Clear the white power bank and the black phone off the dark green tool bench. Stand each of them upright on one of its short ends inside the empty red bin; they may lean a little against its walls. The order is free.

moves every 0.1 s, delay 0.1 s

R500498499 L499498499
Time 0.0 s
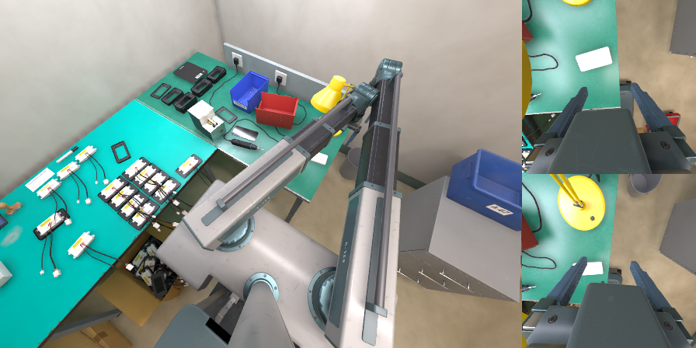C564 R616674412500600500584500446080e607611387 L586674378500600500584499445080e567611360

R500498497502500499500 L496498495499496499500
R502498493504500498500 L490498488498491498500
R503497488507499497500 L483498479496485497500
R505496484509499496500 L479497472494478496500
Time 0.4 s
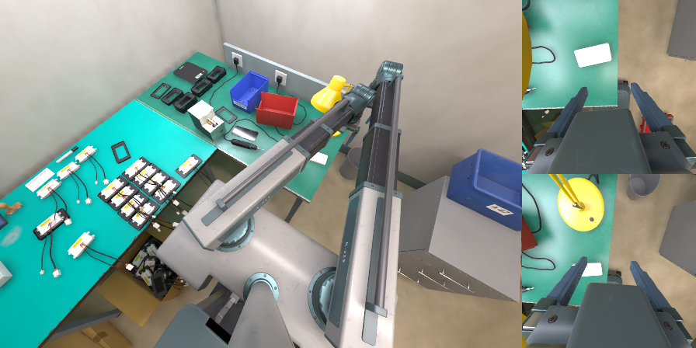C564 R616674410502600504584501446080e607611384 L584674375502600497588497453080e565611359

R506495481511499496500 L478496470492475495500
R507494480511499495500 L479495472490474495500
R506493480511499494500 L483494475488475494500
R506492481511498494500 L487492478487477494500
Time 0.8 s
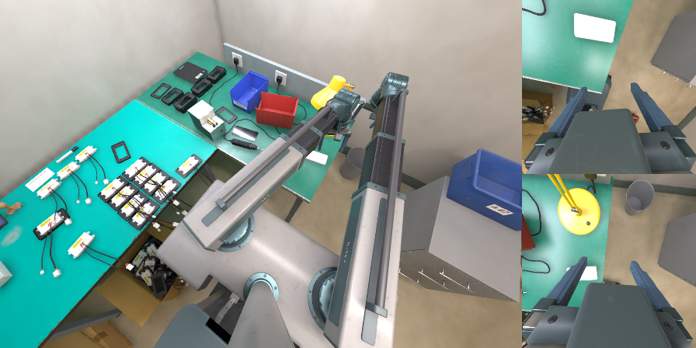C564 R619673403508598520585503448080e605611369 L575673363512598487598486489080e551611353

R506491480511498494500 L491490482485477494500
R505489480511499494500 L493487486484478493500
R504488479511499494500 L496485491483479492500
R504487479511499493500 L497482495483479492500
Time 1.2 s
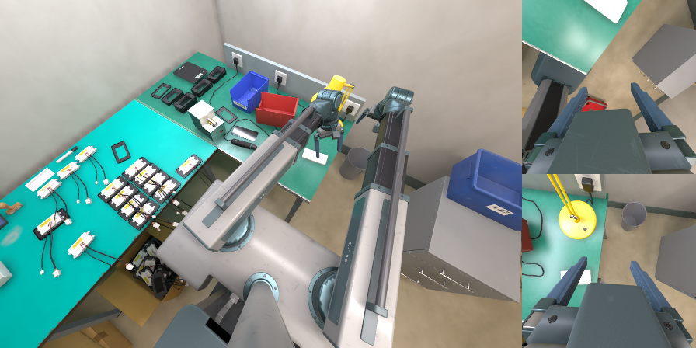C564 R622669394516592535587504450080e602611351 L571669357529592472594478526080e539611353

R504486478511499493500 L499480499483480492500
R503485478510500493500 L499478502482481492500
R502484477510500493500 L499475506481481492500
R501483477510499493500 L498474510481480493500
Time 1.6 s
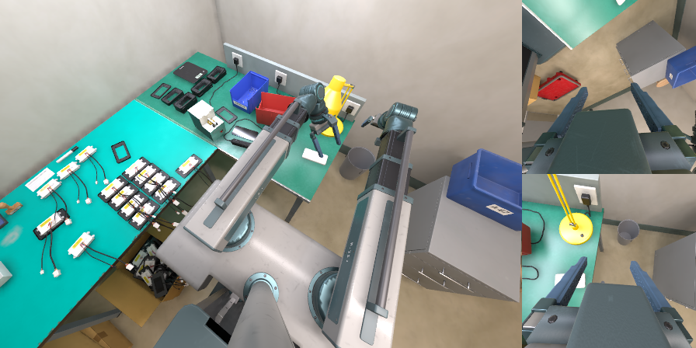C564 R623664386523585548587503451080e598611333 L571662357546580462581479555080e528611358

R501483478510499493500 L497476511483482494500
R501484480508500494500 L497479510486485495500
R500487484506500495500 L497483509489488496500
R500490488504500496500 L498487507492492497500
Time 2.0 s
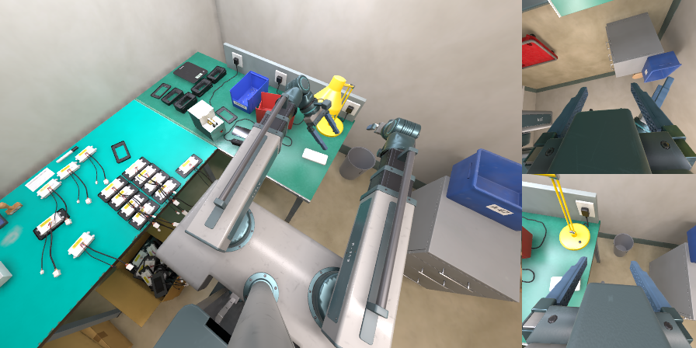C564 R624657377531574560588501452080e593611318 L570651362565564459560491579080e519611364

R500493493503500497500 L498491504495495498500
R499496496501500499500
hold
R500499499
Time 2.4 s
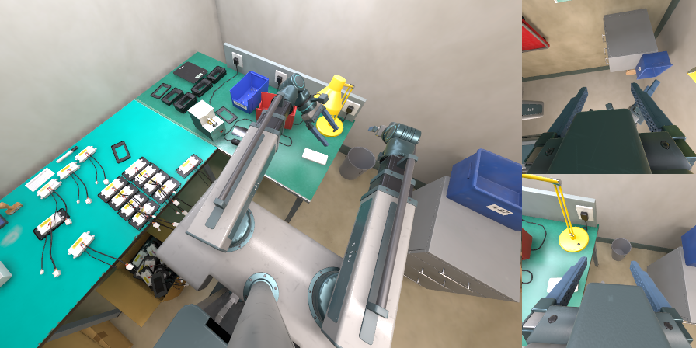C564 R624656374534571562588500453080e591611312 L569649364569560459555494584080e516611366

hold
hold
R499498499
R499498498 L500498498
hold
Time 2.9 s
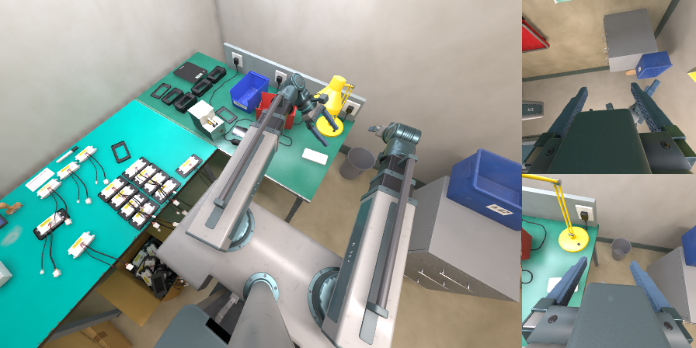C564 R624656374534571562588500453080e591611313 L569649364569560459555494583080e516611366

hold
L499499499
R499499499 L499500499
R499502499e500504500 L499503499e500504500
R500507499e500509500 L500507499e500509500
R500512499e500513500 L500512499e500513500
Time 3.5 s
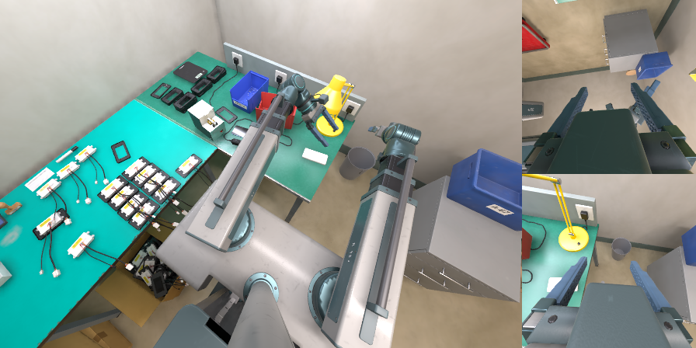C564 R624656374534571562588500453080e591611312 L569649364569560459555494583080e516611365

R500515499e500517500 L500515499e500517500
R499519499e500519501 L499519499e500519499
R499523499e501522501 L499523499e500522499
R500526500e502523503 L499526499e501523499
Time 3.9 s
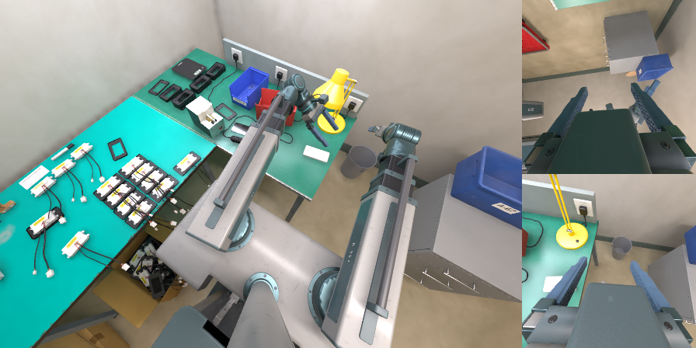C564 R624656374533571562588500453080e591610312 L569649364569560459555494583080e516610365

R500526500e502522503 L500526499e502522499
R500525499e501522501 L500525499e501522499
R499525498e500522500 L499525499e501522499
R499524499e500522500 L499524499e500522500
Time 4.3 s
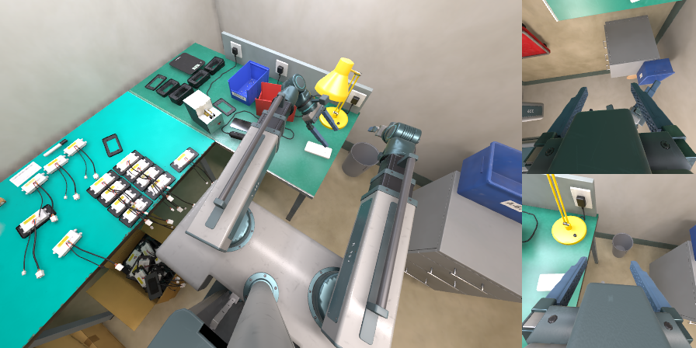C564 R624656374533572561588500453080e592610313 L569650364568561459555494583080e516610365

R499525499e500522501 L500525499e501522499
R500525499e501522501 L500525499e501522500
R500524499e501522500 L499524499e500522500
R499524499e500522500 L499524499e500522500
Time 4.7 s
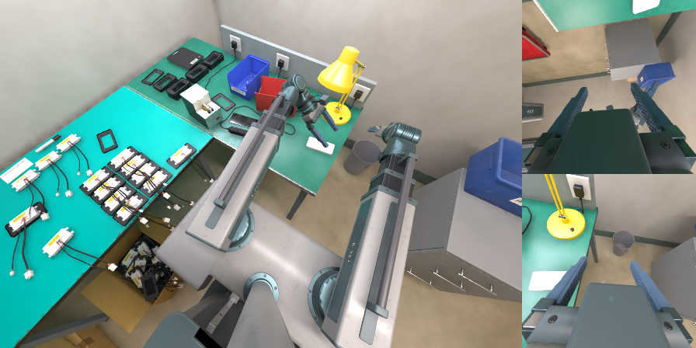C564 R624657374533572561588500453080e592611313 L569650364568561459555494583080e517611365

R499525499e500522500 L499525499e500522500
R500525499e501522501 L500525499e501522500
R500525499e501522501 L500525499e500522500
R499525499e500522500 L500524499e500522500
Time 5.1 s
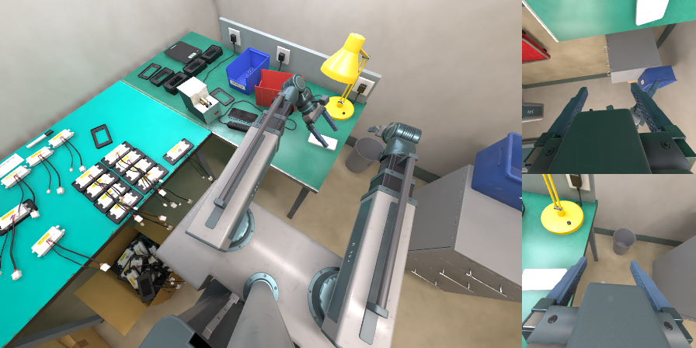C564 R624657374533572561588500453080e592610313 L569650363568561460555494583080e517610365

R499524499e500522500 L499524499e500522500
R500524499e500522500 L499524499e500522500
R500524499e500522500 L499523499e500522500
R500524500e501522501 L500524499e500522500
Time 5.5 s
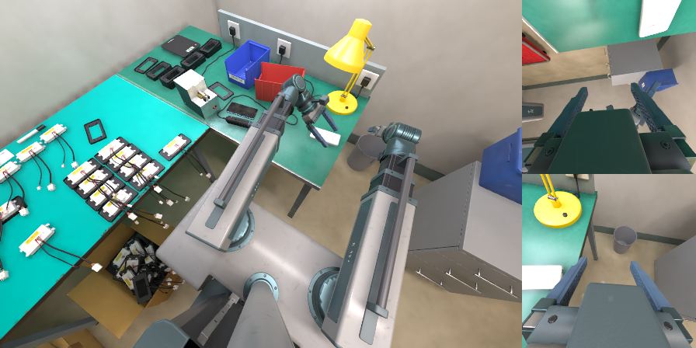C564 R624657374533572561588500453080e592610313 L569650363568561459555494583080e517610365

R499523500e500522500 L500524500e500522500
R499523499e500522500 L500523500e500522500
R499524499e500522500 L499524499e500522500
R500525499e501522501 L499524499e500522499
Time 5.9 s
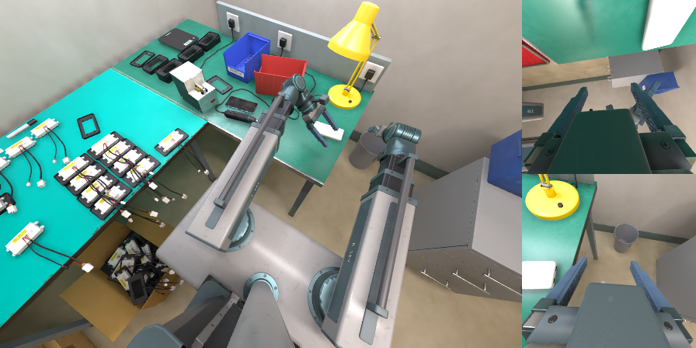C564 R624656374533572561588500453080e592610313 L569650364568561459555494583080e517610365

R500524499e501522501 L500524499e500522500
R500524499e501522500 L500524499e500522500
R500522499e500522499 L500522499e500522500
R500519499e499522498 L499519499e498522501
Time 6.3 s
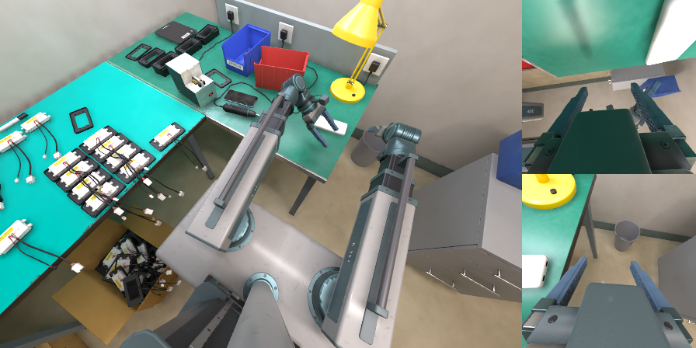C564 R624656374533572561588500453080e592610313 L569650363568561459555494583080e516610365

R499514499e499519498 L499514500e498519501
R499509500e499512499 L500509500e499512501
R500503500e500505500 L500504499e500505500
R500500499
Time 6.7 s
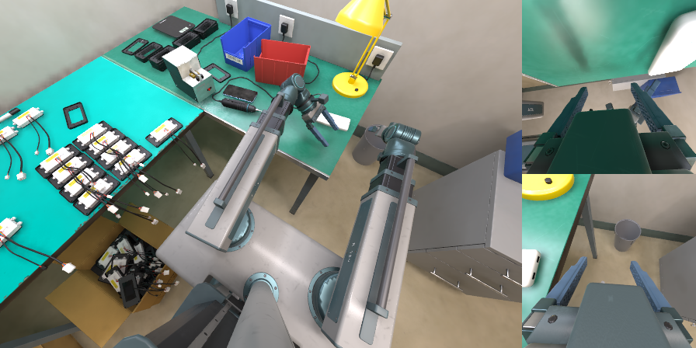C564 R624656374534571562588500453080e591611312 L569649364569560459555494583080e516611366

hold
hold
hold
L501498508499498500500
L502498519498496500500
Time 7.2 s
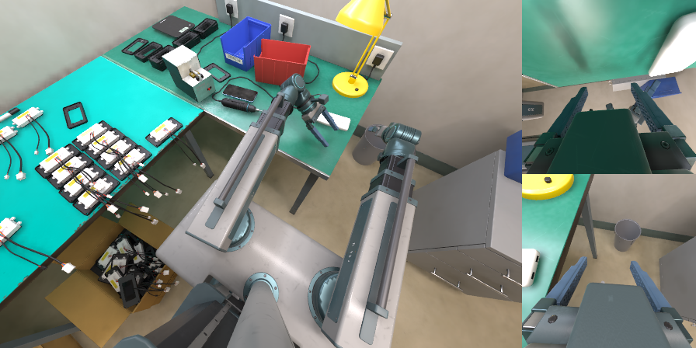C564 R624656374534571562588500453080e591611312 L569649364569560459555494584080e516611365

L502499530498495501500
L502499538498494501500
L501499542498493501500
L500500541499493501500
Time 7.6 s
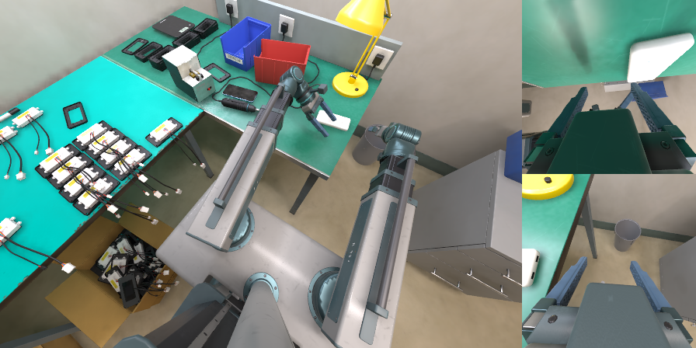C564 R624656374534571562588500453080e591611312 L570649376571560462549497587080e517611375

L500500536499495501500
L500500530499496501500
L500500522500496501500
L500499515500497500500
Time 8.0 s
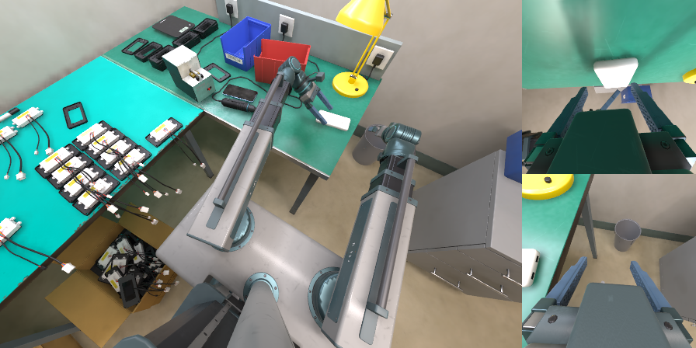C564 R624656374534571562588500453080e591611312 L570649393573560467541500591080e517611388

L499498507
hold
hold
L500499499
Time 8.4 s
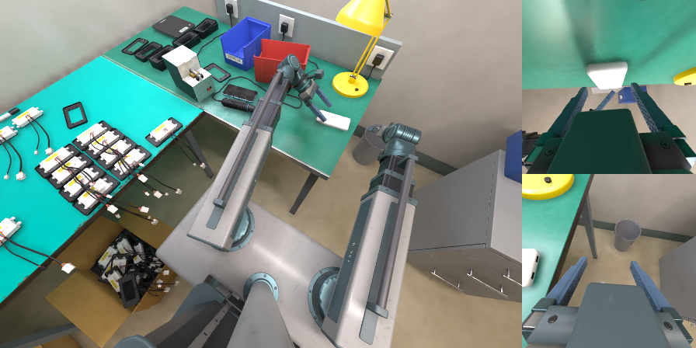C564 R624656374534571562588500453080e591611312 L570649396573560468539500592080e516611391

hold
L500501499501500501500
L500503499502500502500
L500504500502500503500
L500505500501500503500
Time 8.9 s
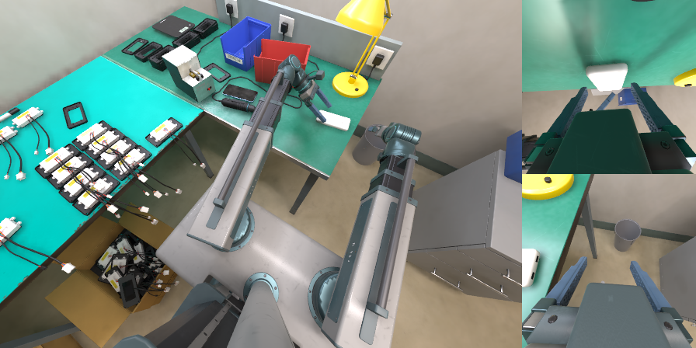C564 R624656374534571562588500453080e591611312 L570650396572562469539500592080e517611390

L500504499501500503500
L500504499502500503500
L499505499502500503500
L500504499501500503500
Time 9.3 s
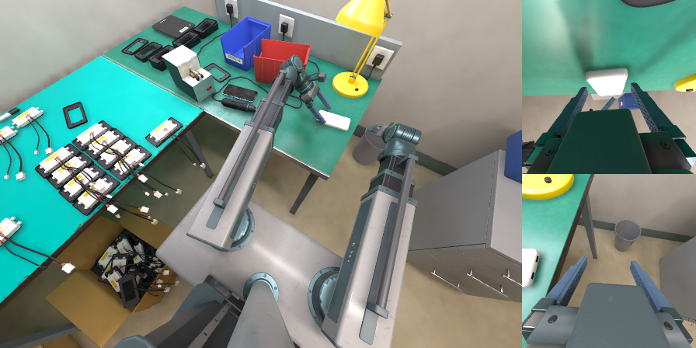C564 R624656374534571562588500453080e591611312 L570652396570566470539500592080e518611390

L500504499501500503500
L500504499502500503500
L499504499502500503500
L499504499501500503500
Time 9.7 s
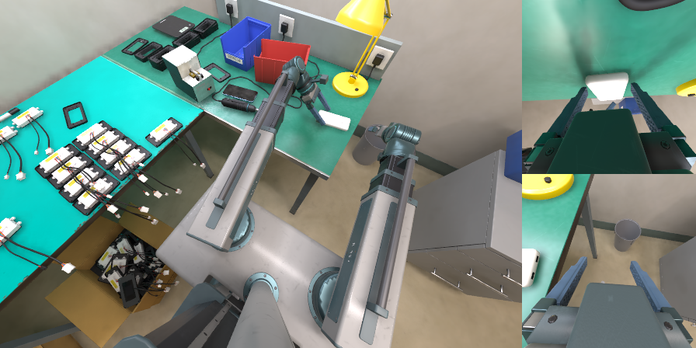C564 R624656374534571562588500453080e591611312 L571655396566569472539500592080e520611389

L500502499501500502500
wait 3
L499499499500500500460
L499499499500500500460
L500499500500500500460
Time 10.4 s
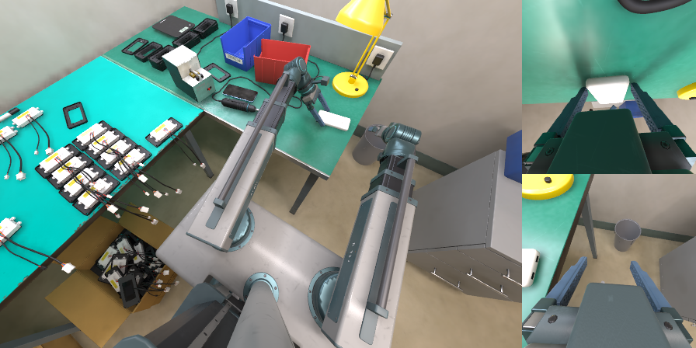C564 R624656374534571562588500453080e591611312 L570656396564572473539500592080e521611388

L500498500
hold
L499498499500500500460
L499498499500500500490
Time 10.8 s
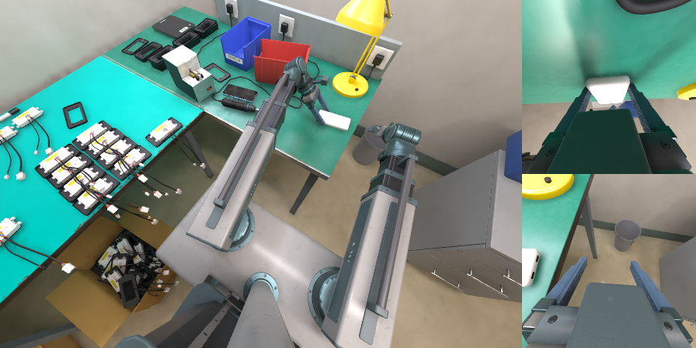C564 R624656374534571562588500453080e591611312 L571656396564572473539500592068e521611389

L500499499500500500490
L500499499500500500490
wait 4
L499490499498500495500
L498482497496500490500
L489476491498501486500
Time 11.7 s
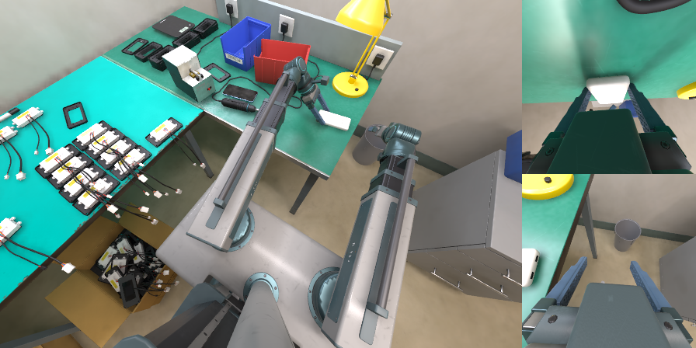C564 R624656374534571562588500453080e591611312 L570655396566570472539500592067e520611389

L479474484501501485500
L471480476504502488500
L468489471506503492500
L471495472506503496500
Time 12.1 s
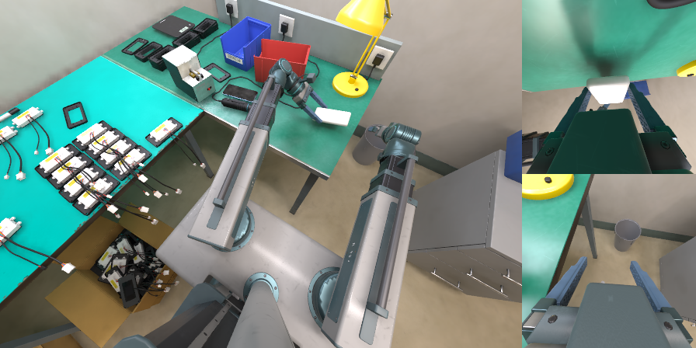C564 R624656374534571562588500453080e591611312 L563647390577556471540492591067e507611383

L476498476505502498500
L482499482504502499500
L487499487
L493498493501501500500
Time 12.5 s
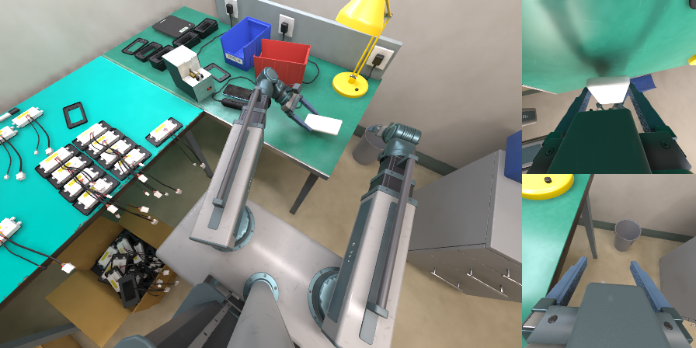C564 R624656374534571562588500453080e592611312 L552646380579555473543482589067e497611371

hold
hold
L500498500500500499500
hold
R500496499 L499496499
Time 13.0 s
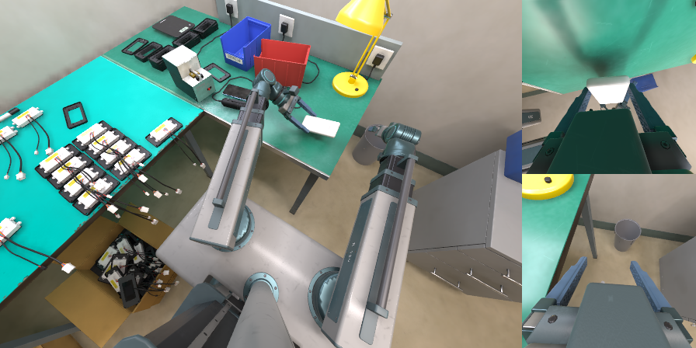C564 R624656374534571562588500453080e591611312 L550646378579556473544482588067e496611370

R500492499e500494500 L499491499e499494500
R500487499e500488500 L500486499e500488500
R499482499e500484500 L500482499e500484500
R499477499e500480499 L500478499e500480500
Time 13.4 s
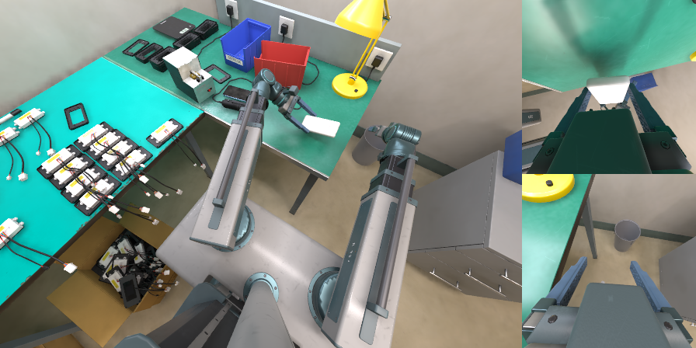C564 R624656374534571562588500453080e592611312 L550646378579555473543481588067e496611370

R500473500e499478499 L499473499e499478501
R500470500e499477498 L500470499e498477501
R500470499e499478497 L500469499e498478501
R499471498e499478497 L499471499e498478501
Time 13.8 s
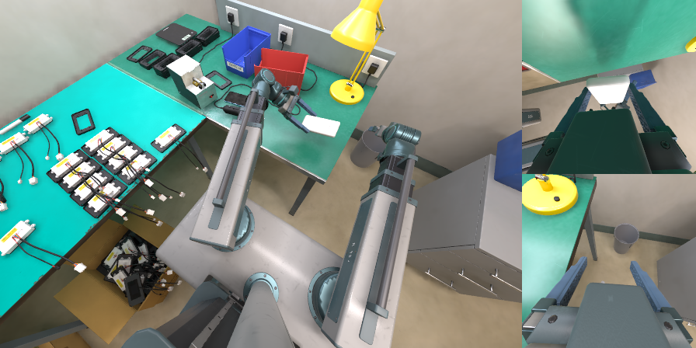C564 R624655374534570563588500453080e591611312 L550646378579554473543481588067e496611370

R500472499e500478499 L499473499e499478501
R500473499e500478500 L500474499e500478501
R500472499e500478499 L500472499e500478501
R499472499e499478499 L499472499e499478501
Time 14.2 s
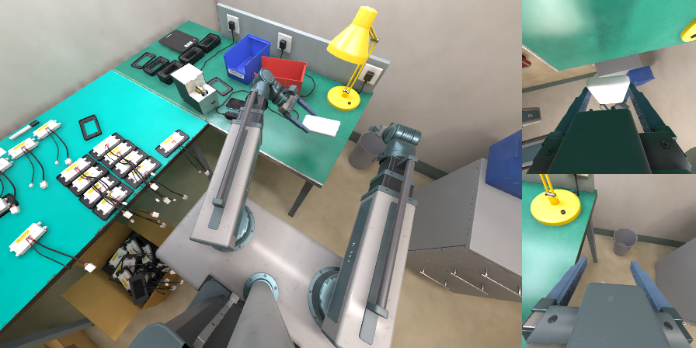C564 R624655374534569563588500453080e591610312 L550645378580554473543481588067e496610370

R499472499e500478499 L499472499e499478501
R500473499e500478500 L500473499e500478501
R500473499e500478500 L500473499e500478501
R500473499e500478500 L500473499e500478501
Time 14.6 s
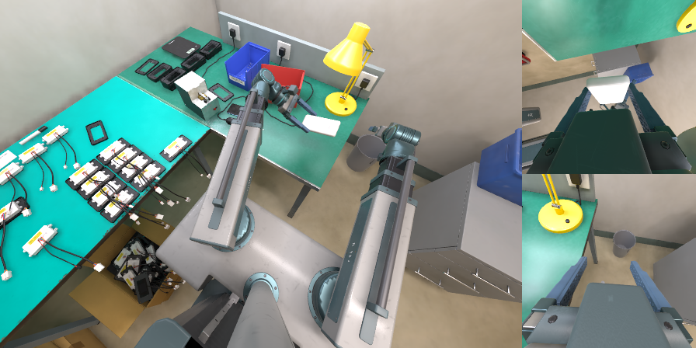C564 R624655374534569563588500453080e591610311 L550645378580554473543481588067e495610370

R499473499e500478500 L499473499e500478501
R500472499e500478499 L500472499e499478501
R500473499e500478500 L500473499e500478501
R500473499e500478500 L500473499e500478501
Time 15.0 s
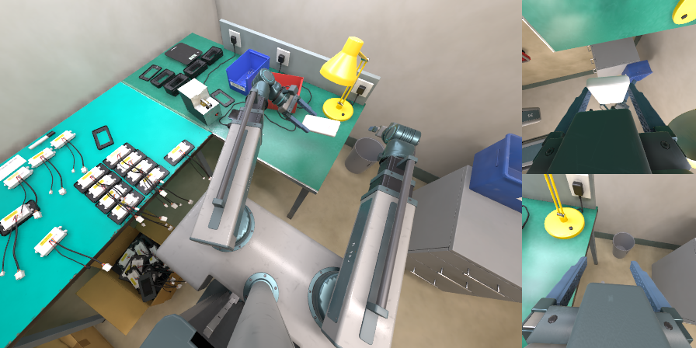C564 R624655374534569563588500453080e591611312 L550645378580554473543481588067e495611370

R499472500e499478499 L499472499e499478501
R499472499e499478499 L499472499e499478501
R500472499e500478499 L499473499e499478501
R500473499e500478499 L500473499e500478501
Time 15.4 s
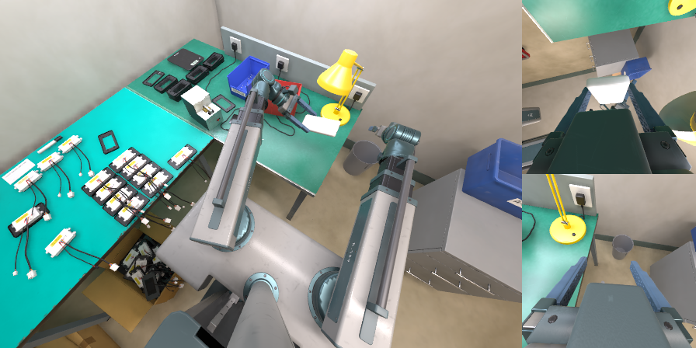C564 R624655374534569563588500453080e591610312 L550645378580554473543481588067e495610370

R500475499e501478501 L500475499e501478500
R499479499e501478502 L500479499e502478500
R500484499e501484502 L500484499e501484500
R500491499e501492500 L500491499e500492500
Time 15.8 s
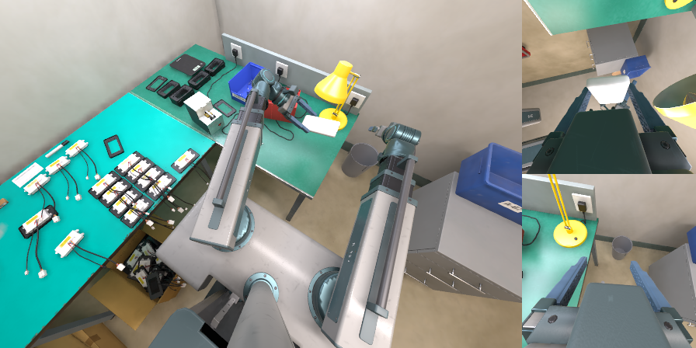C564 R624655374534570562588500453080e591611312 L550646378579555473543481588067e496611370

L499496499
hold
hold
hold
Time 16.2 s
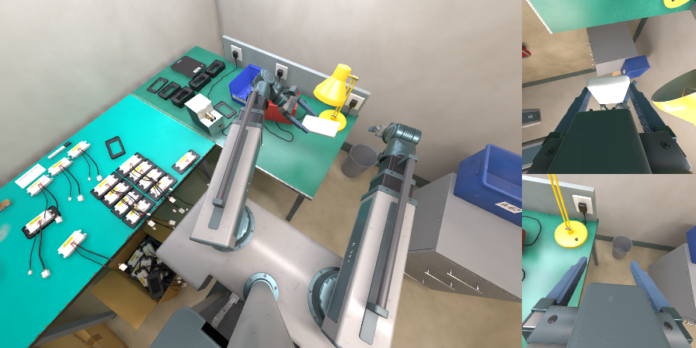C564 R624656374534571562588500453080e592611312 L550646378579555473543481588067e496611370

L498501510505499500500
L496505522512499500500
L492509536519499501500
L490511547525499503500
L488511552527500504500
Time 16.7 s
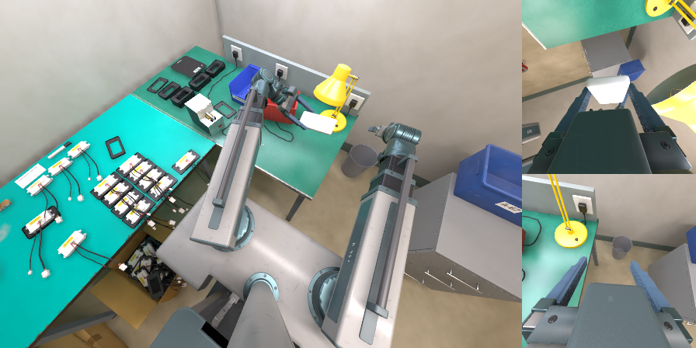C564 R624656374534571562588500453080e591611312 L549649387579560483543468585067e495611372

L487509552527501505500
L486508552527502507500
L485506552527502508500
L485504551526503509500
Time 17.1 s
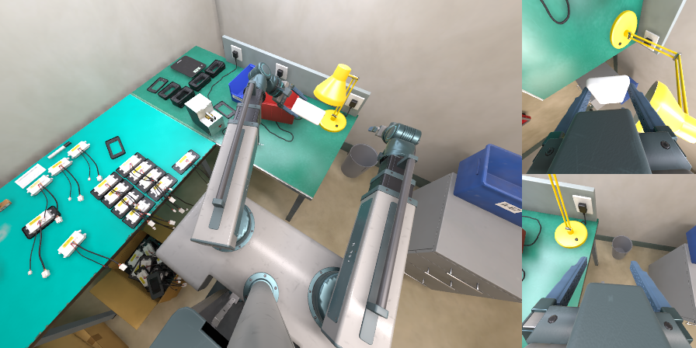C564 R624656374534571562588500453080e592611312 L543654410573568508547441565067e494611380

L485503549525505511500
L485503548524505512500
L485501548523506514500
L485500546522506515500
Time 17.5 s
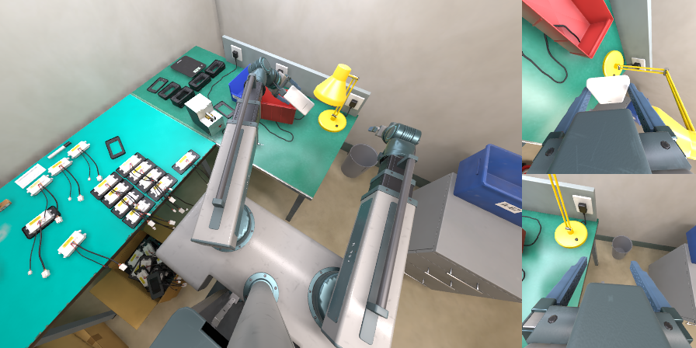C564 R624656374534571562588500453080e592611312 L537656432563572529561430538067e494611388

L484500545521507516500
L483499543520507517500
L483499541519507518500
L483498540518508520500
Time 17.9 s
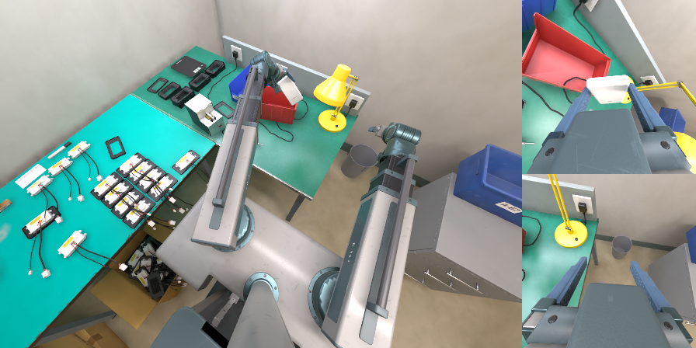C564 R624656374533571562588500453080e592611312 L530657452550573546579440510067e495611397

L483498538516508521500
L482498536514508522500
L482498533512508522500
L484498527510507520500
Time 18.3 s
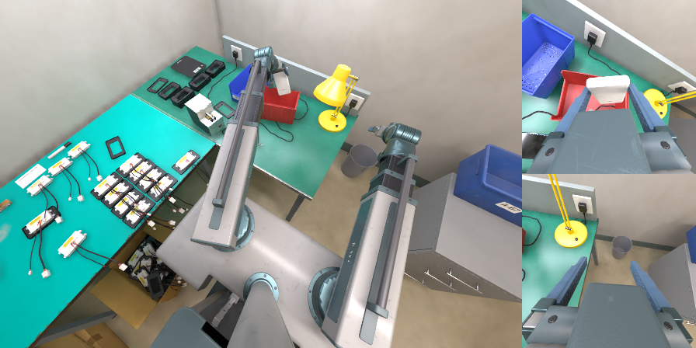C564 R624656374534571562588500453080e592611312 L522658469533574559594468488067e498611406

L486497520507506517500
L489497514505505513500
L492498509503503509500
L496498504502502505500
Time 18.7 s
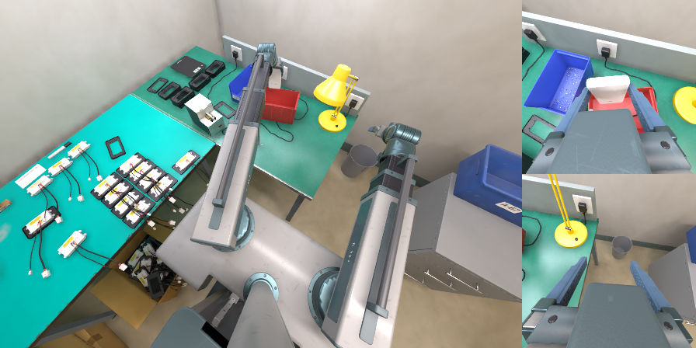C564 R624656374534571562588500453080e591611312 L517658479520574565597495476067e500611413

hold
hold
L499498499500499500500
R500502499e500504500 L499502499e501504500
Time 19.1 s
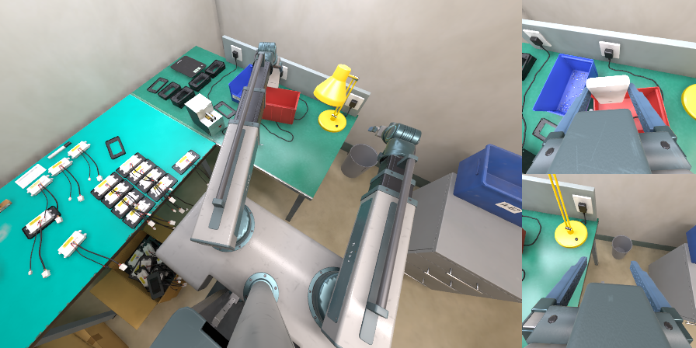C564 R624656374534571562588500453080e591611312 L516658480517574565597500475067e501611414

R500508499e500511500 L500508499e501511500
R500516499e500517500 L500515499e500517500
R500522499e501521501 L500521499e500521501
R500526499e502523503 L500525498e501523503
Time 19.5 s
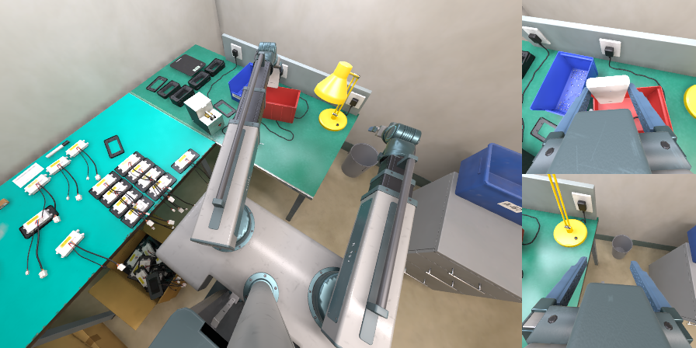C564 R624656374534571562588500453080e592611312 L515658480517574565597500475067e501611414

R500527499e502522503 L500526498e501522503
R499525498e501522501 L500524499e501522502
R499524498e500522500 L500523499e500522501
R500524499e501522501 L500523499e500522501
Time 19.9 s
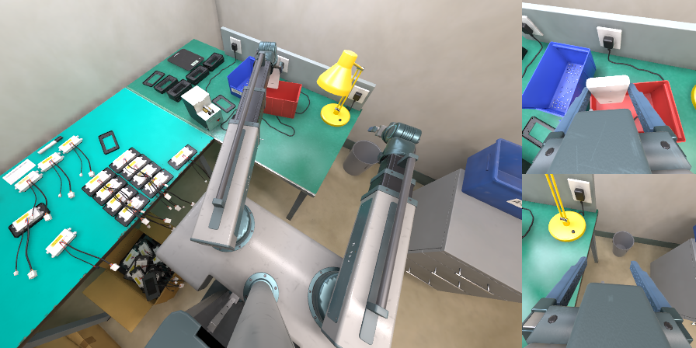C564 R624657374533572561588500453080e592611313 L515659480516575564597500475067e501611414

R500525499e501522501 L500524499e500522501
R500524499e501522500 L500523499e500522500
R500523499e500522500 L500523498e500522500
R500524499e500522500 L500523498e500522500
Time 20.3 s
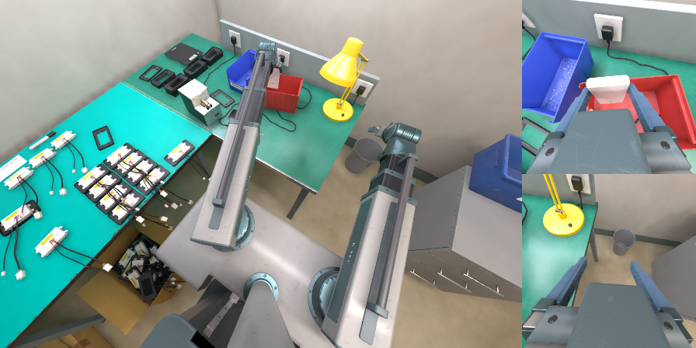C564 R624657374533572561588500453080e592611313 L516659480516575564597500475067e501611415

R500522499e500522499 L500521499e500522499
R500517499e499522497 L500516499e499522497
R500509499e499513497 L500508499e499513498
hold
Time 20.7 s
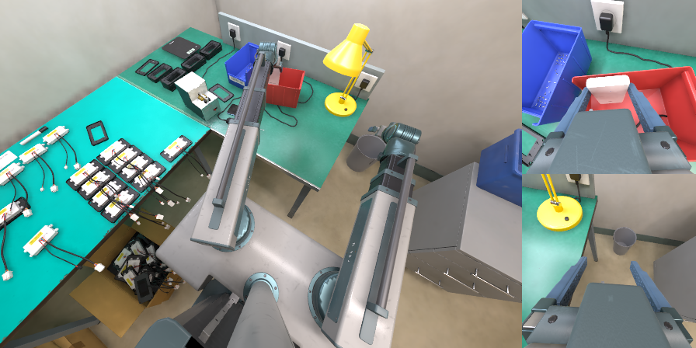C564 R624656374533571562588500453080e592611312 L516658480517574565597500475067e501611414

R500497499
hold
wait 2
L499498500
L498498502
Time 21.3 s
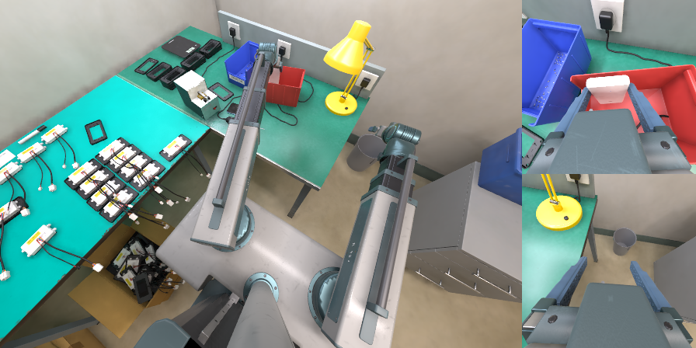C564 R624656374534571562588500453080e591611312 L516658480517574565597500475067e501611414

L498498503500499500500
L498499503
L498499503499499501500
L498500503499499501500
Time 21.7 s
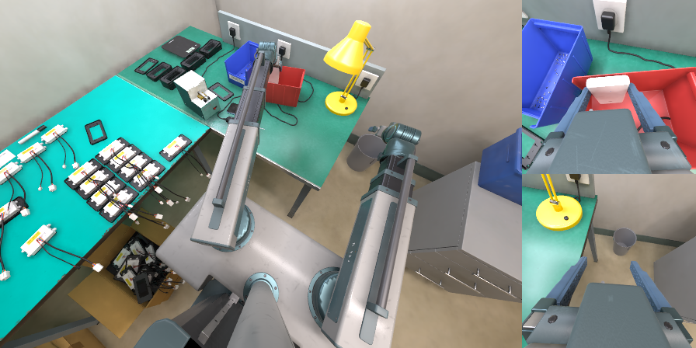C564 R624656374534571562588500453080e592611312 L515658482516574565597500476067e501611415

L500500502499499501500
L500500501498500500500
L500501500498500500500
L500502500497500501500
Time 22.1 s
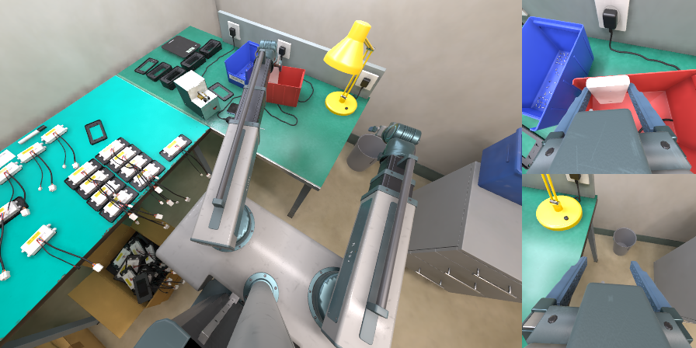C564 R624656374534571562588500453080e591611312 L515659483515576564597500477067e501611418

L500502499497500501500
L500502499497500501500
L500502499497500501500
L500502499497500500500
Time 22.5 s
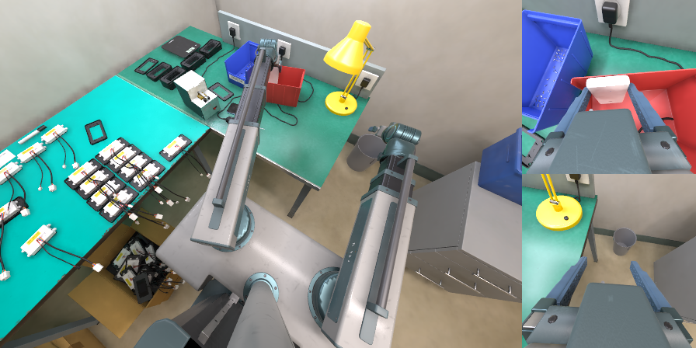C564 R624656374534571562588500453080e592611312 L514661483514579560597501477067e502611420

L500501499498500500500
L500497498501500500500
hold
hold
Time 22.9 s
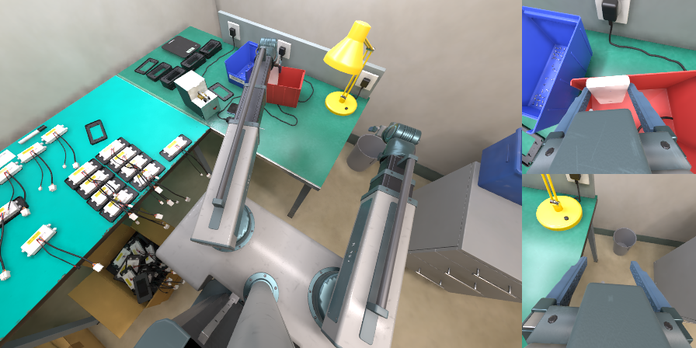C564 R624656374534571562588500453080e592611312 L515661484514580559597500477067e502611421

hold
hold
hold
L500498499500500500514
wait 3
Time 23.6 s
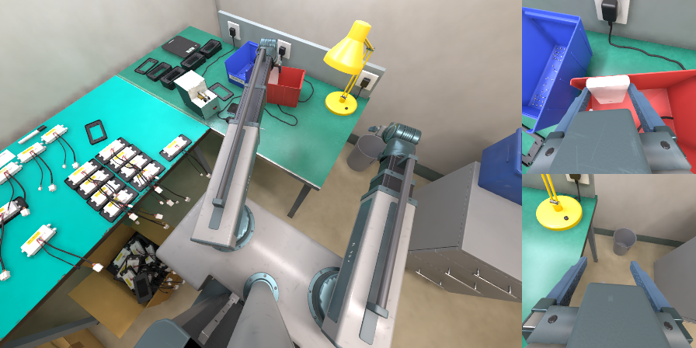C564 R624656374534571562588500453080e592611312 L515661483514580559597500477067e502611421

hold
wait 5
L500498500
hold
hold
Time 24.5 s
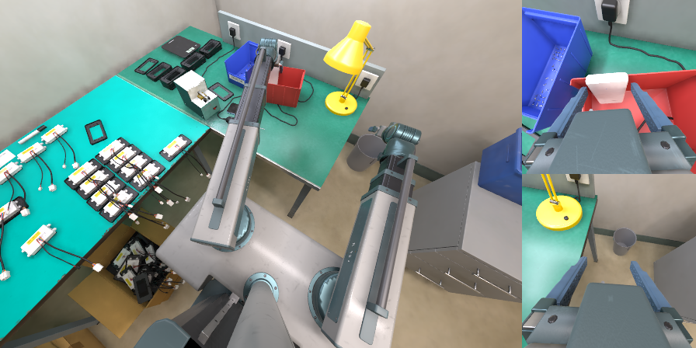C564 R624656374534571562588500453080e592611312 L515661484514580559597500477080e502611421

hold
L498492493504500499500
L497485487509500498500
L495473481516500496500
L491464481521499497500
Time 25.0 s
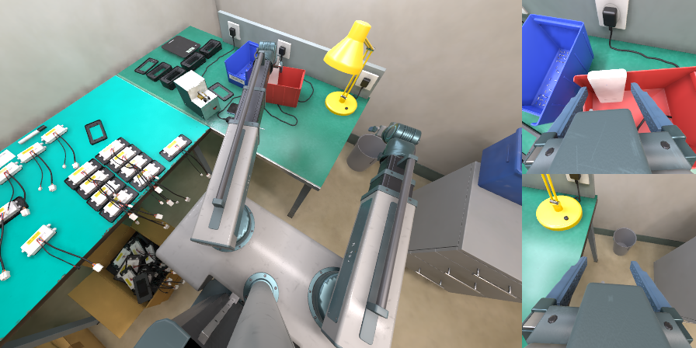C564 R624656374534571562588500453080e591611312 L514658480515574566597500477080e501611416

L474466486520496505500
L457474494516493514500
L448484498509491521500
L446491497503490525500
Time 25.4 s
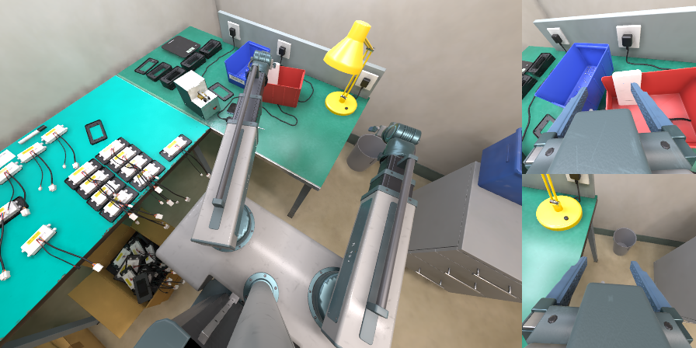C564 R624656374534571562588500453080e592611312 L501646476503555583597517485080e496611399

L448495492498490527500
L452496488495491528500
L458497484492494528500
L464497481489495527500
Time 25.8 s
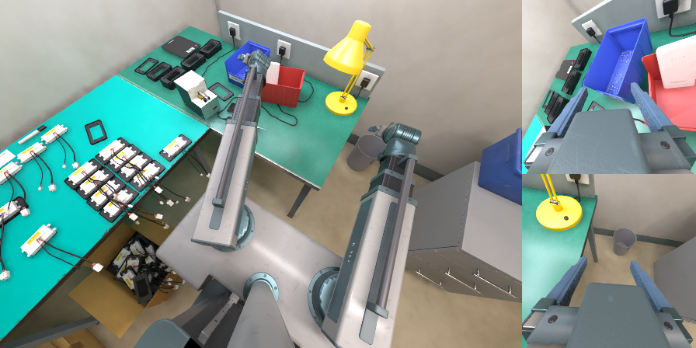C564 R624656374534571562588500453080e592611312 L480645472471553580585553495080e494611397

L471498478487497526500
L478499478484498525500
L483499477482500524500
L488500477481502522500
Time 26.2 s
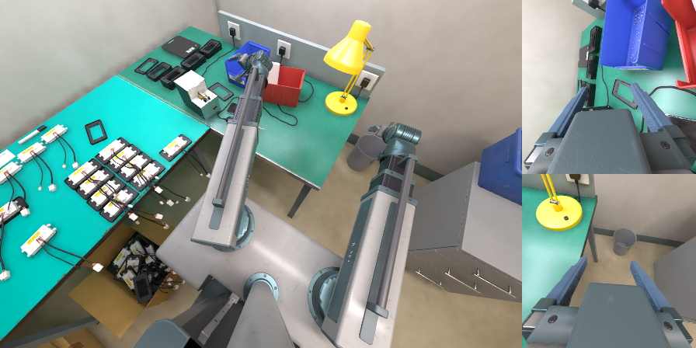C564 R624656374534571562588500453080e592611312 L468645464449553568560578483080e496611396

L492500476480503521500
L496500477479504519500
L501501478478506518500
L504501478477507516500
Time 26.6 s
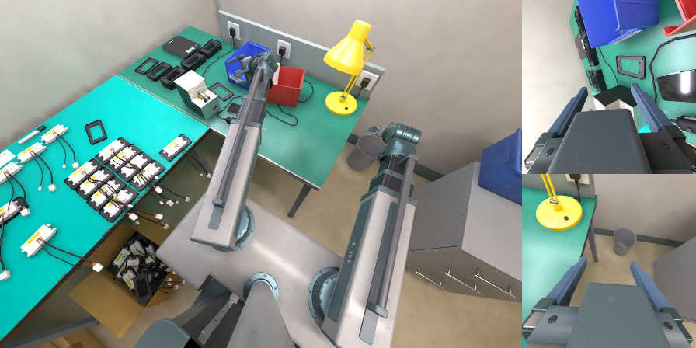C564 R624656374534571562588500453080e592611312 L466646454436554555533583455080e500611395

L507501479477508515500
L510501480476508514500
L511502480476509513500
L513502481476510512500
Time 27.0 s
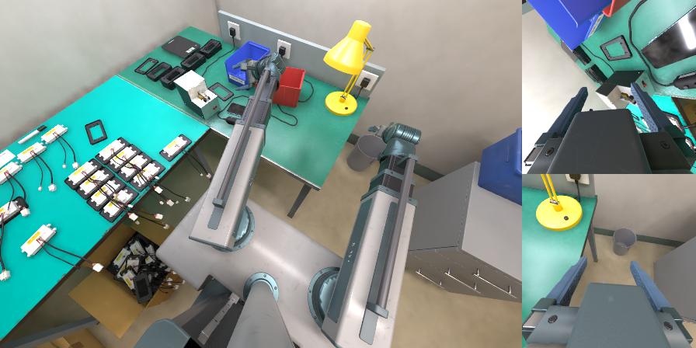C564 R624656374534571562588500453080e592611312 L469647446430556544508567426080e506611393

L515502481476511511500
L517502482476512510500
L518502483476513510500
L518502484476513509500
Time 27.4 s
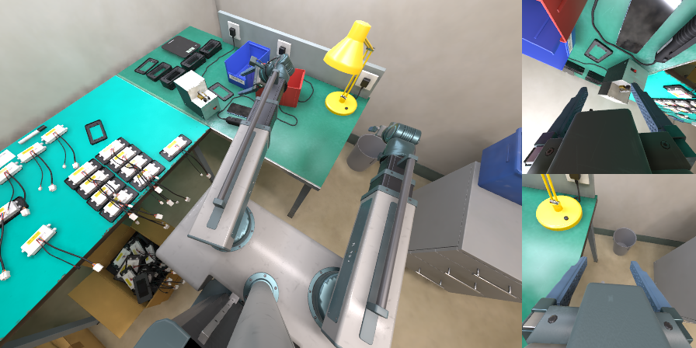C564 R624656374534571562588500453080e592611312 L476648438427559536484536408080e513611391

L517502486479511507500
L515502488482510505500
L512501490487508504500
L508500493491505503500
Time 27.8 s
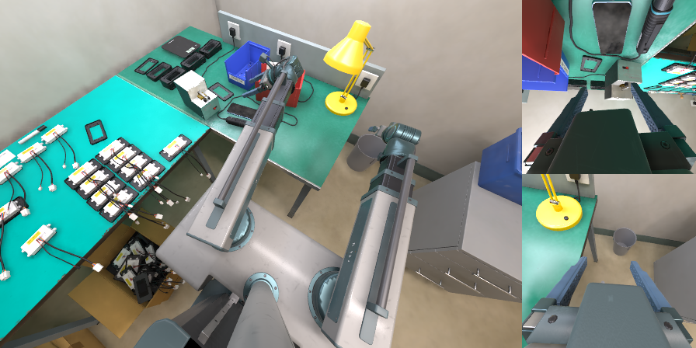C564 R624656374534571562588500453080e591611312 L483650433427561530466506406080e519611390

L504500496495502501500
L501499498
hold
hold
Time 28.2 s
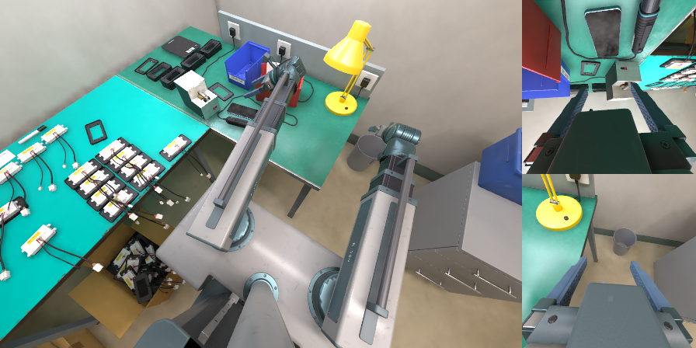C564 R624656374534571562588500453080e592611312 L485650431427561529463500407080e521611389

hold
R500502499e500504500 L499502499e499504500
R500509499e500511500 L499509499e499511500
R500517499e500518500 L500517500e500518500
R499523499e501522501 L500523500e499522500
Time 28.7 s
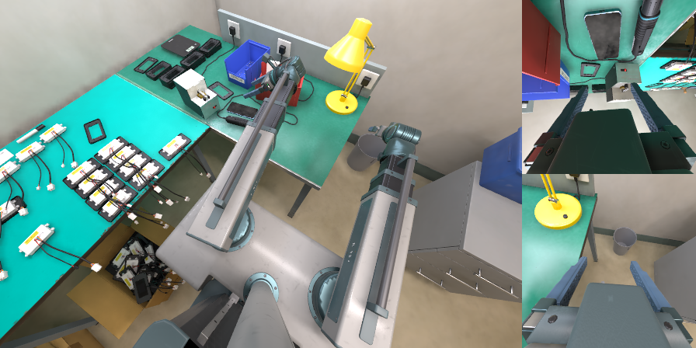C564 R624656374534571562588500453080e592610313 L484650431427562529464500407080e521610389

R499528499e502523503 L500528499e497523500
R500527499e501522503 L499527499e498522500
R500525499e501522502 L500525499e499522499
R500524499e500522501 L500524499e500522499
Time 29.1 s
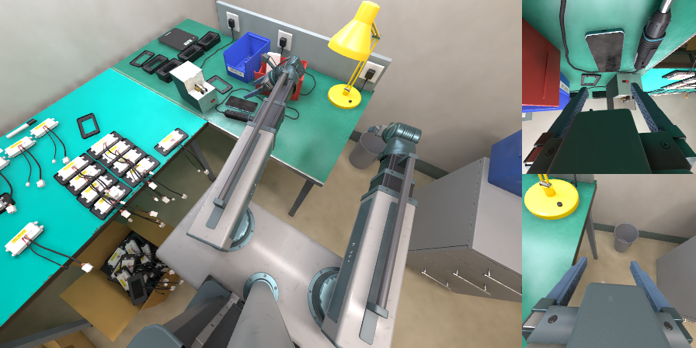C564 R624657374533572561588500453080e592610313 L484651432428563528464500407080e521610390

R499524499e500522500 L500523499e500522499
R499524499e500522500 L499523499e500522499
R500524499e500522500 L500523499e500522499
R500522499e500522500 L500521499e500522499
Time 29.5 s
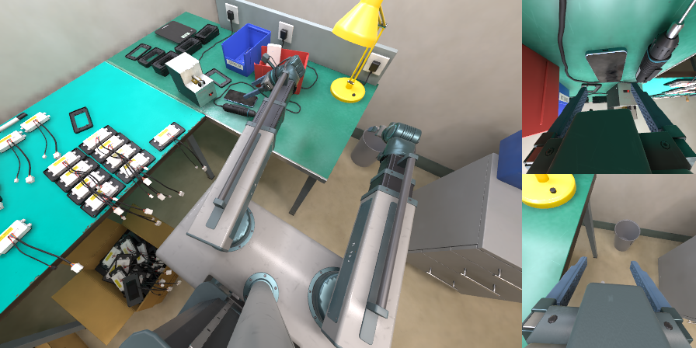C564 R624657374533572561588500453080e592610313 L484651432428563528464500407080e521610390

R500517499e498522497 L500517499e502522498
R499510499e499514498 L499510499e501514499
hold
hold
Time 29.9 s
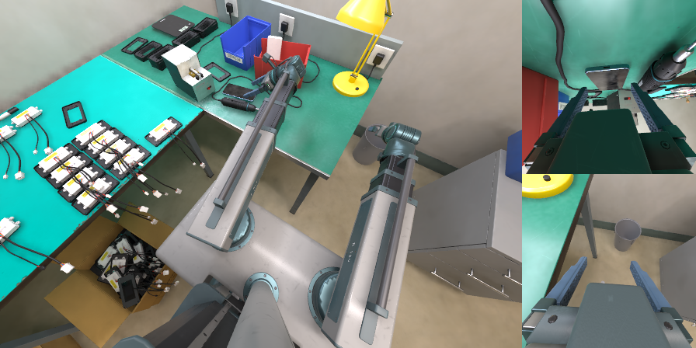C564 R624656374534571562588500453080e591611312 L484650431427562529464500407080e521611389

L500497499
hold
hold
R500498499 L499499500
L498501500500500499500
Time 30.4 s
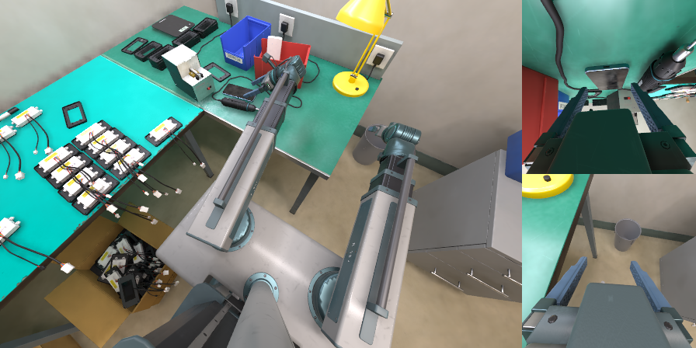C564 R624656374534571562588500453080e591611312 L484650431427561529464500407080e521611389

L497502500499500498500
L496502500499500498500
L496502500500500498500
L497503500500499497500
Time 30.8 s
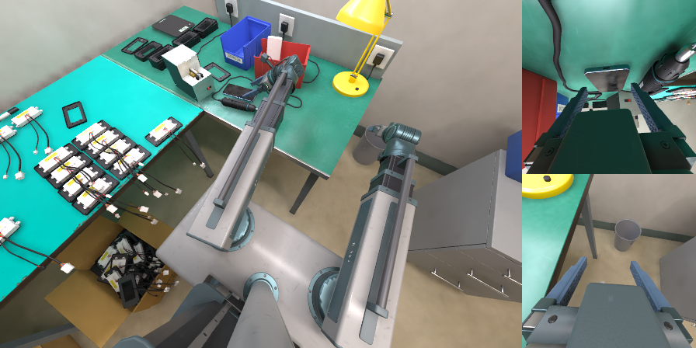C564 R624656374534571562588500453080e591611312 L483651432428564528463500407080e520611390

L498504500499499497500
L499505499498500497500
L499505499499500496500
L499505499499500496500
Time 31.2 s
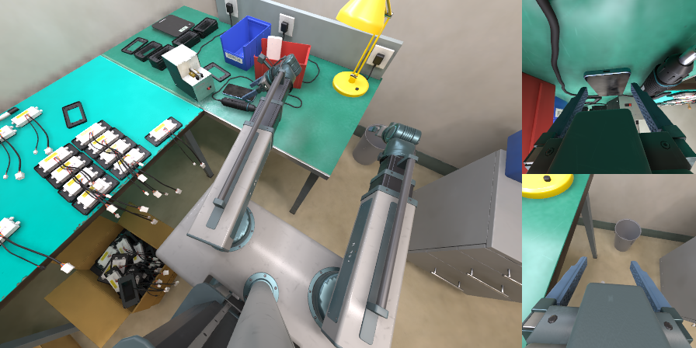C564 R624656374534571562588500453080e592611312 L483654432431567526464500407080e518611391

L499504499499500496500
L500505499498500496500
L500505499498500496500
L500504500499500496500
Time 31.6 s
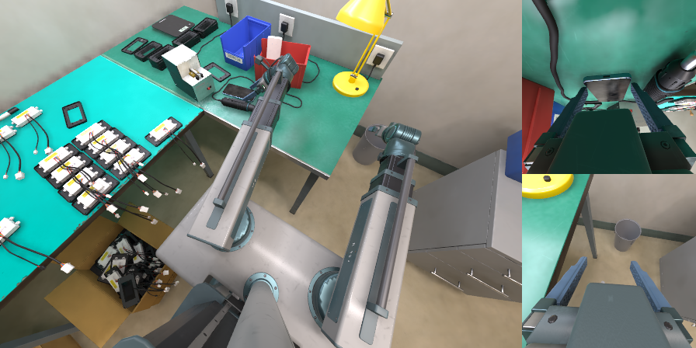C564 R624656374534571562588500453080e592611312 L482656432435572525464500407080e516611392

L500498499500500500500
hold
hold
L499499499
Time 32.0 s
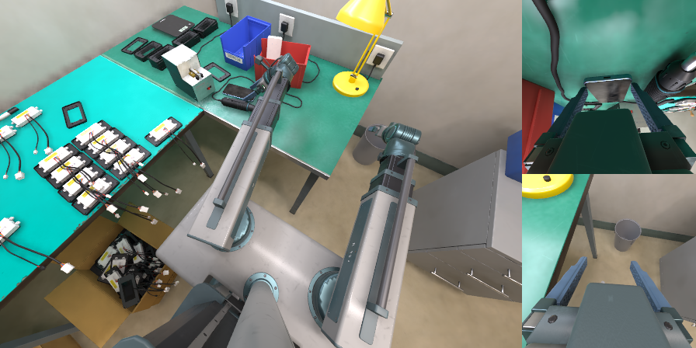C564 R624656374534571562588500453080e591611312 L483656432435572525464500407080e516611392

hold
hold
L499499500500500500460
L499499500500500500460
L499499500500500500460
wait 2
L499499499500500500490
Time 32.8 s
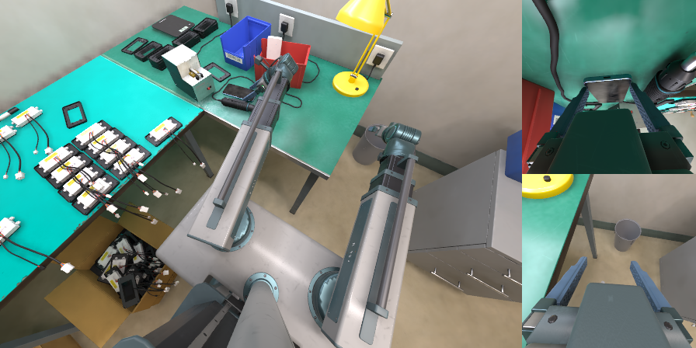C564 R624656374534571562588500453080e591611312 L482656432435572525464500407075e515611392

L499499499500500500490
L499499499500500500490
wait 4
L499498499
R500495499e500497500 L499495499e500497500
R500491499e500492500 L499491499e500492500
R500485499e500487500 L500485499e500487500
R499481499e500483500 L500480500e501483500
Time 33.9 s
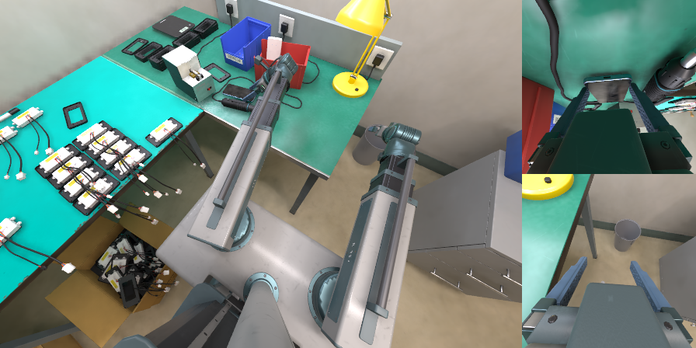C564 R624656374534571562588500453080e592611312 L482657432435572525464500407074e515611392

R499477499e500480500 L500476500e501480499
R500474499e499478499 L500473499e502478499
R500470499e499477498 L500469499e503477498
R500469499e499478497 L500468499e503478498
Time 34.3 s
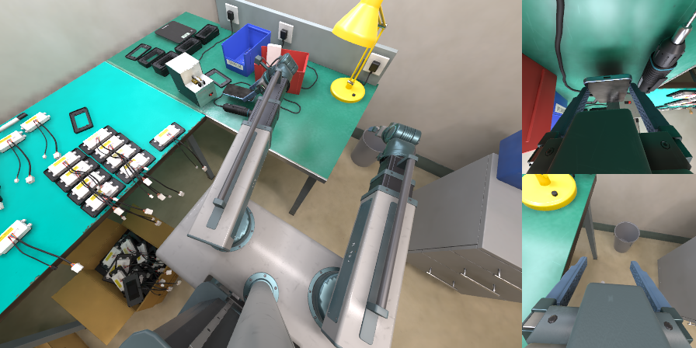C564 R624656374534571562588500453080e591611312 L482657432435572525464500407074e515611392

R500471499e499478498 L500470499e502478499
R500473500e500478500 L500472499e501478499
R500474500e500478500 L500473499e500478499
R500472499e499478499 L499471499e501478499
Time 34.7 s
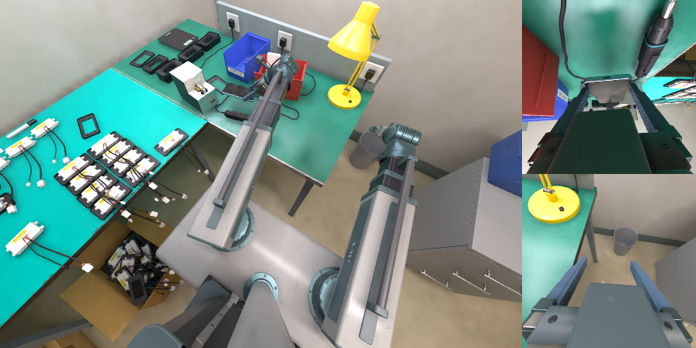C564 R624655374534569563588500453080e591611312 L483656432434571525464500407074e516611392

R499472499e499478498 L499471499e501478499
R499472499e499478499 L500472499e501478499
R500472499e500478499 L500472499e501478499
R500473499e500478499 L500472499e501478499
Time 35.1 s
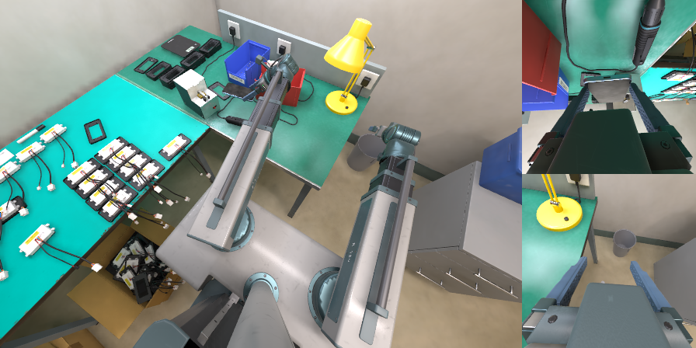C564 R624655374534569563588500453080e591611312 L482656432434571525464500407074e516611392

R500473499e500478500 L500472499e501478499
R500473499e500478500 L500472499e501478499
R500473499e500478500 L500472499e500478499
R500472499e500478499 L500472499e501478499
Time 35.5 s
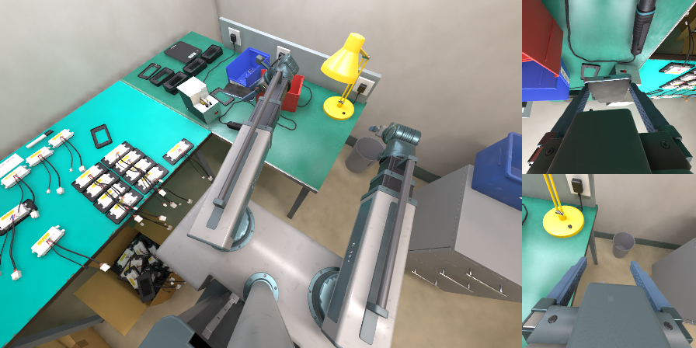C564 R624655374534569563588500453080e591611312 L483656432434571525464500407074e516611392

R500473499e500478500 L499472499e500478499
R500473499e500478500 L499472499e500478499
R500472499e500478499 L500472499e501478499
R499472499e499478499 L500472499e501478499
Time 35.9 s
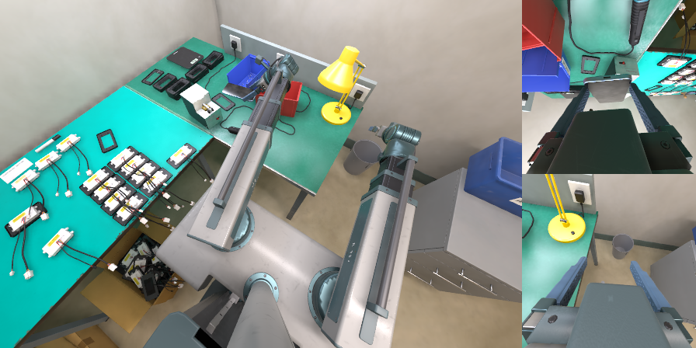C564 R624655374534570563588500453080e591611312 L482656432434571525464500407074e516611392

R499473499e499478499 L500472499e501478499
R500473499e500478500 L500472499e501478499
R500475499e501478501 L500474499e500478500
R500479499e502478502 L500478499e498478500
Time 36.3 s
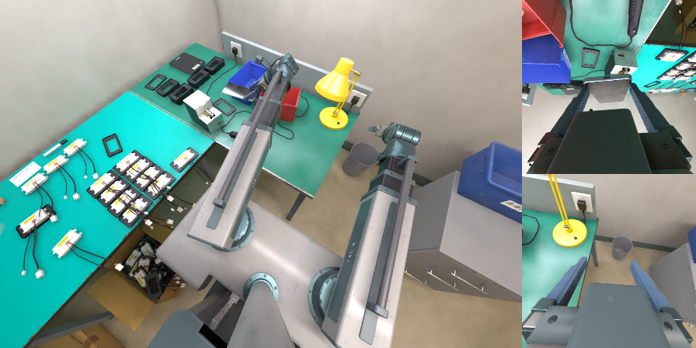C564 R624655374534570563588500453080e591611312 L483656432434571525464500407074e516611392

R500484499e501483502 L499483499e498483500
R500490499e500491501 L499489499e499491500
L500495499
hold
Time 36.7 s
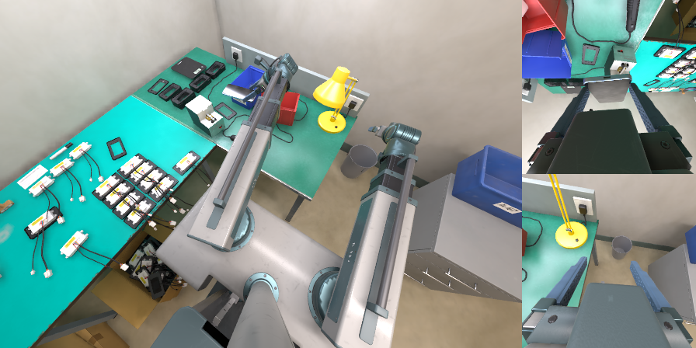C564 R624656374534571562588500453080e592611312 L482657432435572525464500407074e515611392

hold
hold
L502498504506498498500
L506498511512495495500
L510499518517492492500
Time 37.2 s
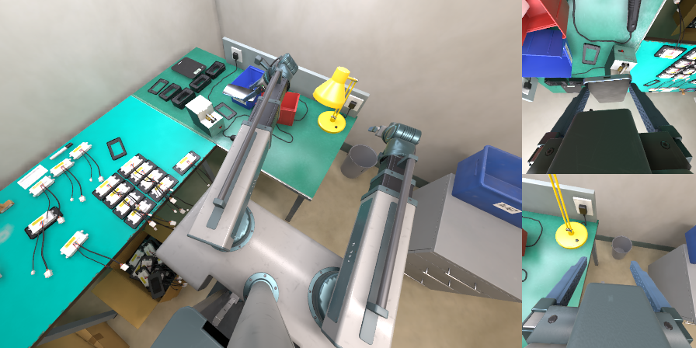C564 R624656374534571562588500453080e592611312 L483657433436572526465503406074e515611392

L513499522521490489500
L515499522523489486500
L517499520523489484500
L518499518521488483500
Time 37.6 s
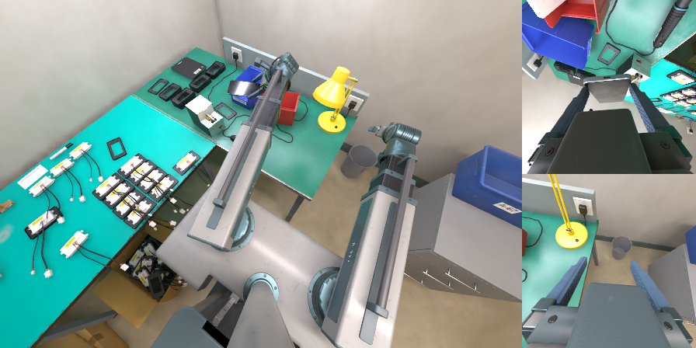C564 R624656374534571562588500453080e592611312 L487657441442573536479530407074e516611393

L518499518520488482500
L520500517518488481500
L520499516517488480500
L522499515516488479500
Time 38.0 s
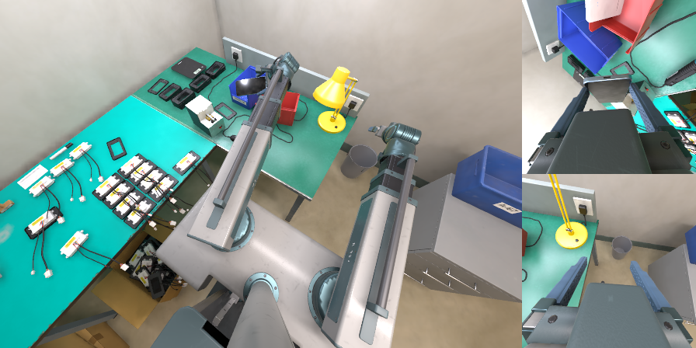C564 R624656374534571562588500453080e592611312 L496658450455574550511560421074e516611394

L523499515515488478500
L524499514513488477500
L525499515512488476500
L527498515511488475500
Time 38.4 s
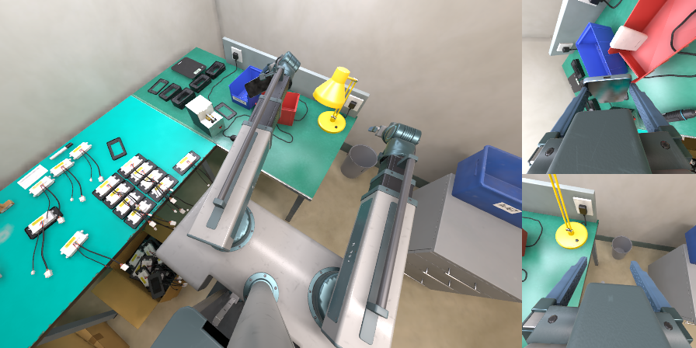C564 R624656374534571562588500453080e592611312 L506658457469574559545566440074e517611395

L528498515509488475500
L530498516507489474500
L532498517506490473500
L534497517504490473500
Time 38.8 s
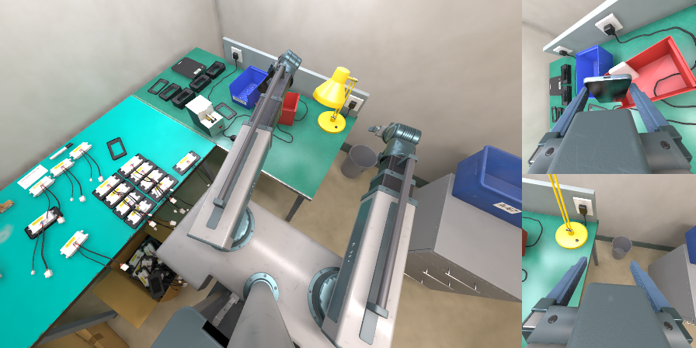C564 R624656374534571562588500453080e592611312 L518658464486575565577549459074e519611399

L535496517502491473500
L532496516501492476500
L527496514500494480500
L522496510499496485500
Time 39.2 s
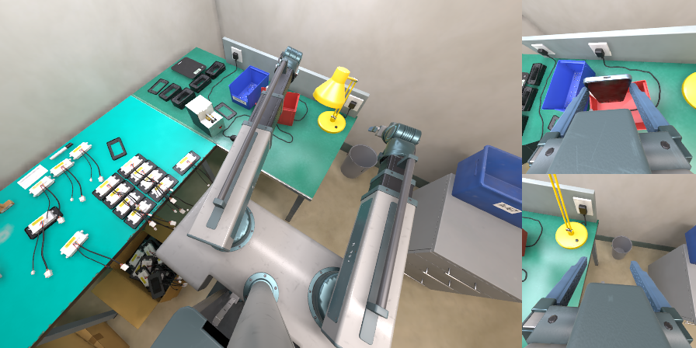C564 R624656374534571562588500453080e591611312 L533658472506574567595517473074e521611405

L515496507499498490500
L508497503500499495500
hold
L500498498500500499500
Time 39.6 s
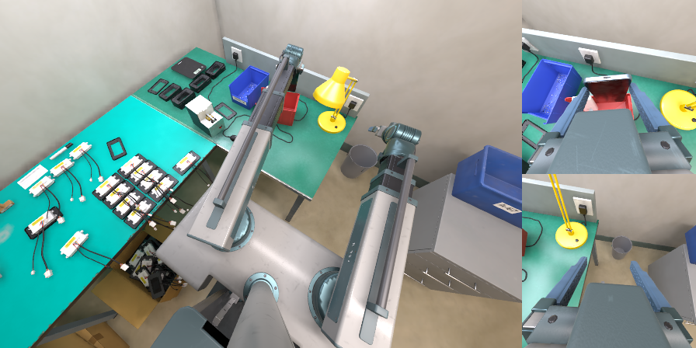C564 R624656374534571562588500453080e591611312 L540657476515573567597501477074e522611409

hold
hold
hold
R500502499e500504500 L500501499e501504500
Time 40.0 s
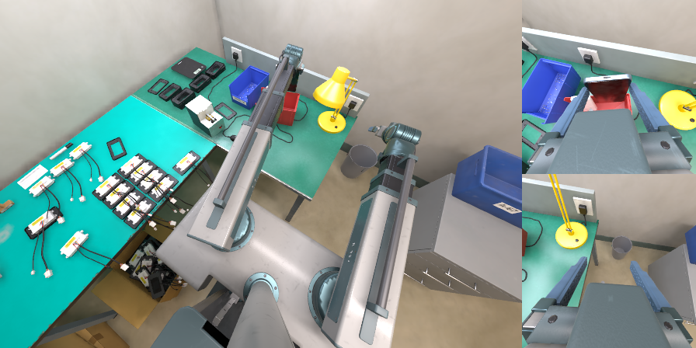C564 R624656374534571562588500453080e591611312 L540657476516573567597500477074e522611409

R499508499e500510500 L500507499e501510500
R500515499e500517500 L500515499e501517500
R500521499e501521501 L499521499e501521502
R500526499e502523503 L499525499e501523503
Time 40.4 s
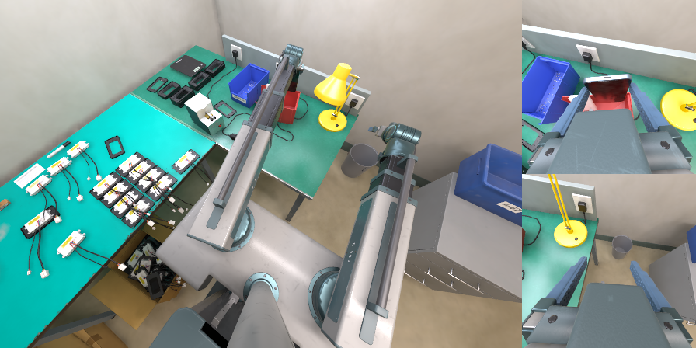C564 R624656374534571562588500453080e591611312 L540657476516573567597500477074e522611409

R499527499e502523503 L500526499e501523504
R499526499e501522502 L500525499e501522503
R500524498e500522501 L500523499e501522501
R500523498e500522500 L499523499e501522500
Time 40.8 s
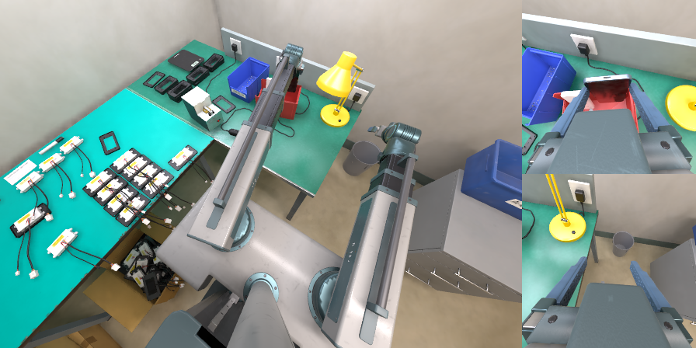C564 R624657374533572561588500453080e592611313 L540658476516574565597500477074e522611410

R500524499e501522501 L499523498e501522501
R500525499e501522502 L500524499e501522501
R500525499e501522501 L500524499e501522501
R500524499e500522500 L500523499e501522501
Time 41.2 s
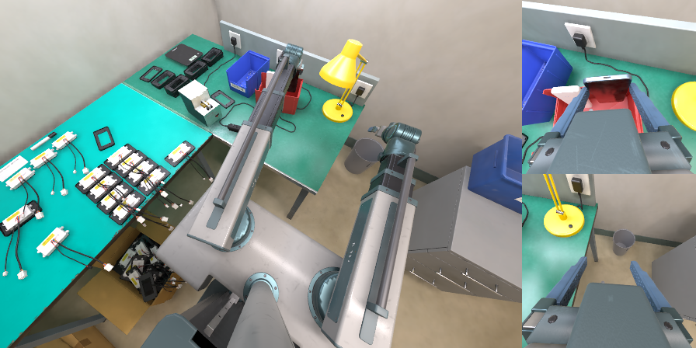C564 R624657374533572561588500453080e592610313 L540658476516574565597500477074e522610410

R499521499e499522500 L500521498e500522499
R499517499e498522497 L500517499e500522497
R500510499e499514498 L499509499e500514498
hold
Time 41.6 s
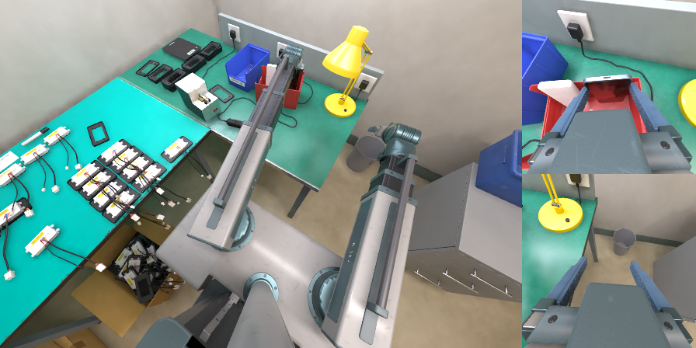C564 R624656374534571562588500453080e591610312 L540657476516573567597500477074e522610409

hold
L500497499
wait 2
L500498499
L500499501
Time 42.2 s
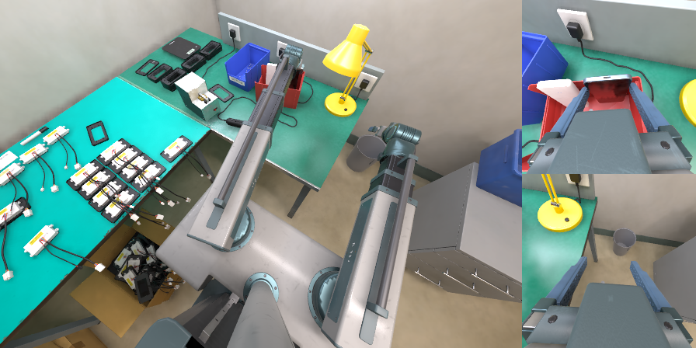C564 R624656374534571562588500453080e592611312 L540657476516573567597500477074e522611409

L501499503499500500500
L501500503
L501500503499500501500
L500500503
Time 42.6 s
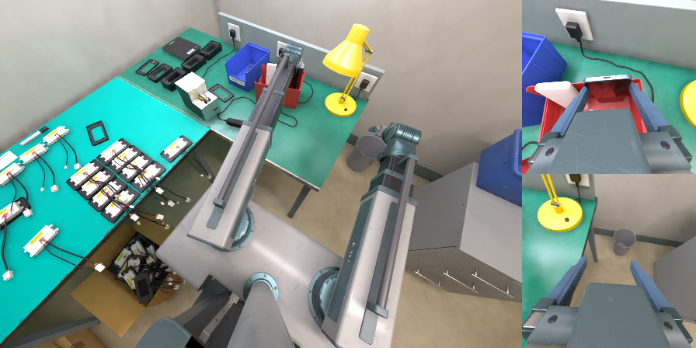C564 R624656374534571562588500453080e592611312 L540658477516574566597500477074e522611411

L501499503499501500500
L500499502
L500500502499500500500
L501500502
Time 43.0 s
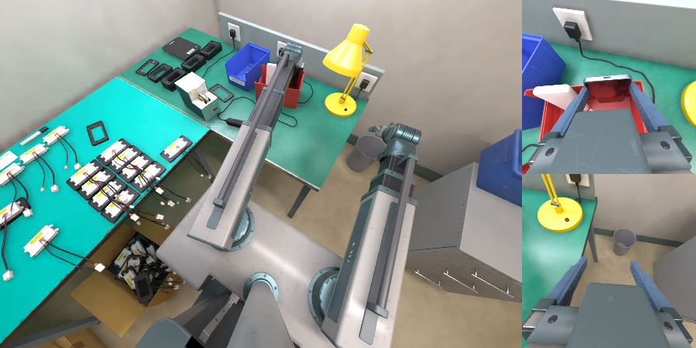C564 R624656374534571562588500453080e592611312 L540658479516575564597500476074e523611413

L501500502499500501500
L501501502499500501500
L500501502498500500500
L500501502498500500500
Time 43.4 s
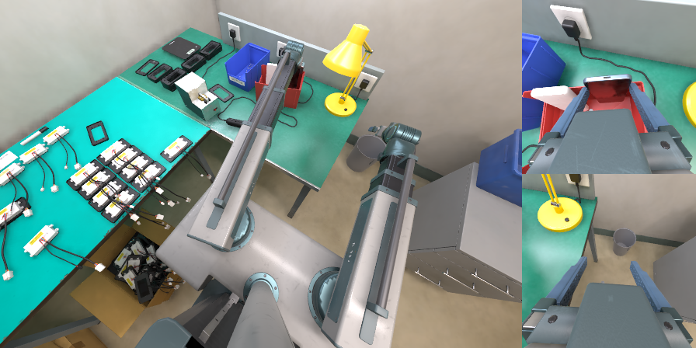C564 R624656374534571562588500453080e592611312 L541659480515576563597501476074e524611416

L500498499500500500500
hold
hold
hold
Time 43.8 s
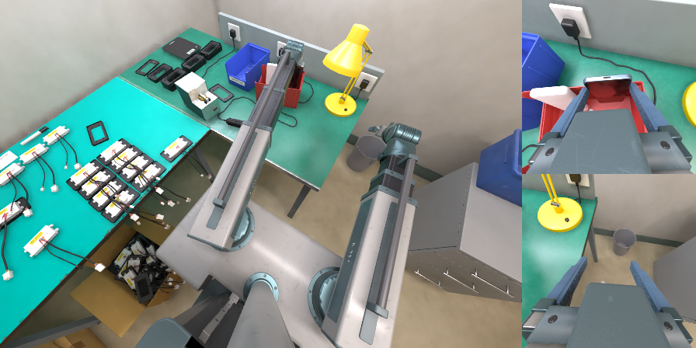C564 R624656374534571562588500453080e592611312 L541660480515577562597500476074e524611416

hold
hold
L500498500500500500514
hold
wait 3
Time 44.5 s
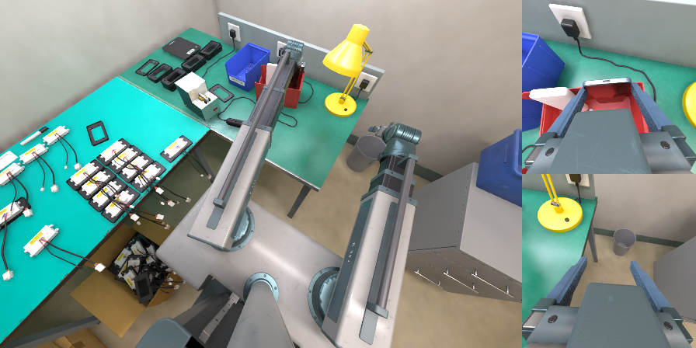C564 R624656374534571562588500453080e592611312 L541660480515577562597500476080e524611417

hold
hold
L498493492503500499500
L496487485508500498500
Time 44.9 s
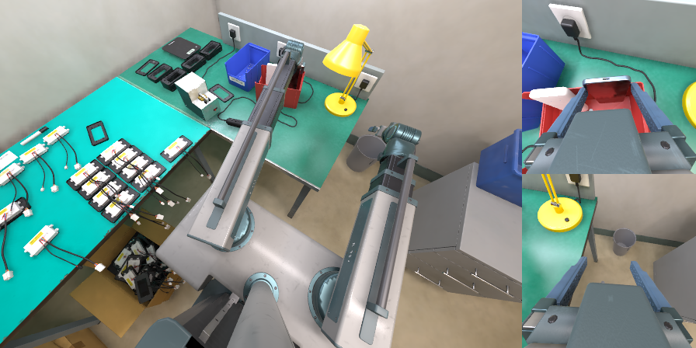C564 R624656374534571562588500453080e592611312 L541660480515577562597500476080e524611417

L494475479514500497500
L494465479520500495500
L495461483521500495500
L495463488519500495500
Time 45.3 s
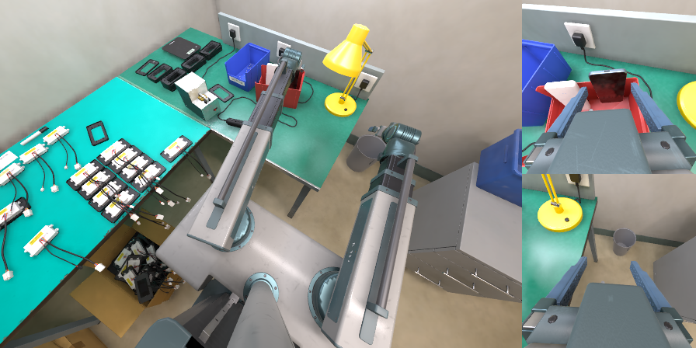C564 R624656374534571562588500453080e592611312 L539651473518563575597500476080e519611401

L496472490514501497500
L496481490509500498500
L497489493505500499500
hold
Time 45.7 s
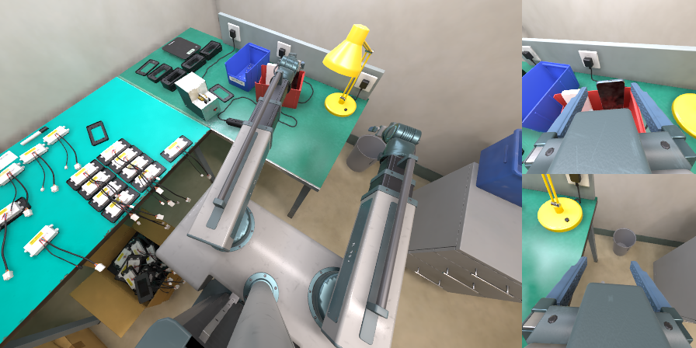C564 R624656374534571562588500453080e592611312 L537640468521545587597500476080e516611390

hold
hold
hold
hold
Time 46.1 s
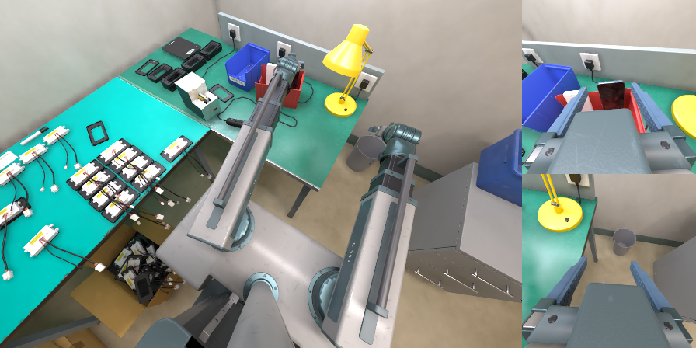C564 R624656374534571562588500453080e592611312 L537639468522544587597501476080e515611389

hold
hold
hold
hold
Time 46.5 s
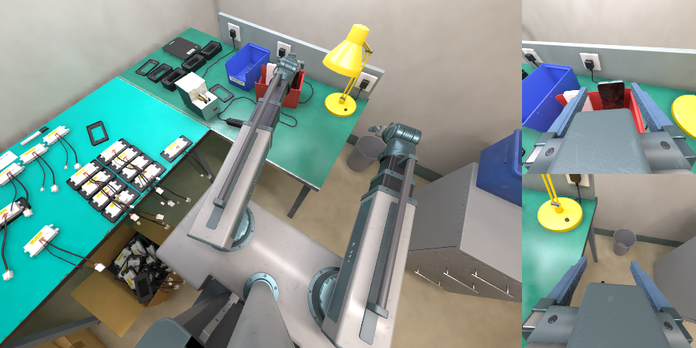C564 R624656374534571562588500453080e592611312 L537639468522544587597501476080e515611389

done
